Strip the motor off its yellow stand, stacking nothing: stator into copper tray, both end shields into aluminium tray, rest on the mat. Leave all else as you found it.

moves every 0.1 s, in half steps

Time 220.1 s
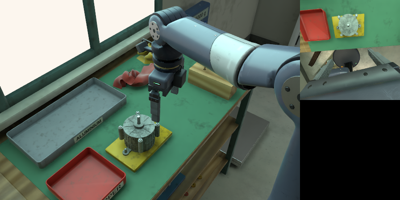C542 R511628391500600500545500589110e557553321

hold
B500496500
B501485500
B501470500
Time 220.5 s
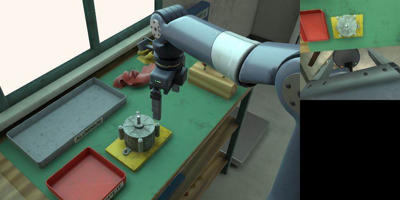C542 R513628394500600500545500589110e558553324

B501457500
B502448499
B503442499
B502441500
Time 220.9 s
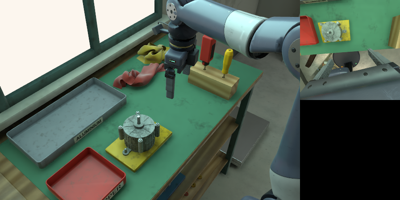C542 R523628416500600500545500589110e567553343

B502444500
B502450500
B502461500
B501474500
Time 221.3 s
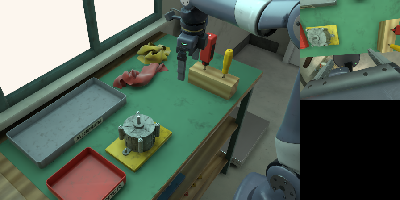C542 R530628433500600500545500589110e576553363

R499498496 B500488500
hold
hold
hold
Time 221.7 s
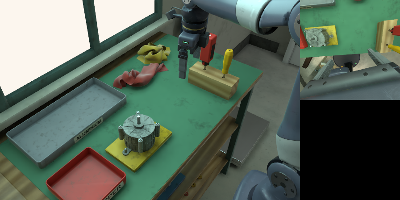C542 R531628435500600500545500589110e577553365

hold
R514498526500504500460
R528494556500506500460
R538494581500508500460
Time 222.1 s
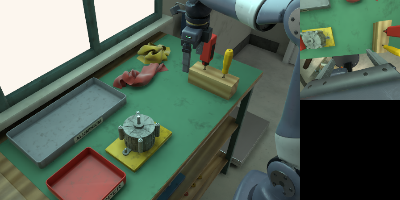C542 R535627443500600500548500588096e577554369

R544494594500510500465
R545494599500512500500
R545494597502512500500
R545492597502510500500
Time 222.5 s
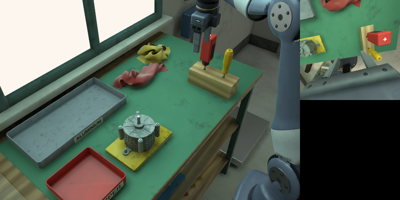C542 R545626464500600500555500583066e575559383

R545490599500510500500
R541492598500512500500
R537496589502510499500
R529498568502508499500
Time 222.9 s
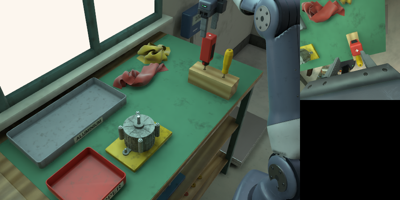C542 R554625484500600500561500579066e575569401

R519500543
R510502521500502500500
hold
R501500496
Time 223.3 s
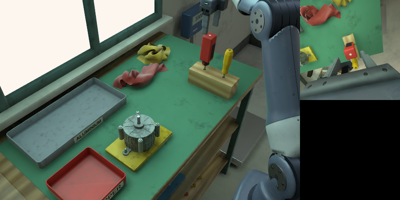C542 R555625489500600499563500578066e575574407

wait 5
R500498498
hold
hold
R503524497
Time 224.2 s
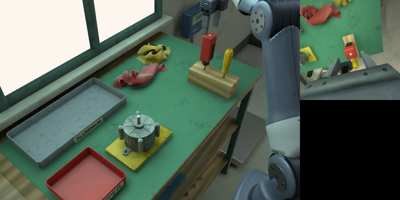C542 R555625489500600500563500578066e575574407

R507554496502498500500
R505574495
R501580496500498500500
R499580496
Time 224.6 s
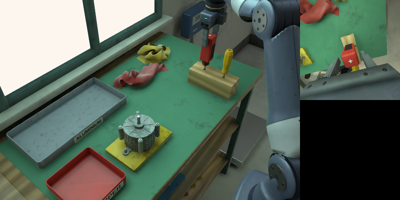C542 R556640488500600500562500579066e575573406

R501572496
R500550498
R500528500
R500510498
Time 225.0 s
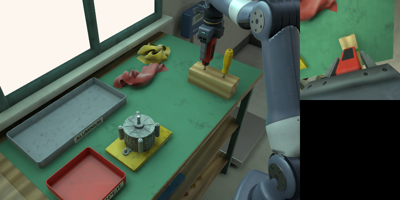C542 R556651488500600500561500579066e575574407

hold
hold
hold
R500498500500500500460
R500498500500500500460
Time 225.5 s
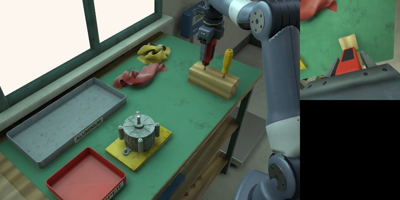C542 R556652488500600500561500579063e575574407

R500500498500500500460
R500500498500500500460
R500498498500500500460
R500498498500500500490
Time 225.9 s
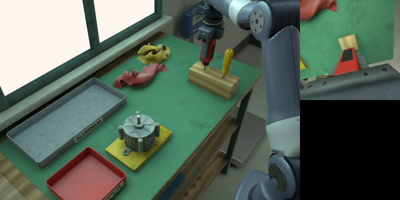C542 R556652488500600500561500579042e575574407

R500498498500500500490
R500498498500500500490
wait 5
R500476498
R500450498
R500432498
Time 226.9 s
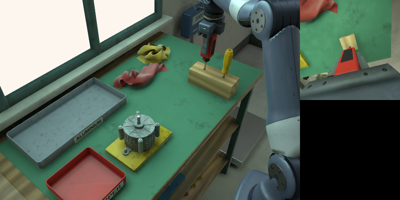C542 R556646488500600500561500579042e575574407

R500426498
R500422498
R500426498
R500440498
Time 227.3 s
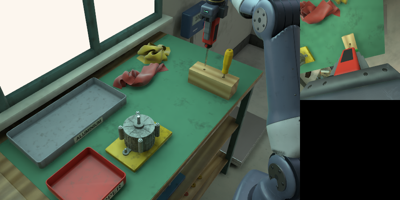C542 R556630488500600500561500579042e576573405

R500456498
R500474498
hold
hold
hold
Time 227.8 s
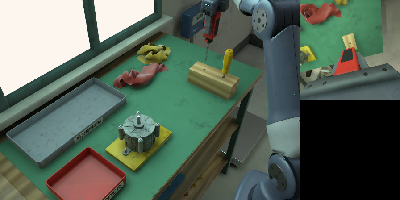C542 R556626488500600500561500579042e575573406

hold
R486496474
R468496445
R453492421
R447494411
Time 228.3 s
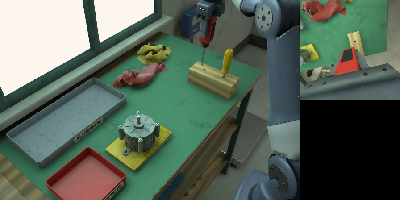C542 R550626478500600500562500579042e574566397

R443494409
R442494406
R442494404
R444496405
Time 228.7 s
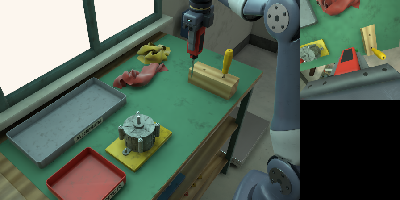C542 R537626458500600500561499579042e573559381

R443496402
R443496402
R444494405
R445494409
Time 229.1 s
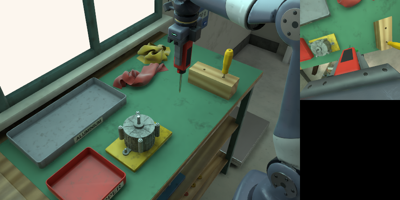C542 R526625440500600500562499579042e574554369

R443494411
R443494411
R443494411
R446498413
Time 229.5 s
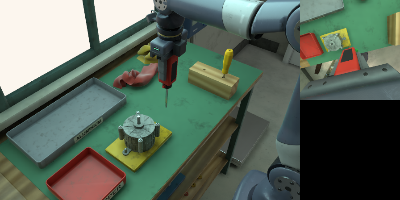C542 R512625418500600501562499579042e574553361

R463508438
R481516467
R493516486
R499510496
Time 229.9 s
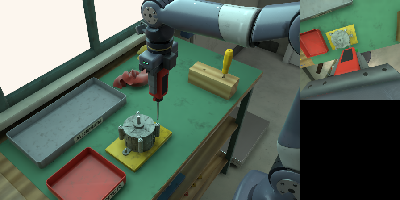C542 R507628408500600500562500579042e574553359

hold
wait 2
R502498500
hold
R503500503
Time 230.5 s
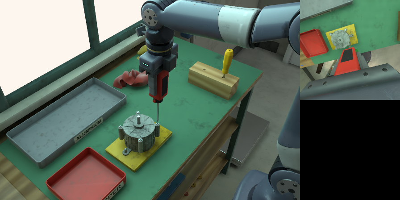C542 R507629408500600500561500579042e573553359

hold
hold
hold
R500500498
R501504496
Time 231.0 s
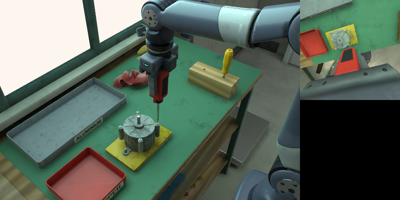C542 R507629408500600500562500579042e573553359

R502506499
R502506500
R502508500
R502510499
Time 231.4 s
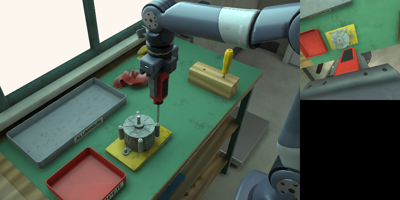C542 R507630408500600500562500579042e573553359

R502518500
R502524500500500500500
R504526501
hold
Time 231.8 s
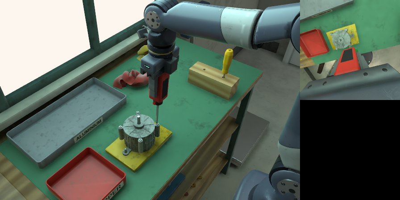C542 R507630408498600499561502579042e574552359

hold
hold
hold
hold
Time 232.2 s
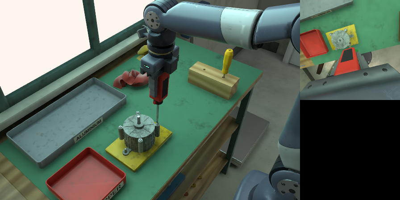C542 R507630408498600500561501579042e574552359

hold
hold
hold
hold
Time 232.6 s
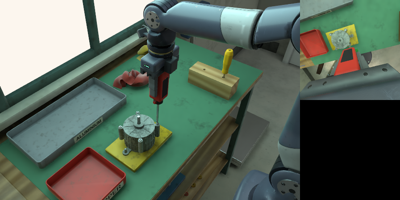C542 R507630408498600500561501579042e574553359

hold
hold
hold
hold
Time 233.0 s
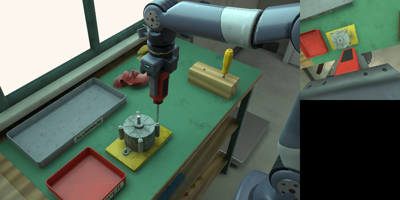C542 R507630408498600500561501579042e574553359

R504530501
hold
hold
hold
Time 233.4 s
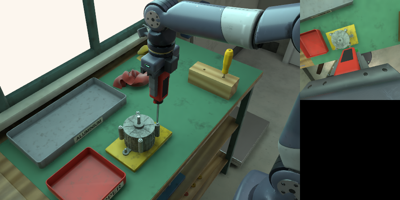C542 R507629408497600500561501579042e574552359

R502530500
hold
hold
hold
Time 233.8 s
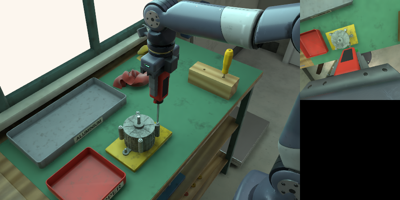C542 R507629408499600501562500579042e574552359

hold
hold
hold
R499530504
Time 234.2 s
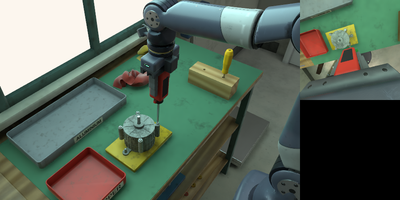C542 R507629408499600501562500579042e574553359

hold
hold
hold
hold
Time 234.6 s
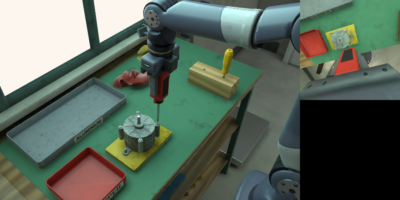C542 R507629408498600501562501579042e574553359

hold
hold
hold
hold
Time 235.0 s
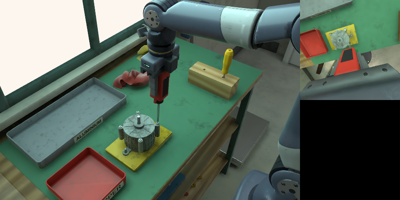C542 R507629408498600501562501579042e574553359

hold
R504508501
R498490500
R475484474
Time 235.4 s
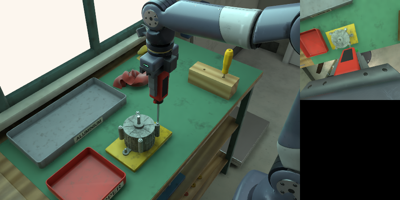C542 R507628407500600500562500579042e574553359

R457484447
R445490436
R449494439
R463502454
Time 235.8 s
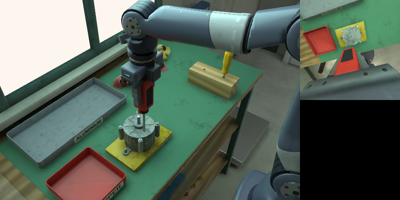C542 R495627394500600501562499579042e571553357

R482508473
R493508488
R500506498
hold
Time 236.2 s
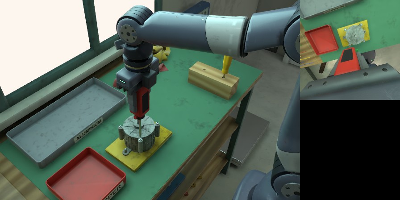C542 R494629392500600500562500579042e569553357

hold
hold
R502504499
R502510499
R502510500
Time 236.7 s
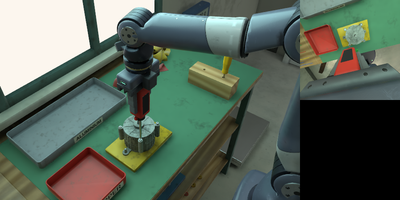C542 R494630391500600500562500579042e569553357

R500510500
R502516500
R504522501
hold
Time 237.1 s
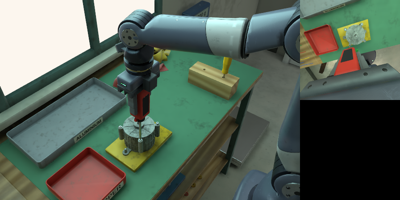C542 R494631391499600500562501579042e569553357

hold
hold
hold
hold
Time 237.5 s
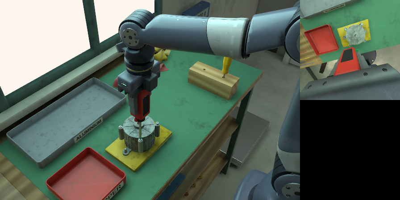C542 R494631391499600500562501579042e569553357

hold
hold
hold
R501524502
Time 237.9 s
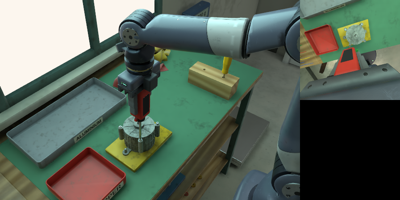C542 R494630391498600500562501579042e569553357

hold
hold
R500524500
hold
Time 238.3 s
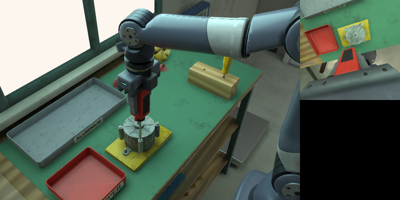C542 R494630391499600500562501579042e569553357

hold
R501524502
hold
hold
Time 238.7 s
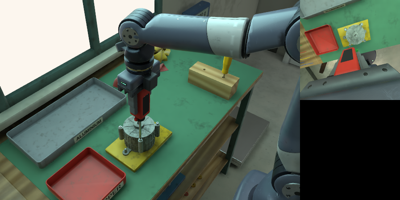C542 R494630391499600500562501579042e569553357

hold
R501524502
hold
hold
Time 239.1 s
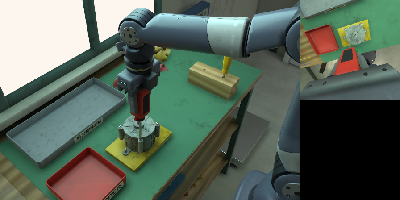C542 R494630391498600500562501579042e569553357

hold
R501524502
hold
hold
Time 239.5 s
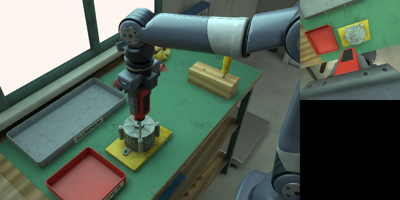C542 R494630391498600500562501579042e570553357

hold
hold
R501522502
hold
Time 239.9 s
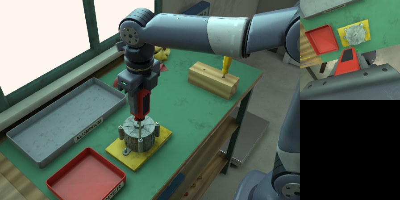C542 R494630391498600500562501579042e570553357

hold
hold
hold
hold
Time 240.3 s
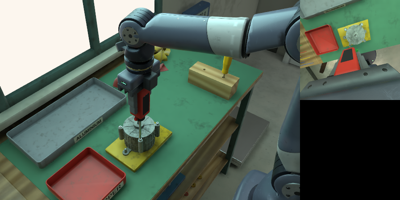C542 R494630391498600500562501579042e569553357

R501502502
R496484507
R474478525
R449480543
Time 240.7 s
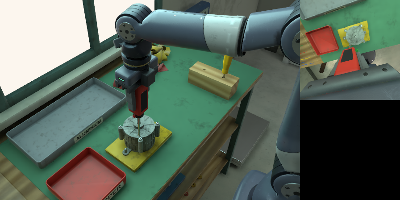C542 R493628392500600500562500579042e567554358

R435492550
R439500551
R458506537
R476508523
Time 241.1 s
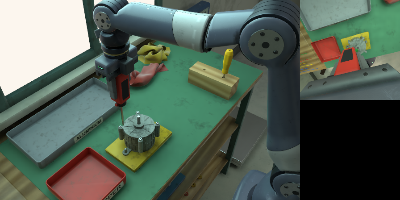C542 R480627403500600500562500579042e554559365

R489506510
R497504503
R502502499
hold
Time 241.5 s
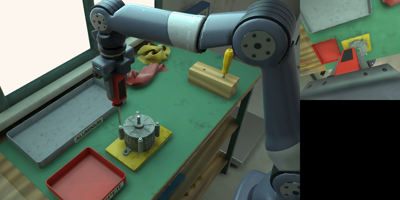C542 R477629405500600500562500579042e553560366

hold
hold
R502502500
R502508499
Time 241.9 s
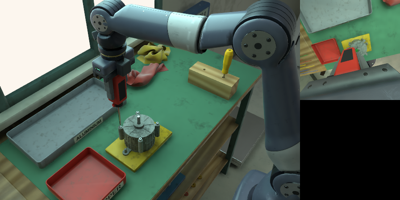C542 R477630405500600500562500579042e553560366

R502510499
R500510500
R502514500
R502520500
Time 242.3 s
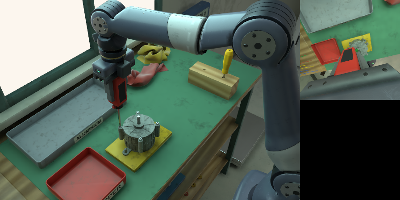C542 R477631405499600500562500579042e552560366

R502522500
hold
hold
hold
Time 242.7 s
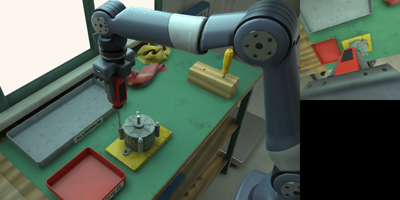C542 R478631404499600500562500579042e552560366

hold
hold
hold
hold
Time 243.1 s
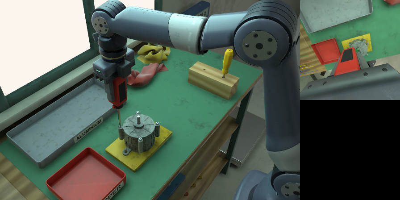C542 R478631404499600500562500579042e553560366

hold
R501524502
hold
hold
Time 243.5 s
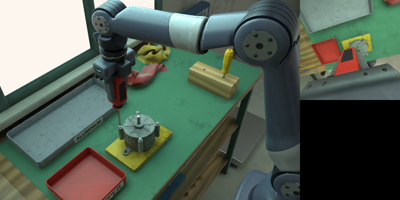C542 R478630405499600500562501579042e553560366

hold
hold
hold
hold
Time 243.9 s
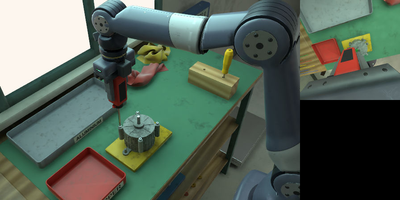C542 R478630405499600500562501579042e553560366

hold
hold
R502526500
hold
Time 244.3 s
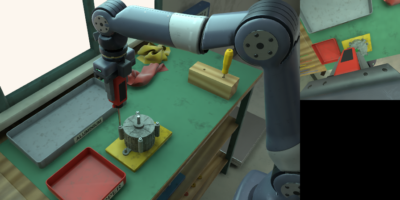C542 R478630404498600500562501579042e553560366

R500524502
hold
hold
R502524500
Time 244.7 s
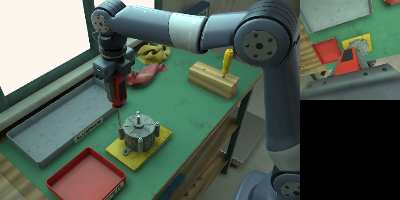C542 R477630404499600500562501579042e553560366

hold
R501522502
hold
hold
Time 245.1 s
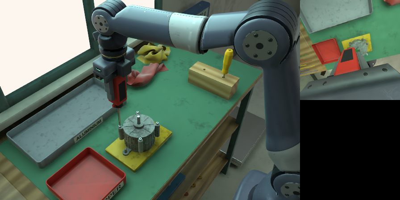C542 R478630405499600500562501579042e553560366

hold
hold
hold
hold
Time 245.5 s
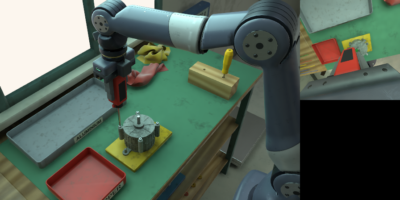C542 R478630405499600500562501579042e553560366

R504502501
R507486506
R526480529
R546480556
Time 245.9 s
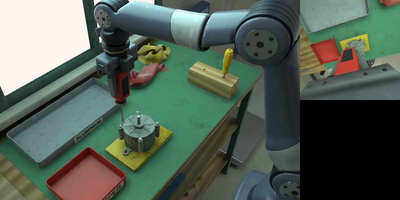C542 R481628409500600500562500579042e554560367

R552488568
R550494565
R537502546
R522508528
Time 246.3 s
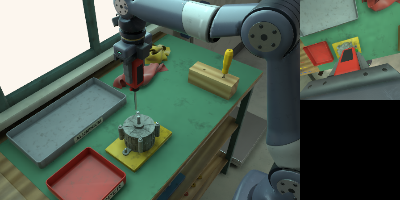C542 R490628421499600500562500579042e558559370

R512510511
R507506504
hold
R502498499
hold
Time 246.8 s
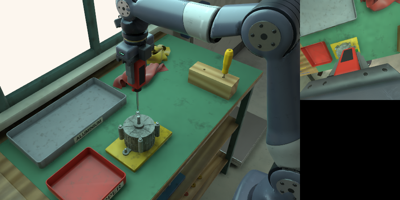C542 R491629421500600500562500579042e558559371

hold
R500500498
R501502496
R501506496
R502506499
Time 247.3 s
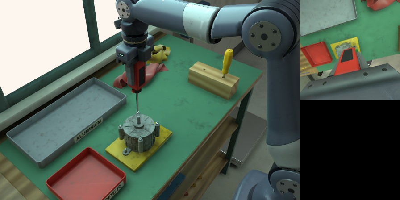C542 R491630421500600500562500579042e558559371

R502508499
R502508499
R502514500
R502520500
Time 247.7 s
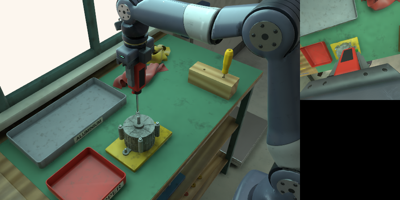C542 R491631421499600501562500579042e558559371

R502522500
hold
hold
hold
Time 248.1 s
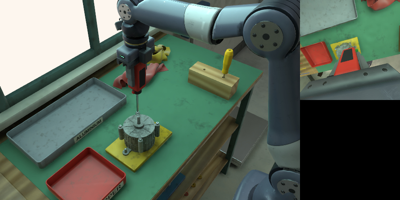C542 R491631421499600501562500579042e558559370

hold
hold
hold
hold
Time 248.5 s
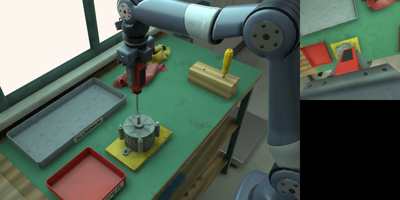C542 R491631421499600501562500579042e558559370

hold
hold
hold
hold
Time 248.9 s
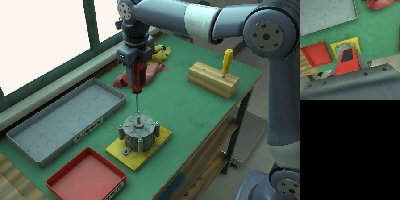C542 R491630421499600501562500579042e558559370

hold
R500524500
hold
hold
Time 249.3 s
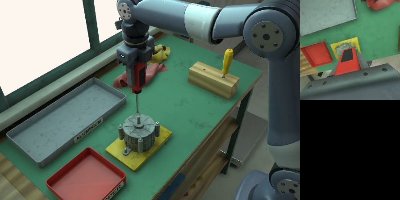C542 R491630421499600501562500579042e558559370

hold
R501524502
hold
hold
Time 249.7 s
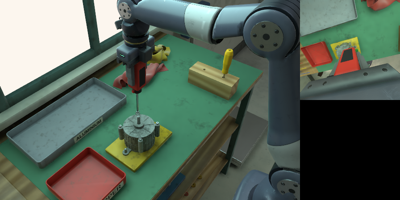C542 R491630421499600501562500579042e558559371

R500524500
hold
R500524500
hold
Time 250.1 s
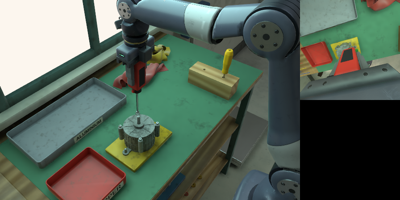C542 R491630421499600501562500579042e558559370

R502524500
hold
R502522500
hold
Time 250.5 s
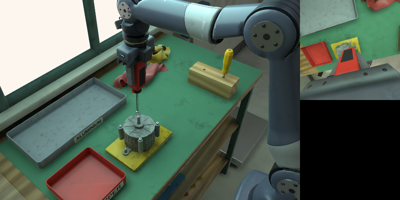C542 R491630421499600501562500579042e558559370

hold
hold
hold
R502518500
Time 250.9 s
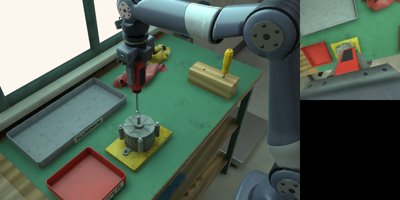C542 R491630421499600501562500579042e558559370

R504494501
R512468509
R537454533
R562462560
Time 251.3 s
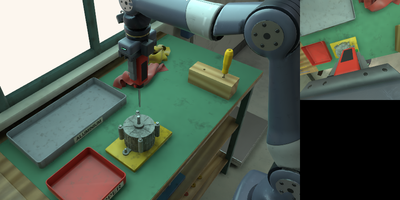C542 R494625424500600500562500579042e560559371

R573480573
R574490577
R576496578
R577500576
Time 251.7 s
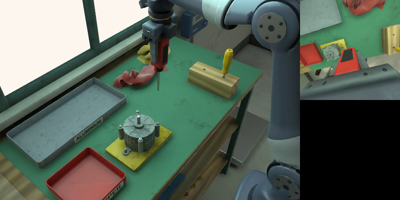C542 R510622440499600500562500579042e565558376

R577502574
R575504573
R576510578
R570514576
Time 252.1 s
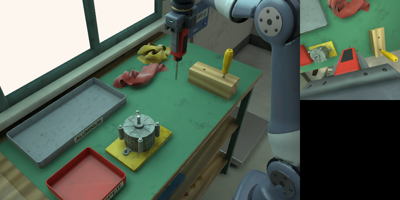C542 R526624457499600500561500579042e569560383

R572514579
R572514577
R572516577
R571516574
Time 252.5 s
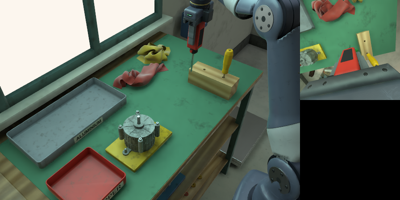C542 R542628474499600500562500579042e572566395

R570514570
R567514563
R547516544
R526518522
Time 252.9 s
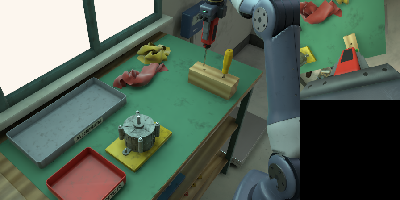C542 R556632488499600500562501579042e575572405

R509514506
R504508499
R501502496
hold
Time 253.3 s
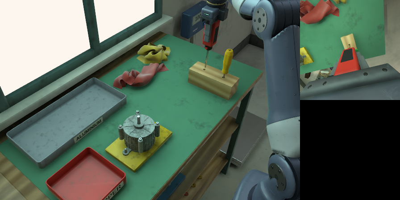C542 R557634489500600500562500579042e576573406

hold
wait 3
R499496496
hold
hold
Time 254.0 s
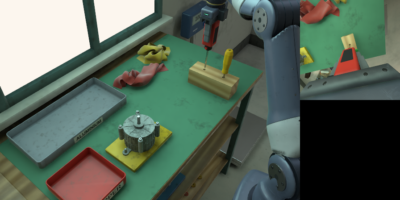C542 R556634488500600500562500579042e576573405

hold
R499500498
R499506496
R499516496
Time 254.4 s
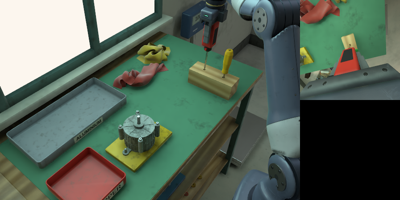C542 R556635488500600500562500579042e576573405

R499522496
R501528496
R501536496
R500544498
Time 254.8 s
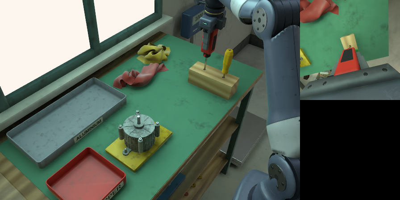C542 R556643488500600501562499579042e576573405

R500548500
R500540500
R502530499
R500512498
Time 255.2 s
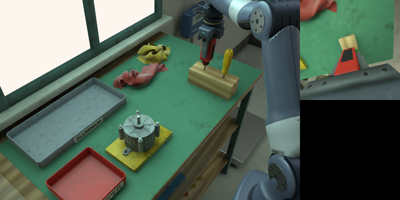C542 R556652488500600500562500579042e575574407

R500502498
hold
hold
R500500498500500500520
hold
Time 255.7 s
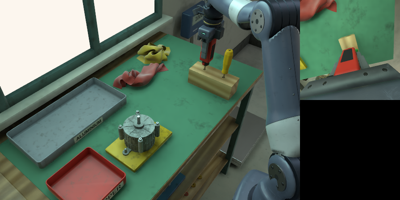C542 R556652488500600500562500579048e575574407

hold
hold
hold
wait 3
R500468500
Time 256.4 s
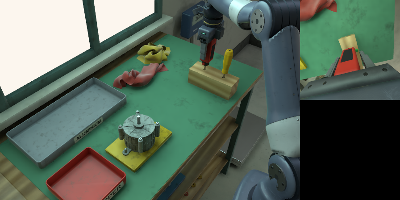C542 R556652488500600500562500579062e575574407

R500434500
R500406498
R499396494
R496396491
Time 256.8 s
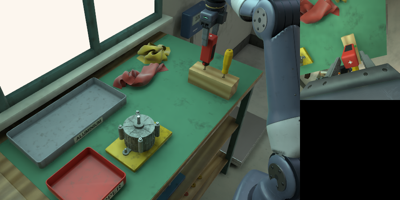C542 R556634488500600500562500579062e576572405

R487414487
R463462465
R439512438
R427536425
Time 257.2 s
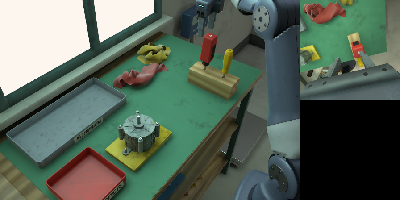C542 R548625480500600500562500579062e573568399

R428542423
R428542423500502500500
R428540421
R430538422
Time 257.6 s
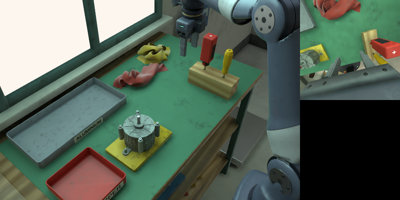C542 R534633466500600500562499578062e569563388

R430540422
R432538424
R429536426
R431536428
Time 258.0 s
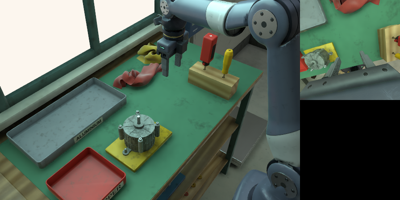C542 R517643447500600501562499578062e565561381

R429540428
R429540428
R425538425500502502500
R429536428
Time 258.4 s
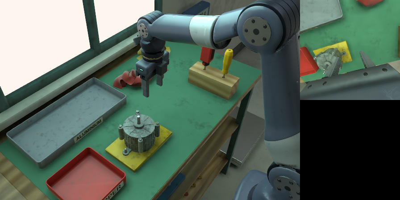C542 R503651434500600500562499578062e558561377

R436536433
R456534453
R477528474
R492516490
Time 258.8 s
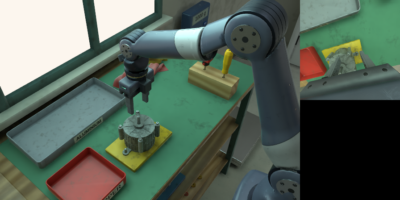C542 R490659421500600501563500578062e552563375

R499506498
hold
hold
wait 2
R504498501
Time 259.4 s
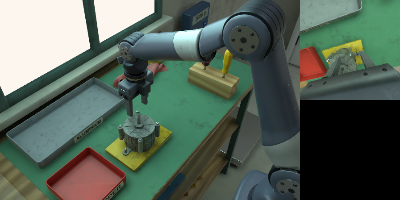C542 R490660421500600500563500578062e551564375

hold
hold
R502498500
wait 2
R502506500500500500460
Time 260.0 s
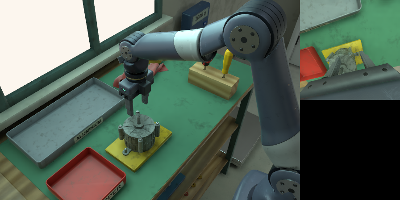C542 R490660421500600500563500578062e551564376

R500512500
R500514500
R500514498
R502512499
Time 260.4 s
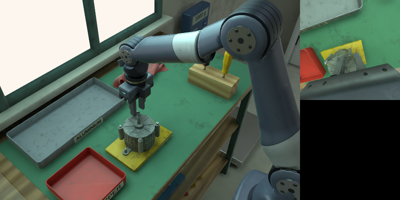C542 R490663421500600500563500578026e550564376

R502510499
R502506500
R500502500
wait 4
R502500500500500500486
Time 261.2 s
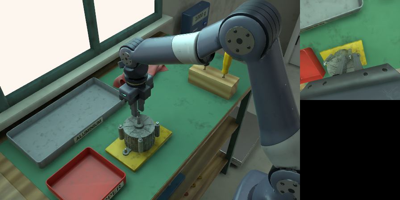C542 R490664421500600500563500578022e550565377

hold
hold
hold
hold
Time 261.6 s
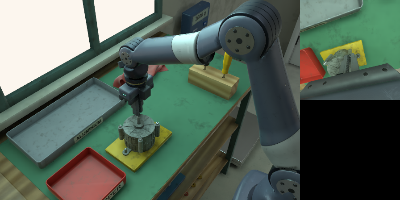C542 R490664421500600500563500578008e550565377

hold
R502500499500500500497
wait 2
R500482500
R500462500
R500450498
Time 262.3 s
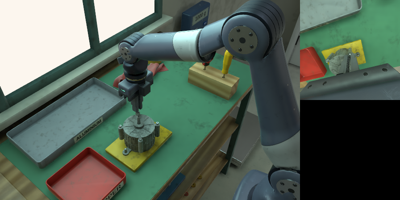C542 R490661421500600500563500578008e551564376

R502448499
R502456500
R501470502
R501484502
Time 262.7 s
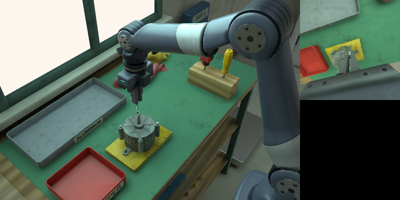C542 R490651421500600500563500578008e554562374

hold
hold
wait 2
R480514506
R458534511
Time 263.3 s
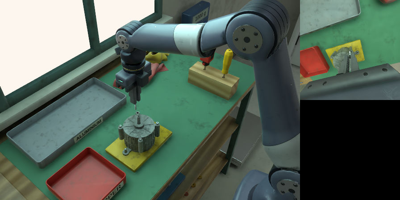C542 R487653422500600500563500578008e552563375

R450562513
R454578512
R465582510
R476576507
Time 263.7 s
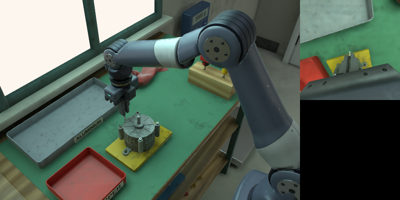C542 R478670424501600500563500578008e541572381

R491560504
R497544503
R492522508
R482510514
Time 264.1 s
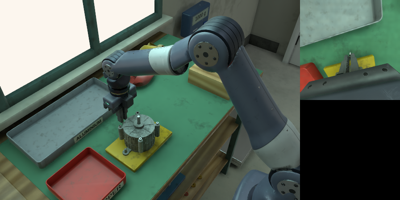C542 R476678426500600500563500578008e536577384

R477512519
R478518522
R481526518
R486532515
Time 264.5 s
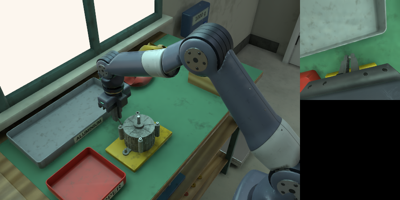C542 R470682430500600500563500578008e532582387

R491534510
R497532505
R500516502
hold
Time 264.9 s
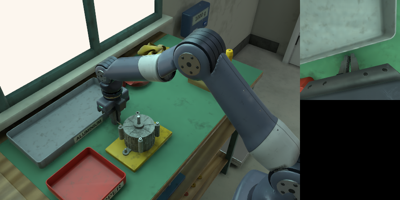C542 R469687431500600500563500578008e530587389

hold
R500500500500500500514
hold
hold
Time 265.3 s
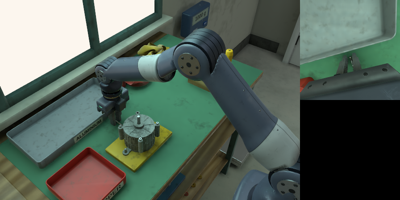C542 R469687432500600500563500578021e529587389

hold
R502498499
hold
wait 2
R504470499
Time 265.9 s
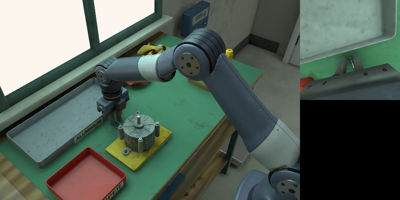C542 R469687431500600500563500578022e529587389

R511440496
R531422483
R549420468
R561420461
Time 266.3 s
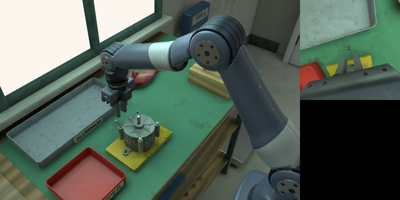C542 R477670427500600500563500578022e537576384

R565422460
R570426457
R575436454
R580456449
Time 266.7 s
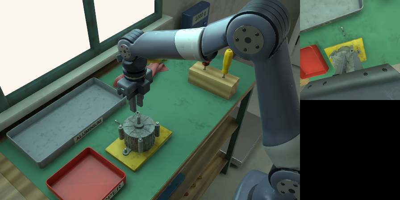C542 R490657419500600500563500578022e552563374

R585480446
R577512452
R561538461
R536546478
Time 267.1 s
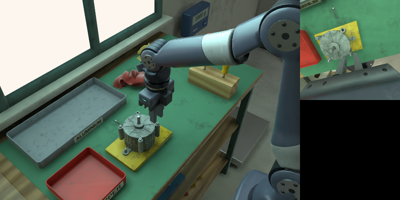C542 R507660408500600500563500578022e564556366

R514538493
R502524500
R500510502
hold
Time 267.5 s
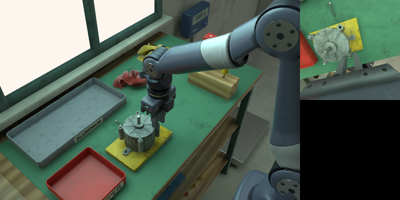C542 R507664407500600500563500578022e563557367

hold
hold
R500500500500500500486
hold
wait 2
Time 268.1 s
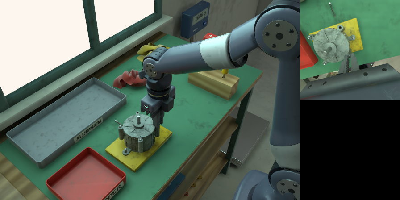C542 R507664408500600500563500578008e563557367

hold
hold
R502500500500500500497
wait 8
R500482500
R500464500
R500452500
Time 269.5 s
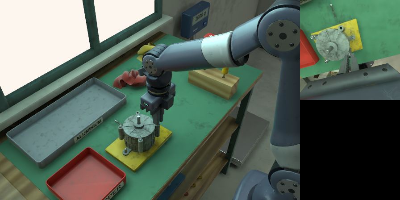C542 R507662408500600500563500578008e564556366

R500452500
R500458500
R500470498
R500484498
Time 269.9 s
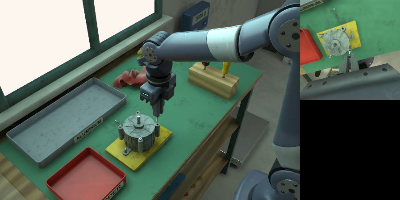C542 R507652407500600500563500578008e567555363

hold
R502498500
hold
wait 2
R481498518
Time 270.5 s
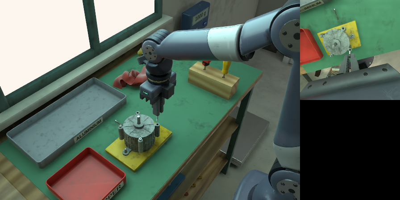C542 R507651407500600500563500578008e568554363

R460496538
R446498553
R440504562
R437520565
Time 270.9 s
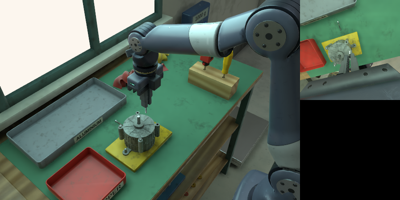C542 R496651418501600500563500578008e558559371

R440540562
R454562547
R465580535
R475584527
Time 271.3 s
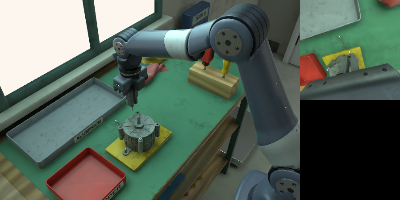C542 R485664429501600499563500578008e545570382

R480580522
R489562512
R495540505
R492518506
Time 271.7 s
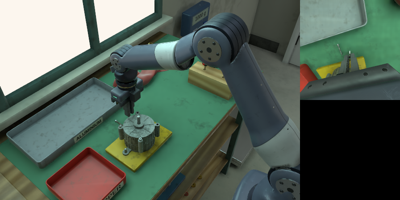C542 R482678432501600500563500578008e539576387

R482508514
R477514519
R477520519
R482526516
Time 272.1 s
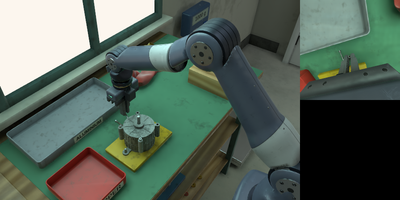C542 R477680436500600500563500578008e536581390

R485530513
R490534508
R493532503
R498518501
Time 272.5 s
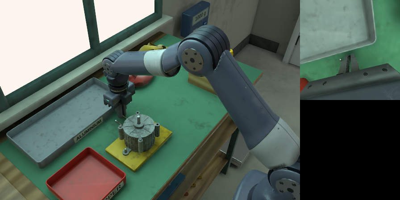C542 R474687438500600500563500578008e532587393

hold
hold
R502500500500500500514
hold
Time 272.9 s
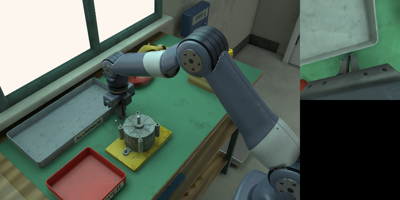C542 R474687438501600500563500578008e532587393

hold
hold
hold
hold
R501472496
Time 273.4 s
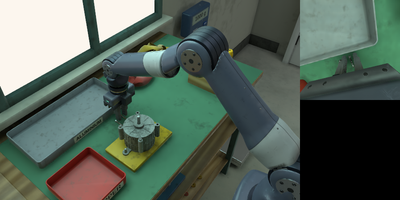C542 R474687438501600500563500578022e532587393

R500444490
R504428464
R508430438
R507430428
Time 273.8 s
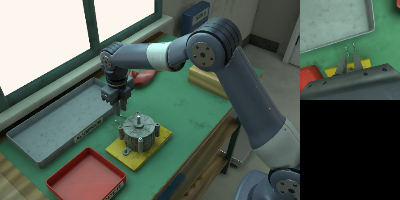C542 R474674431500600500563500578022e536578386

R505432425
R508436424500500500500
R511444420
R510468422
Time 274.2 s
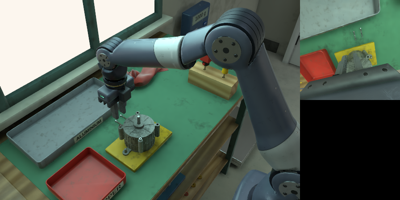C542 R476660412500600501563499578022e543568375

R508498432
R506518458
R505526487
R502520499
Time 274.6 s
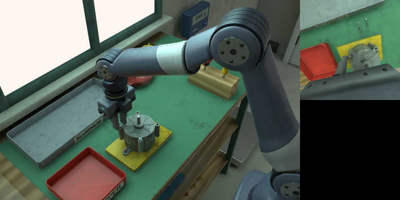C542 R477664405500600500563499578022e544566370

R502512500
hold
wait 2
R502500500500500500486
hold
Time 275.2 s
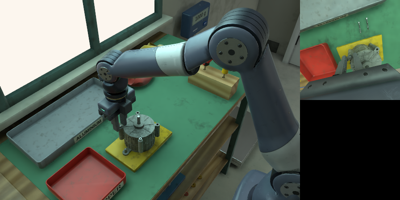C542 R477665405500600500563500578021e543566371

hold
hold
R502500499500500502497
hold
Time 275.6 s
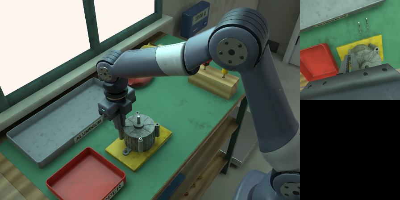C542 R477664405500600500563500578008e544566371

R502500500500500500500
hold
hold
hold
R502482500
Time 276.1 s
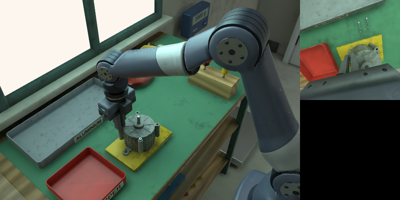C542 R477664405500600500563500578008e544566371

R502464500
R502450500
R502448500
R504458499
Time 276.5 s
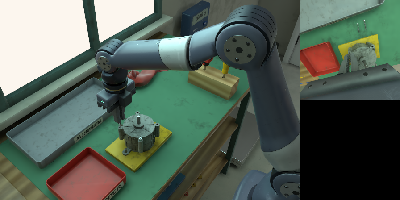C542 R477655405500600500563500578008e547564369

R504470499
R502482500
hold
hold
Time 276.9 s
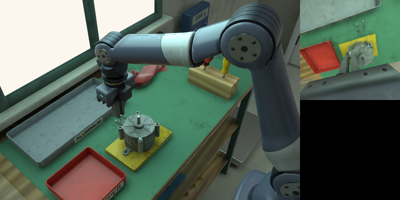C542 R477651405500600500563500578008e548563369

hold
R495516519
R486536540
R484560550
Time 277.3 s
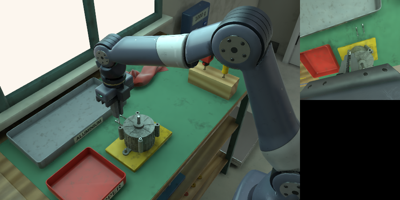C542 R476655409500600500563500578008e545566372

R486578550
R486584542
R488580534
R493560519
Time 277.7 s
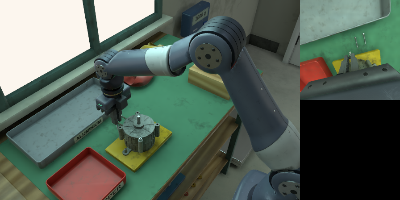C542 R472673418500600500563500578008e536575380

R498540508
R492518506
R484508515
R479510518
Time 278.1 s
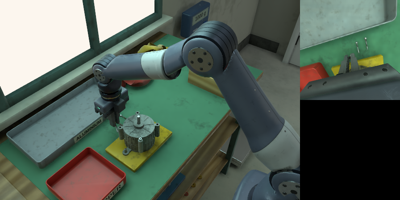C542 R469678421500600500563500578008e533579382

R477516519
R477524517
R480530514
R488532509
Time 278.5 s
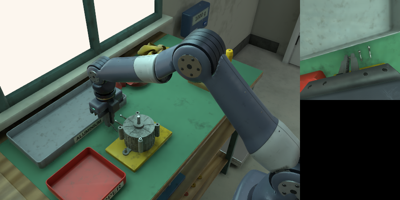C542 R465683425500600500563500578008e529585385

R494532507
R499520504
hold
hold
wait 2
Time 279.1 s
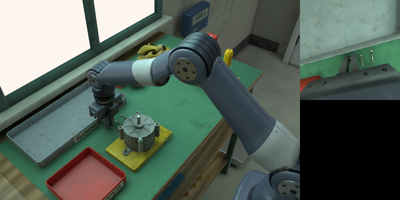C542 R464687426500600500563500578008e527588386

R502496499
hold
hold
hold
R500498500500500500514
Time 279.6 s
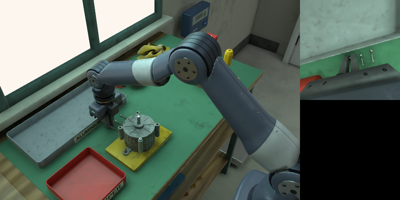C542 R464687426500600500563500578008e527587386

hold
hold
hold
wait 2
R505472497
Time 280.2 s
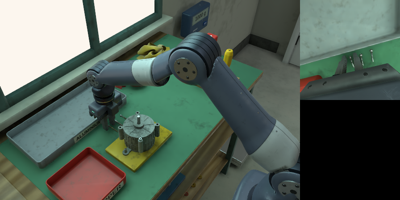C542 R464687426500600500563500578022e527588386

R508446494
R520428478
R535426463
R542426454
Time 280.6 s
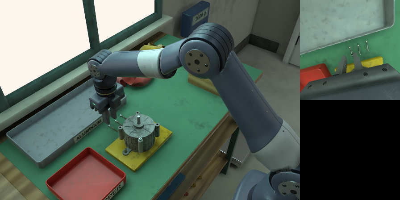C542 R468673421500600500563500578022e533578381

R542428452
R544428451
R549430448
R555438443
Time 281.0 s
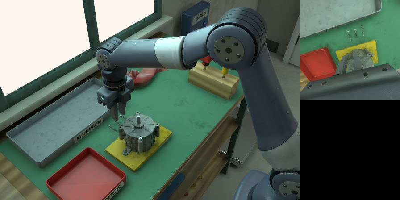C542 R477658411500600501563500578022e545566372

R558452438
R561478434
R561506434
R548534445
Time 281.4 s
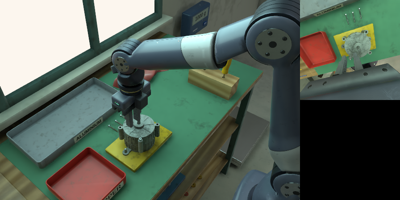C542 R488652398500600501563500578022e558557363

R531552466
R514552483
R504538493
R500520498
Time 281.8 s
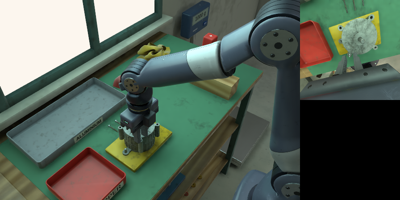C542 R494663391500600500563500578022e558557362

R502508500
R502502500
hold
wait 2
R502500500500500500486
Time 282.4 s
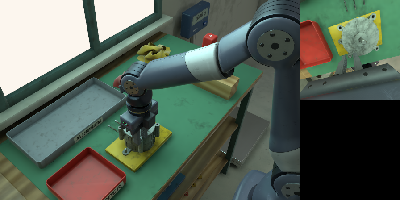C542 R494664391500600500563500578022e557558362

hold
hold
hold
R502498500500500500497
hold
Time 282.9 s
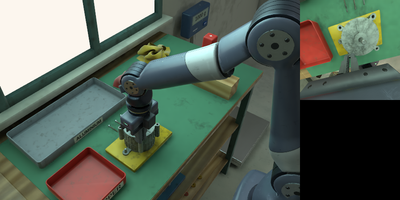C542 R494664391500600500563500578008e557558362

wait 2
R500480500
R500462502
R500452502
R502452500
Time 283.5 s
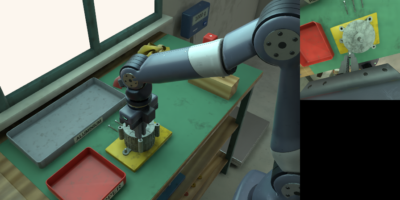C542 R493658392500600500563500578008e560556361

R502460499
R502470500
R500484500
hold
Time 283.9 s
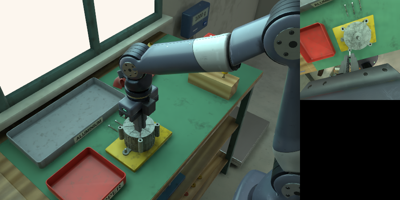C542 R493651391500600500563500578008e562555360

hold
R502498500
R499498504
R480500516
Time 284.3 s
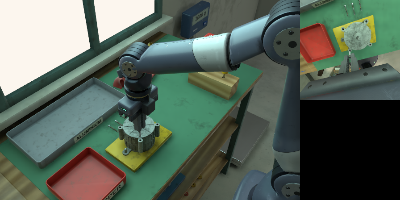C542 R493651392500600500563500578008e562555360

R456500531
R434500544
R422504552
R420520551
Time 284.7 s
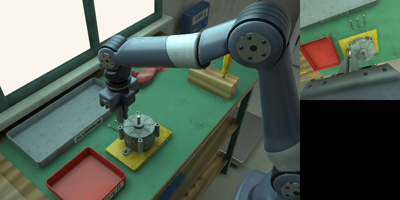C542 R478652402501600500563500578008e550561366

R430540545
R442564538
R457580527
R474582516
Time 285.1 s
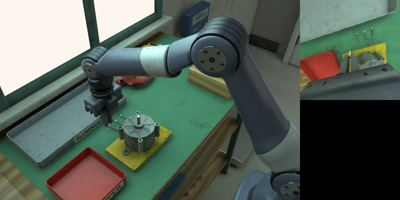C542 R466667409501600500563500578008e536572374

R488572509
R497556505
R499540504
R494522509
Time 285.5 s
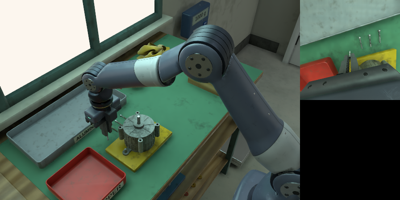C542 R464678410500600500563500578008e531578377

R484506515
R477512519
R477518521
R479524520
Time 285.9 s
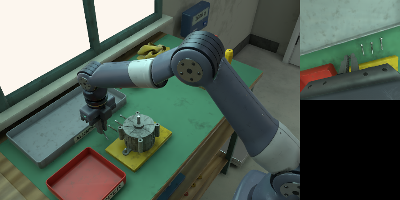C542 R459680415500600500563500578008e527583379

R484528517
R489530510
R494528507
R497516503
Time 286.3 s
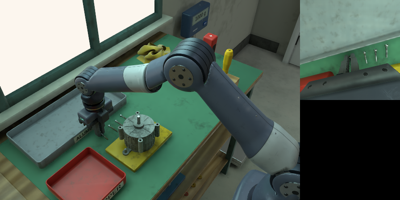C542 R457687417500600500563500578008e523589382

hold
hold
R502498499
R502498499500500502514
hold
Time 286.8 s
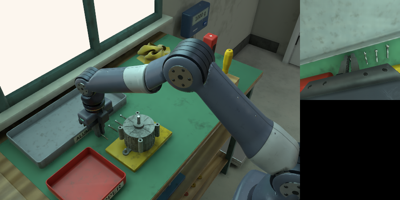C542 R457687417500600500563500578013e523589382

R502498500500500500500
hold
hold
hold
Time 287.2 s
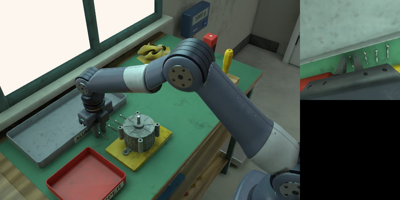C542 R457687417500600500563500578022e523589382

R502468500500500500534
R507438497501500502500
R529424490504500507500
R556424482510500511500
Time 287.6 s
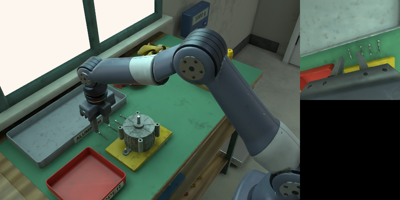C542 R460674416497600503563500578044e528582379

R571428478513500515500
R578432475512500517500
R577434477512500517500
R577434479515500516500
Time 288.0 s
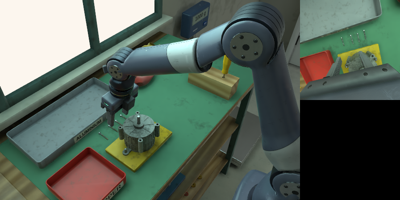C542 R477660410483598513563500578056e549563369

R577436479515500516500
R573444478513500515500
R553470484509500512500
R531498491
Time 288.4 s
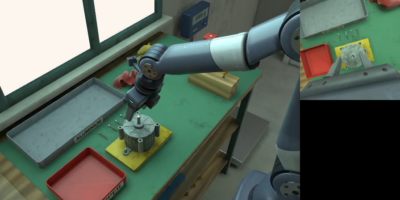C542 R489650407474594521563500578056e569554359

R513506497502500500500
hold
hold
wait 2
R500500502
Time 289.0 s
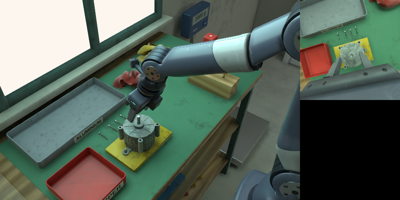C542 R491651406473594522563500578056e570553358

hold
hold
hold
R502516500
R502532500
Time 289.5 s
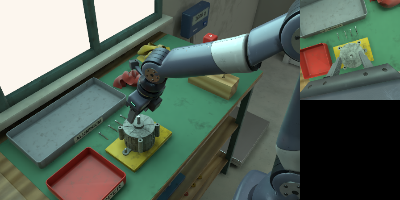C542 R491654406474594522563500578056e569553359

R502542500
R504542501
R503536503
R503528503
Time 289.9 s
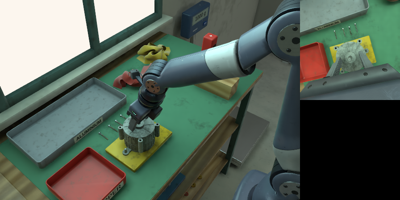C542 R491662407474594522563500578056e565555361

R502514500
hold
hold
hold
R502500500500500500460
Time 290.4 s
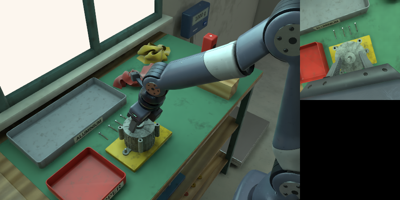C542 R491663407474594522563500578056e564555362

R502500500500500500460
R500500500500500500460
R500500500500500500460
R502500500500500500464
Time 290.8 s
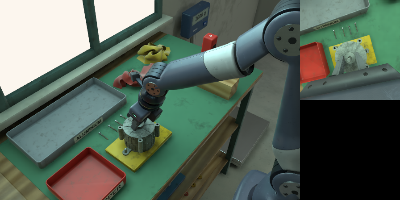C542 R491664407474594522563500578034e564555362

hold
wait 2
R502478500
R502458500
R500444500
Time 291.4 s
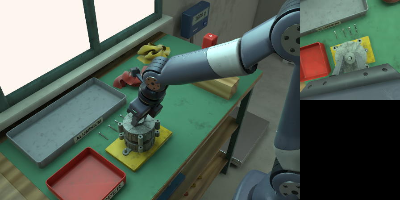C542 R491659407474594522563500578033e566554360

R500438502
R500438500
R500440500
R502452500
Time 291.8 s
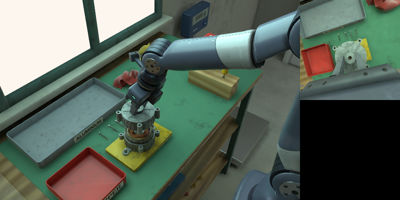C542 R491647407474594522563500578033e572553357

R504464501
R502480500
hold
hold
hold
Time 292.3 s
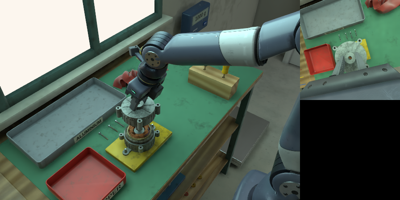C542 R491642407474594522563500578033e574552356

R483494521
R463490545
R446494563
R440502572500502502500
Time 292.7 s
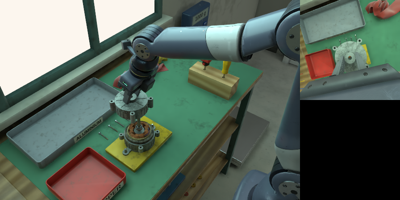C542 R484641415474594521563500578033e567554361

R437518576
R440532572
R441544568
R444550565
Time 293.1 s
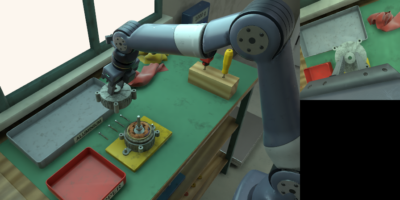C542 R472646429474594521563500577033e551563373

R444552563
R444550563
R444550565
R444554563
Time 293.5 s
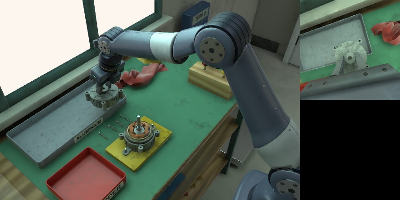C542 R458660445474594521563500577033e538576385

R452560555
R466562541
R482554525
R496536507
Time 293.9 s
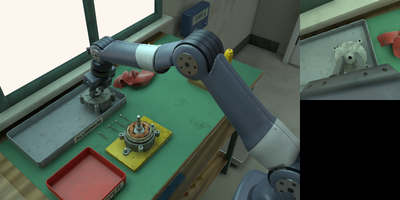C542 R450673454474594521563500577033e529590393

R502518500
R504510499
hold
hold
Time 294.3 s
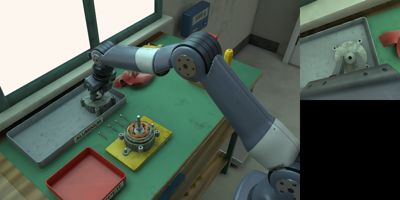C542 R450676454474594522563500577033e529591393

hold
hold
hold
R503498497
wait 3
R502498500500500500516
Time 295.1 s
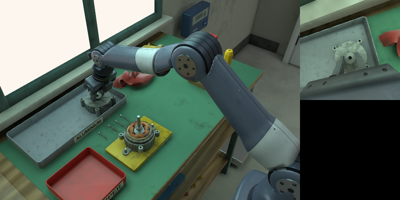C542 R450676454474594522563500577033e529591393

hold
hold
hold
hold
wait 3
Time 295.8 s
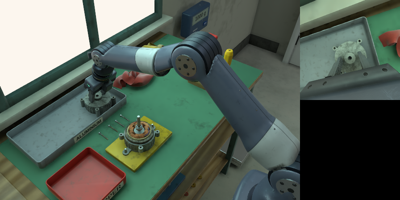C542 R450676454474594522563500577049e529591393

R506470493
R514442483499500498500
R537438457493500494500
R557454433490500489500
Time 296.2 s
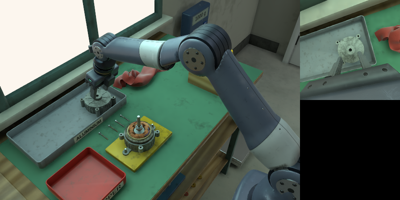C542 R456666448477595519563500577049e532584390

R571458418489500487500
R574460415489500485500
R575464415489500485500
R573466417489500485500
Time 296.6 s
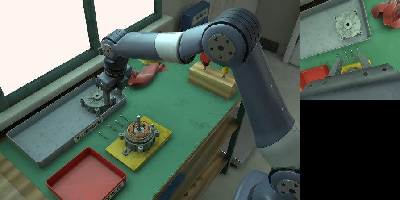C542 R471658430486598512563500577049e543570380

R575464415487500485500
R574462415487500485500
R573464418487500487500
R566472427489500487500
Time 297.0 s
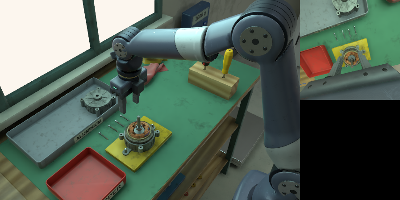C542 R486651412496600503563500577049e554561370

R550488446492500490500
R528504468496500493500
R513508487
hold
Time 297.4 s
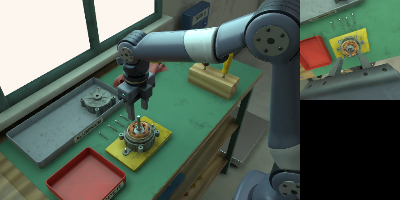C542 R492651406500600501563499577049e558558366

hold
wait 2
R502510500498500500476
R502520499
R502524499
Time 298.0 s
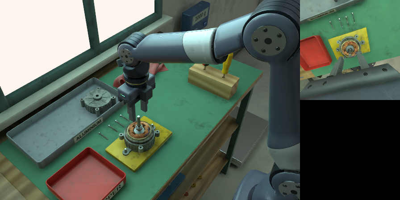C542 R492653406500600500563500577039e557559367

R504524499
R504522499
R502518499
R500510498
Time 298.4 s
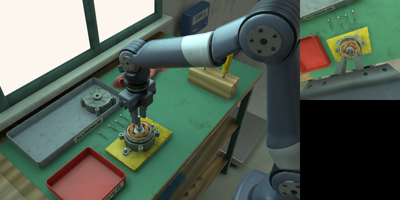C542 R492658406500600500563500577025e556559368

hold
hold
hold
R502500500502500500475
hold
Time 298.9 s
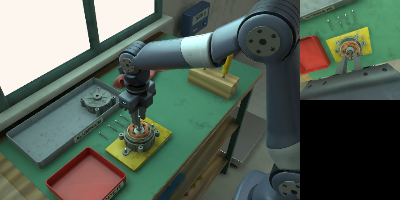C542 R492659406500600500563499577016e555559368

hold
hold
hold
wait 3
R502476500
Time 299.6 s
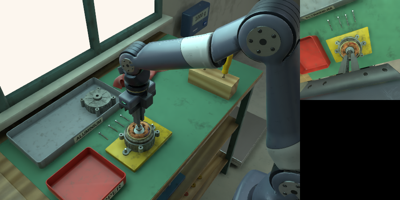C542 R492659406500600501563499577009e555559368

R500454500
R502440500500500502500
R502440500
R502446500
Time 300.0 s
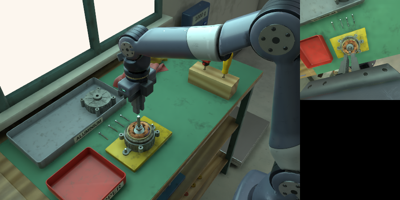C542 R492646406499600500563500577007e560557365

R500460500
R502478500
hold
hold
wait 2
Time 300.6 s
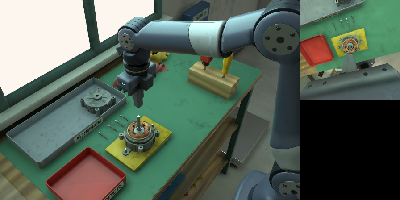C542 R492642406500600500563500577000e561557364

R500514500500500500526
R500530500
R500536500
R500534500
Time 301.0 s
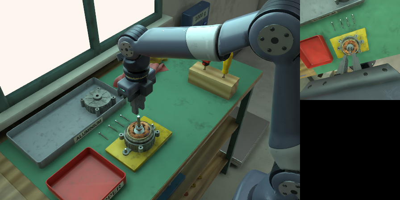C542 R492648406500600500563500577021e559557365

R502534500
R501534502
R501534502
R502534500
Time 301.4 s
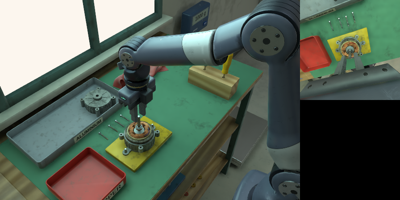C542 R492656406500600500563500577026e557559367

R502530500
R502524500
R502514500
hold
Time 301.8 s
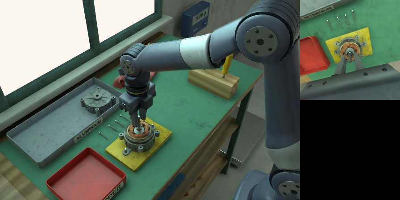C542 R492661406500600500563500577026e555560368

hold
hold
R502498500500500500474
hold
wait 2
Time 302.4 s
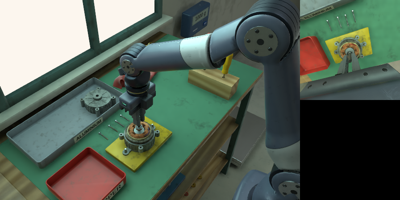C542 R492661406500600500563500577010e555560368

hold
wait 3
R500496500
R502490500
R502482500
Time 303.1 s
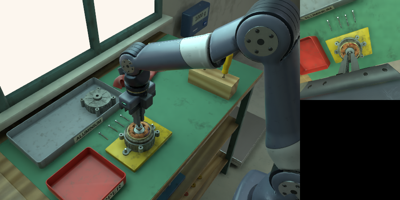C542 R492660406500600500563500577009e555560368

R502476499
R502466499
R502454500
R502448500
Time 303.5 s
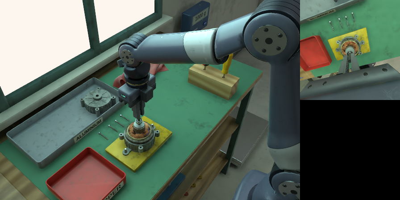C542 R492652406500600500563500577009e558558367

R502448500
R502458500
R502472500
R502484500
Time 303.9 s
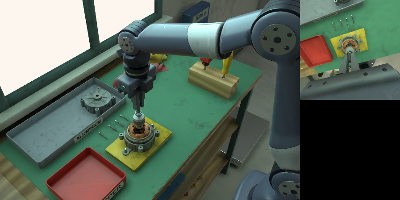C542 R492644406500600500563500577009e560557365

hold
hold
R520492521
R540488546
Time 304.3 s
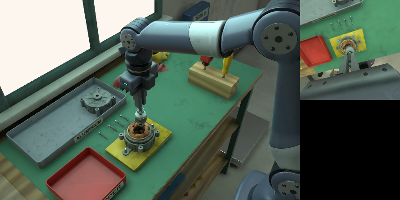C542 R495643410500600500563500577009e561557365

R555502564
R558524569
R555544571
R548560565
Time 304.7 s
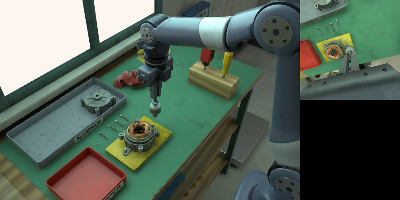C542 R506650424500600500563500577009e564557370

R544570556
R541572545
R527556527
R512540511
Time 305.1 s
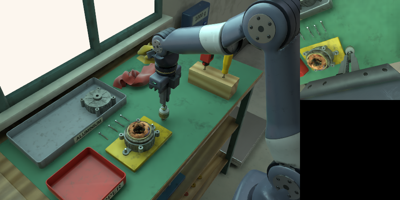C542 R513664433500600500563500577009e561561378

R503522503
R502510499
hold
hold
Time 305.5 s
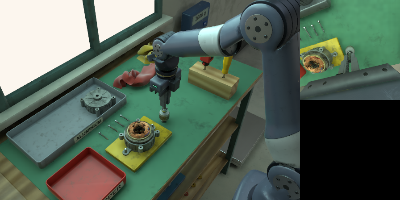C542 R513666433500600500563500577009e561561380

R500500498498500500517
hold
hold
R502500500
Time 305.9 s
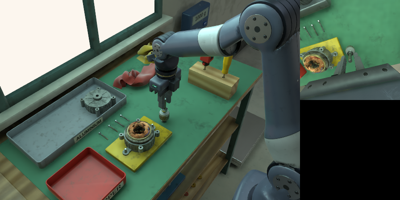C542 R513666433500600500563500577026e560561380

hold
hold
hold
R502472499500500500540
R501444496500500500540
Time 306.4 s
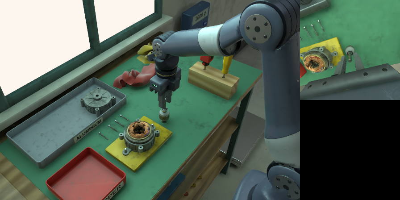C542 R513664433500600500563500577028e561561379

R490430483502500500540
R475432467500498500540
R459458447500498500540
R448490434500500500540
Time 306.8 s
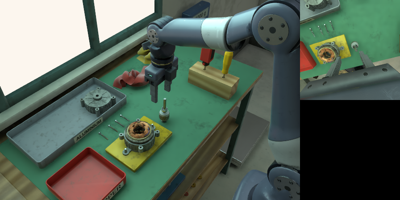C542 R508652426500600500563500578064e563558372

R443518427500500500540
R449536430500500500537
R452544435
R456544442
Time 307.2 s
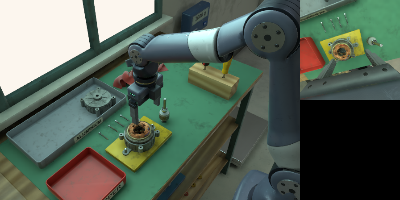C542 R498657412501600501563499578095e558559369

R471538464
R488532483
R499518496
hold
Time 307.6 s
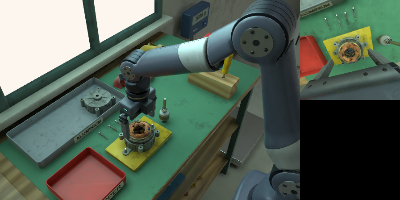C542 R492665406500600500563499578110e553561369

R500498500
hold
R502500500
R502510500
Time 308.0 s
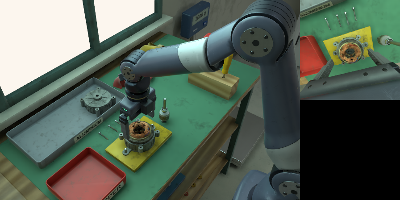C542 R492665406500600500563500578110e553561369

R501520502
R500526502
R501528502
R502524500
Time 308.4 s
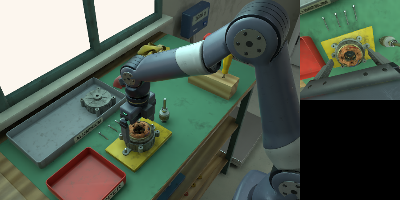C542 R492671406500600500563500578110e551562371

R502518500
hold
hold
hold
R502500500500500500460
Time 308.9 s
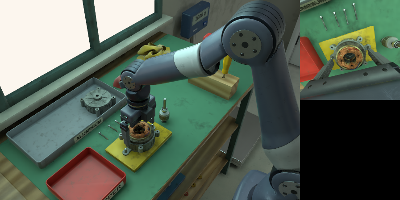C542 R492673406500600500563500578110e550563371

R502500500500500500460
R500500500500500500460
R500498498500500502460
R502498499500500500460
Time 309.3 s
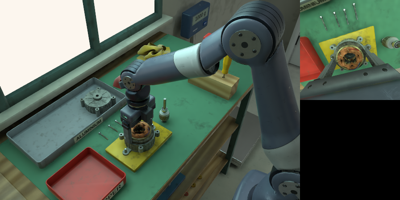C542 R492673406500600500563500578092e550563371

R502498500500500500490
R502498500498500500490
R502498500500500500490
hold
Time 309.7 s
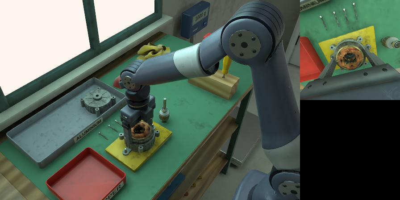C542 R492673406500600500563500578092e550563371

hold
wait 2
R500484500
R500470500
R500458500
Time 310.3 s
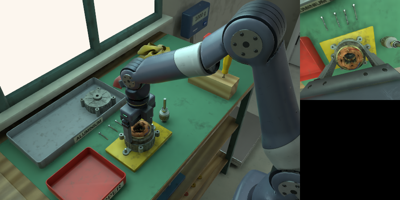C542 R492671406500600500563500578092e551563371

R502452499
R502458500
R502468500
R502480500
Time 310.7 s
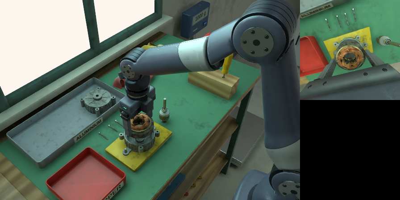C542 R492663406500600500563500578092e554560369

hold
hold
hold
R484494480
R466494461
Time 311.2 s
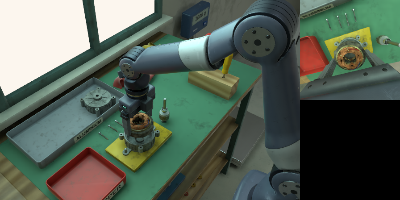C542 R492663406500600500563500578092e553560368

R447494444
R437494436
R434500431
R436508432
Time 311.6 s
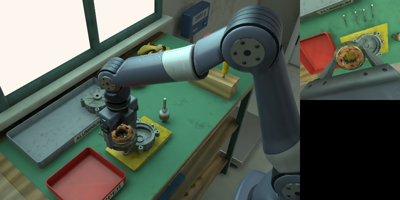C542 R477663392501600501563499578092e546563364

R438512430
R441514429
R443518429
R446524434
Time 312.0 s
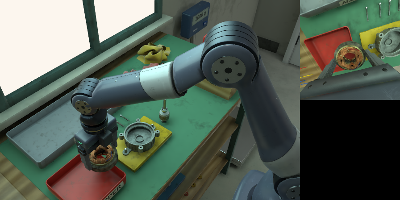C542 R464668376501600501563499578092e536568359

R451536445
R460544460
R478540478
R494530492
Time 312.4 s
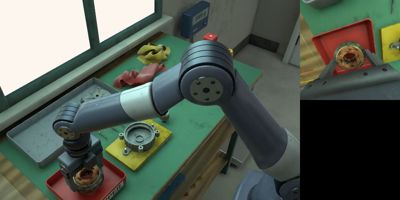C542 R455677367501600500563499578092e527576356

R502514500
R502504500
hold
hold
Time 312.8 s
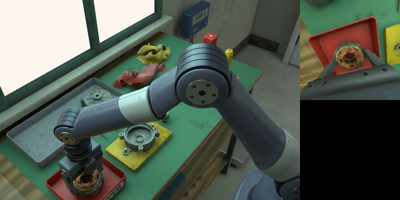C542 R455681367500600500563500578092e526577356

hold
hold
R503494503
hold
R503494503
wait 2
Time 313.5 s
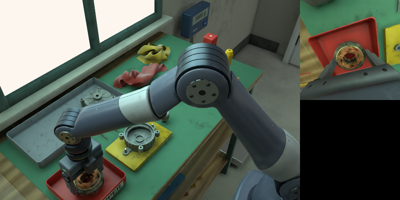C542 R455681367500600500563500578092e526577357

R502498500500500500518
hold
R504500501
hold
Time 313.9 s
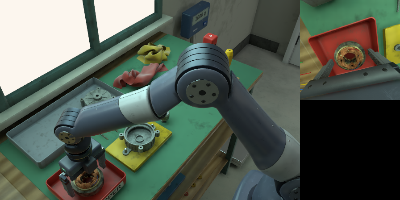C542 R455681367500600500563500578110e526577357

hold
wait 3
R503472503
R508446508500500502500
R528448529504500507500
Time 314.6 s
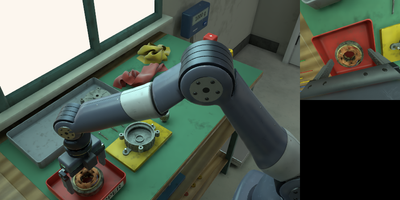C542 R455675368500600500563500578110e528574357

R551466553508502510500
R564480568511500513500
R569486574511500515500
R567488573511500515500
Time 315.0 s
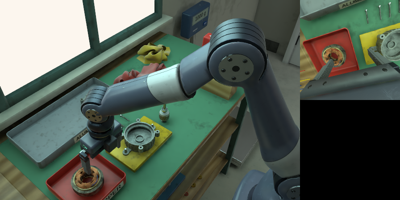C542 R466671379492599506563500578110e542565359

R567486575513500513500
R567486573513500513500
R569486572511500513500
R570488570511500513500
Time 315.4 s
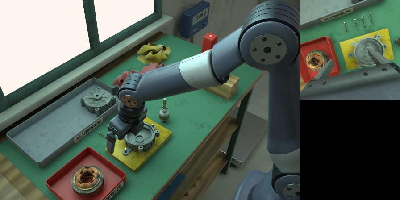C542 R482668397480597516563500578110e555558362

R561494564511500513500
R543506545508502508500
R519518523503502503500
R506514508
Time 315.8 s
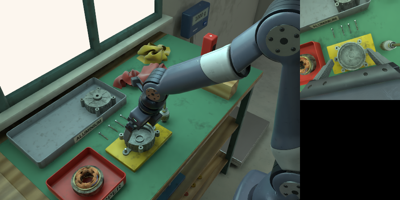C542 R491669407474594521563500578110e561556363

hold
hold
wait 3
R500500500
hold
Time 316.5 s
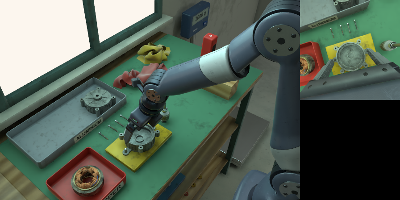C542 R491669407474594521563500577110e561557364

R500500500
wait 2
R502508500
R502518500
R502522499
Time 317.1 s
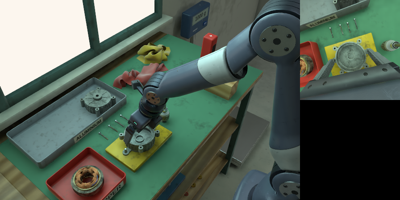C542 R491671407474594521563500577110e559557364

R500522498
R500522498
R502518499
R502510499
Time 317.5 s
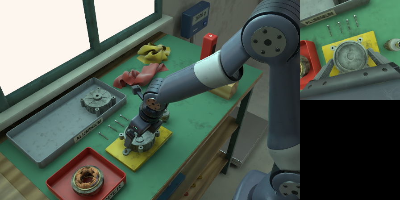C542 R491676407474594521563500577110e557559366

hold
hold
hold
R502498500500500502460
R502498500500500502460
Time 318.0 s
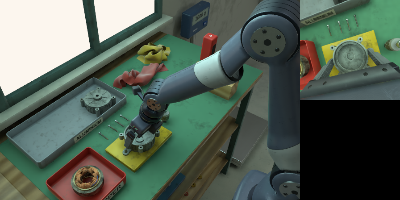C542 R492677406473594521563501577104e556559366

R501498502500498500460
R500500502500498500460
R500500500500500500490
R500500500502500500490
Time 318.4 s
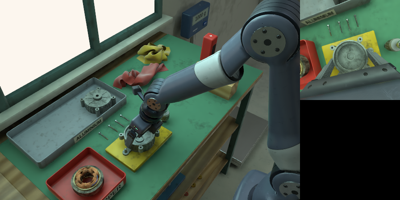C542 R491677407473594521563501578101e556559366

R502500500500500500490
hold
hold
hold
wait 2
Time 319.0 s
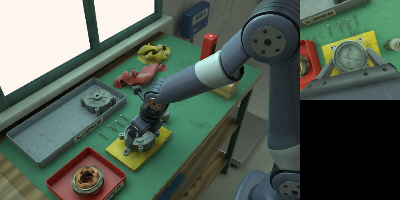C542 R492677407473594521563501578101e556559366

R500484500
R500470502
R500460502502500500500
R501460502
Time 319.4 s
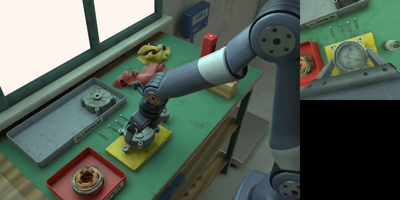C542 R491672407474594521563500577101e559557364

R501464502
R502472500
R500482500
hold
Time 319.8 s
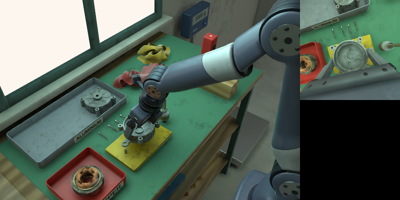C542 R491666407473594522563500578101e563556362

hold
hold
R474498506
R446498512
R424500519
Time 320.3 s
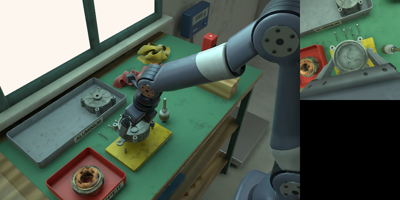C542 R485666408474594522563500578101e559557364

R413500521
R402500522
R402498522
R400496524
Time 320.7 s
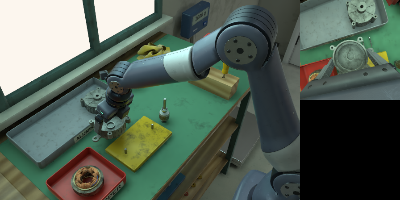C542 R465667413474594522563500578101e544565369

R403496527
R403498527
R405498527
R406502525
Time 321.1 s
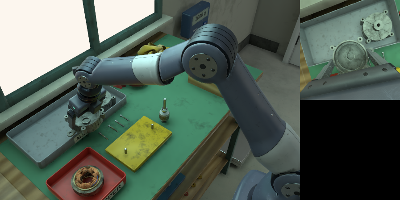C542 R444667419474594521563500578101e530578374

R408510524
R426534518
R450554511
R476550507
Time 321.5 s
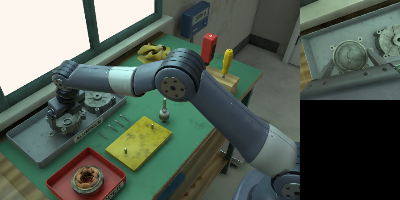C542 R428673422474594521563500578101e517594378

R493536503
R501518502
R502508500
R502500500
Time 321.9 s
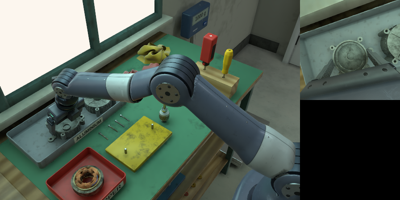C542 R426680423473594521563500578101e516597379

hold
hold
R502500500500500500514
hold
hold
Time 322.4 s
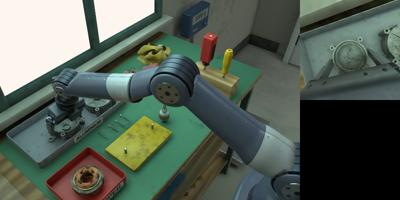C542 R426680423473594521563501578109e516598379

hold
hold
hold
hold
R502470499
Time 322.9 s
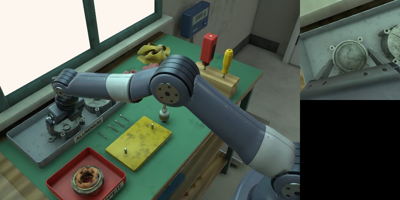C542 R426680423473594521563500578110e516598379

R503440495
R521420482
R542418471
R552418461
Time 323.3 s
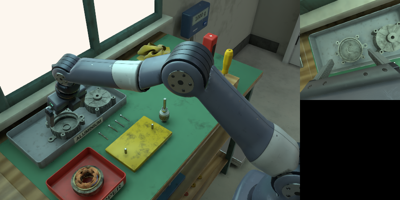C542 R432663418473594521563501578110e522587376

R553430459
R541448466
R528464478
R512484491
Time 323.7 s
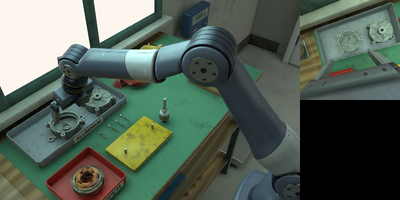C542 R439653412473594521563500578110e531575370

R505494497
hold
hold
hold
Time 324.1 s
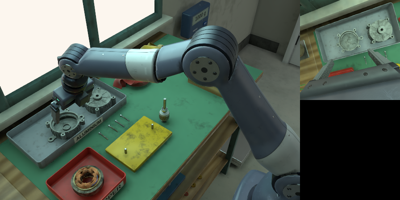C542 R439653412473594521563500578110e531575370

hold
hold
hold
hold
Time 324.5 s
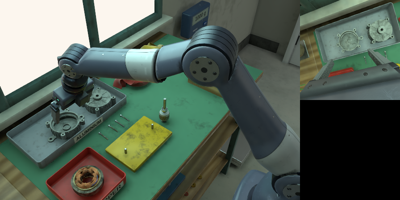C542 R439653412473594521563500578110e531575370

done
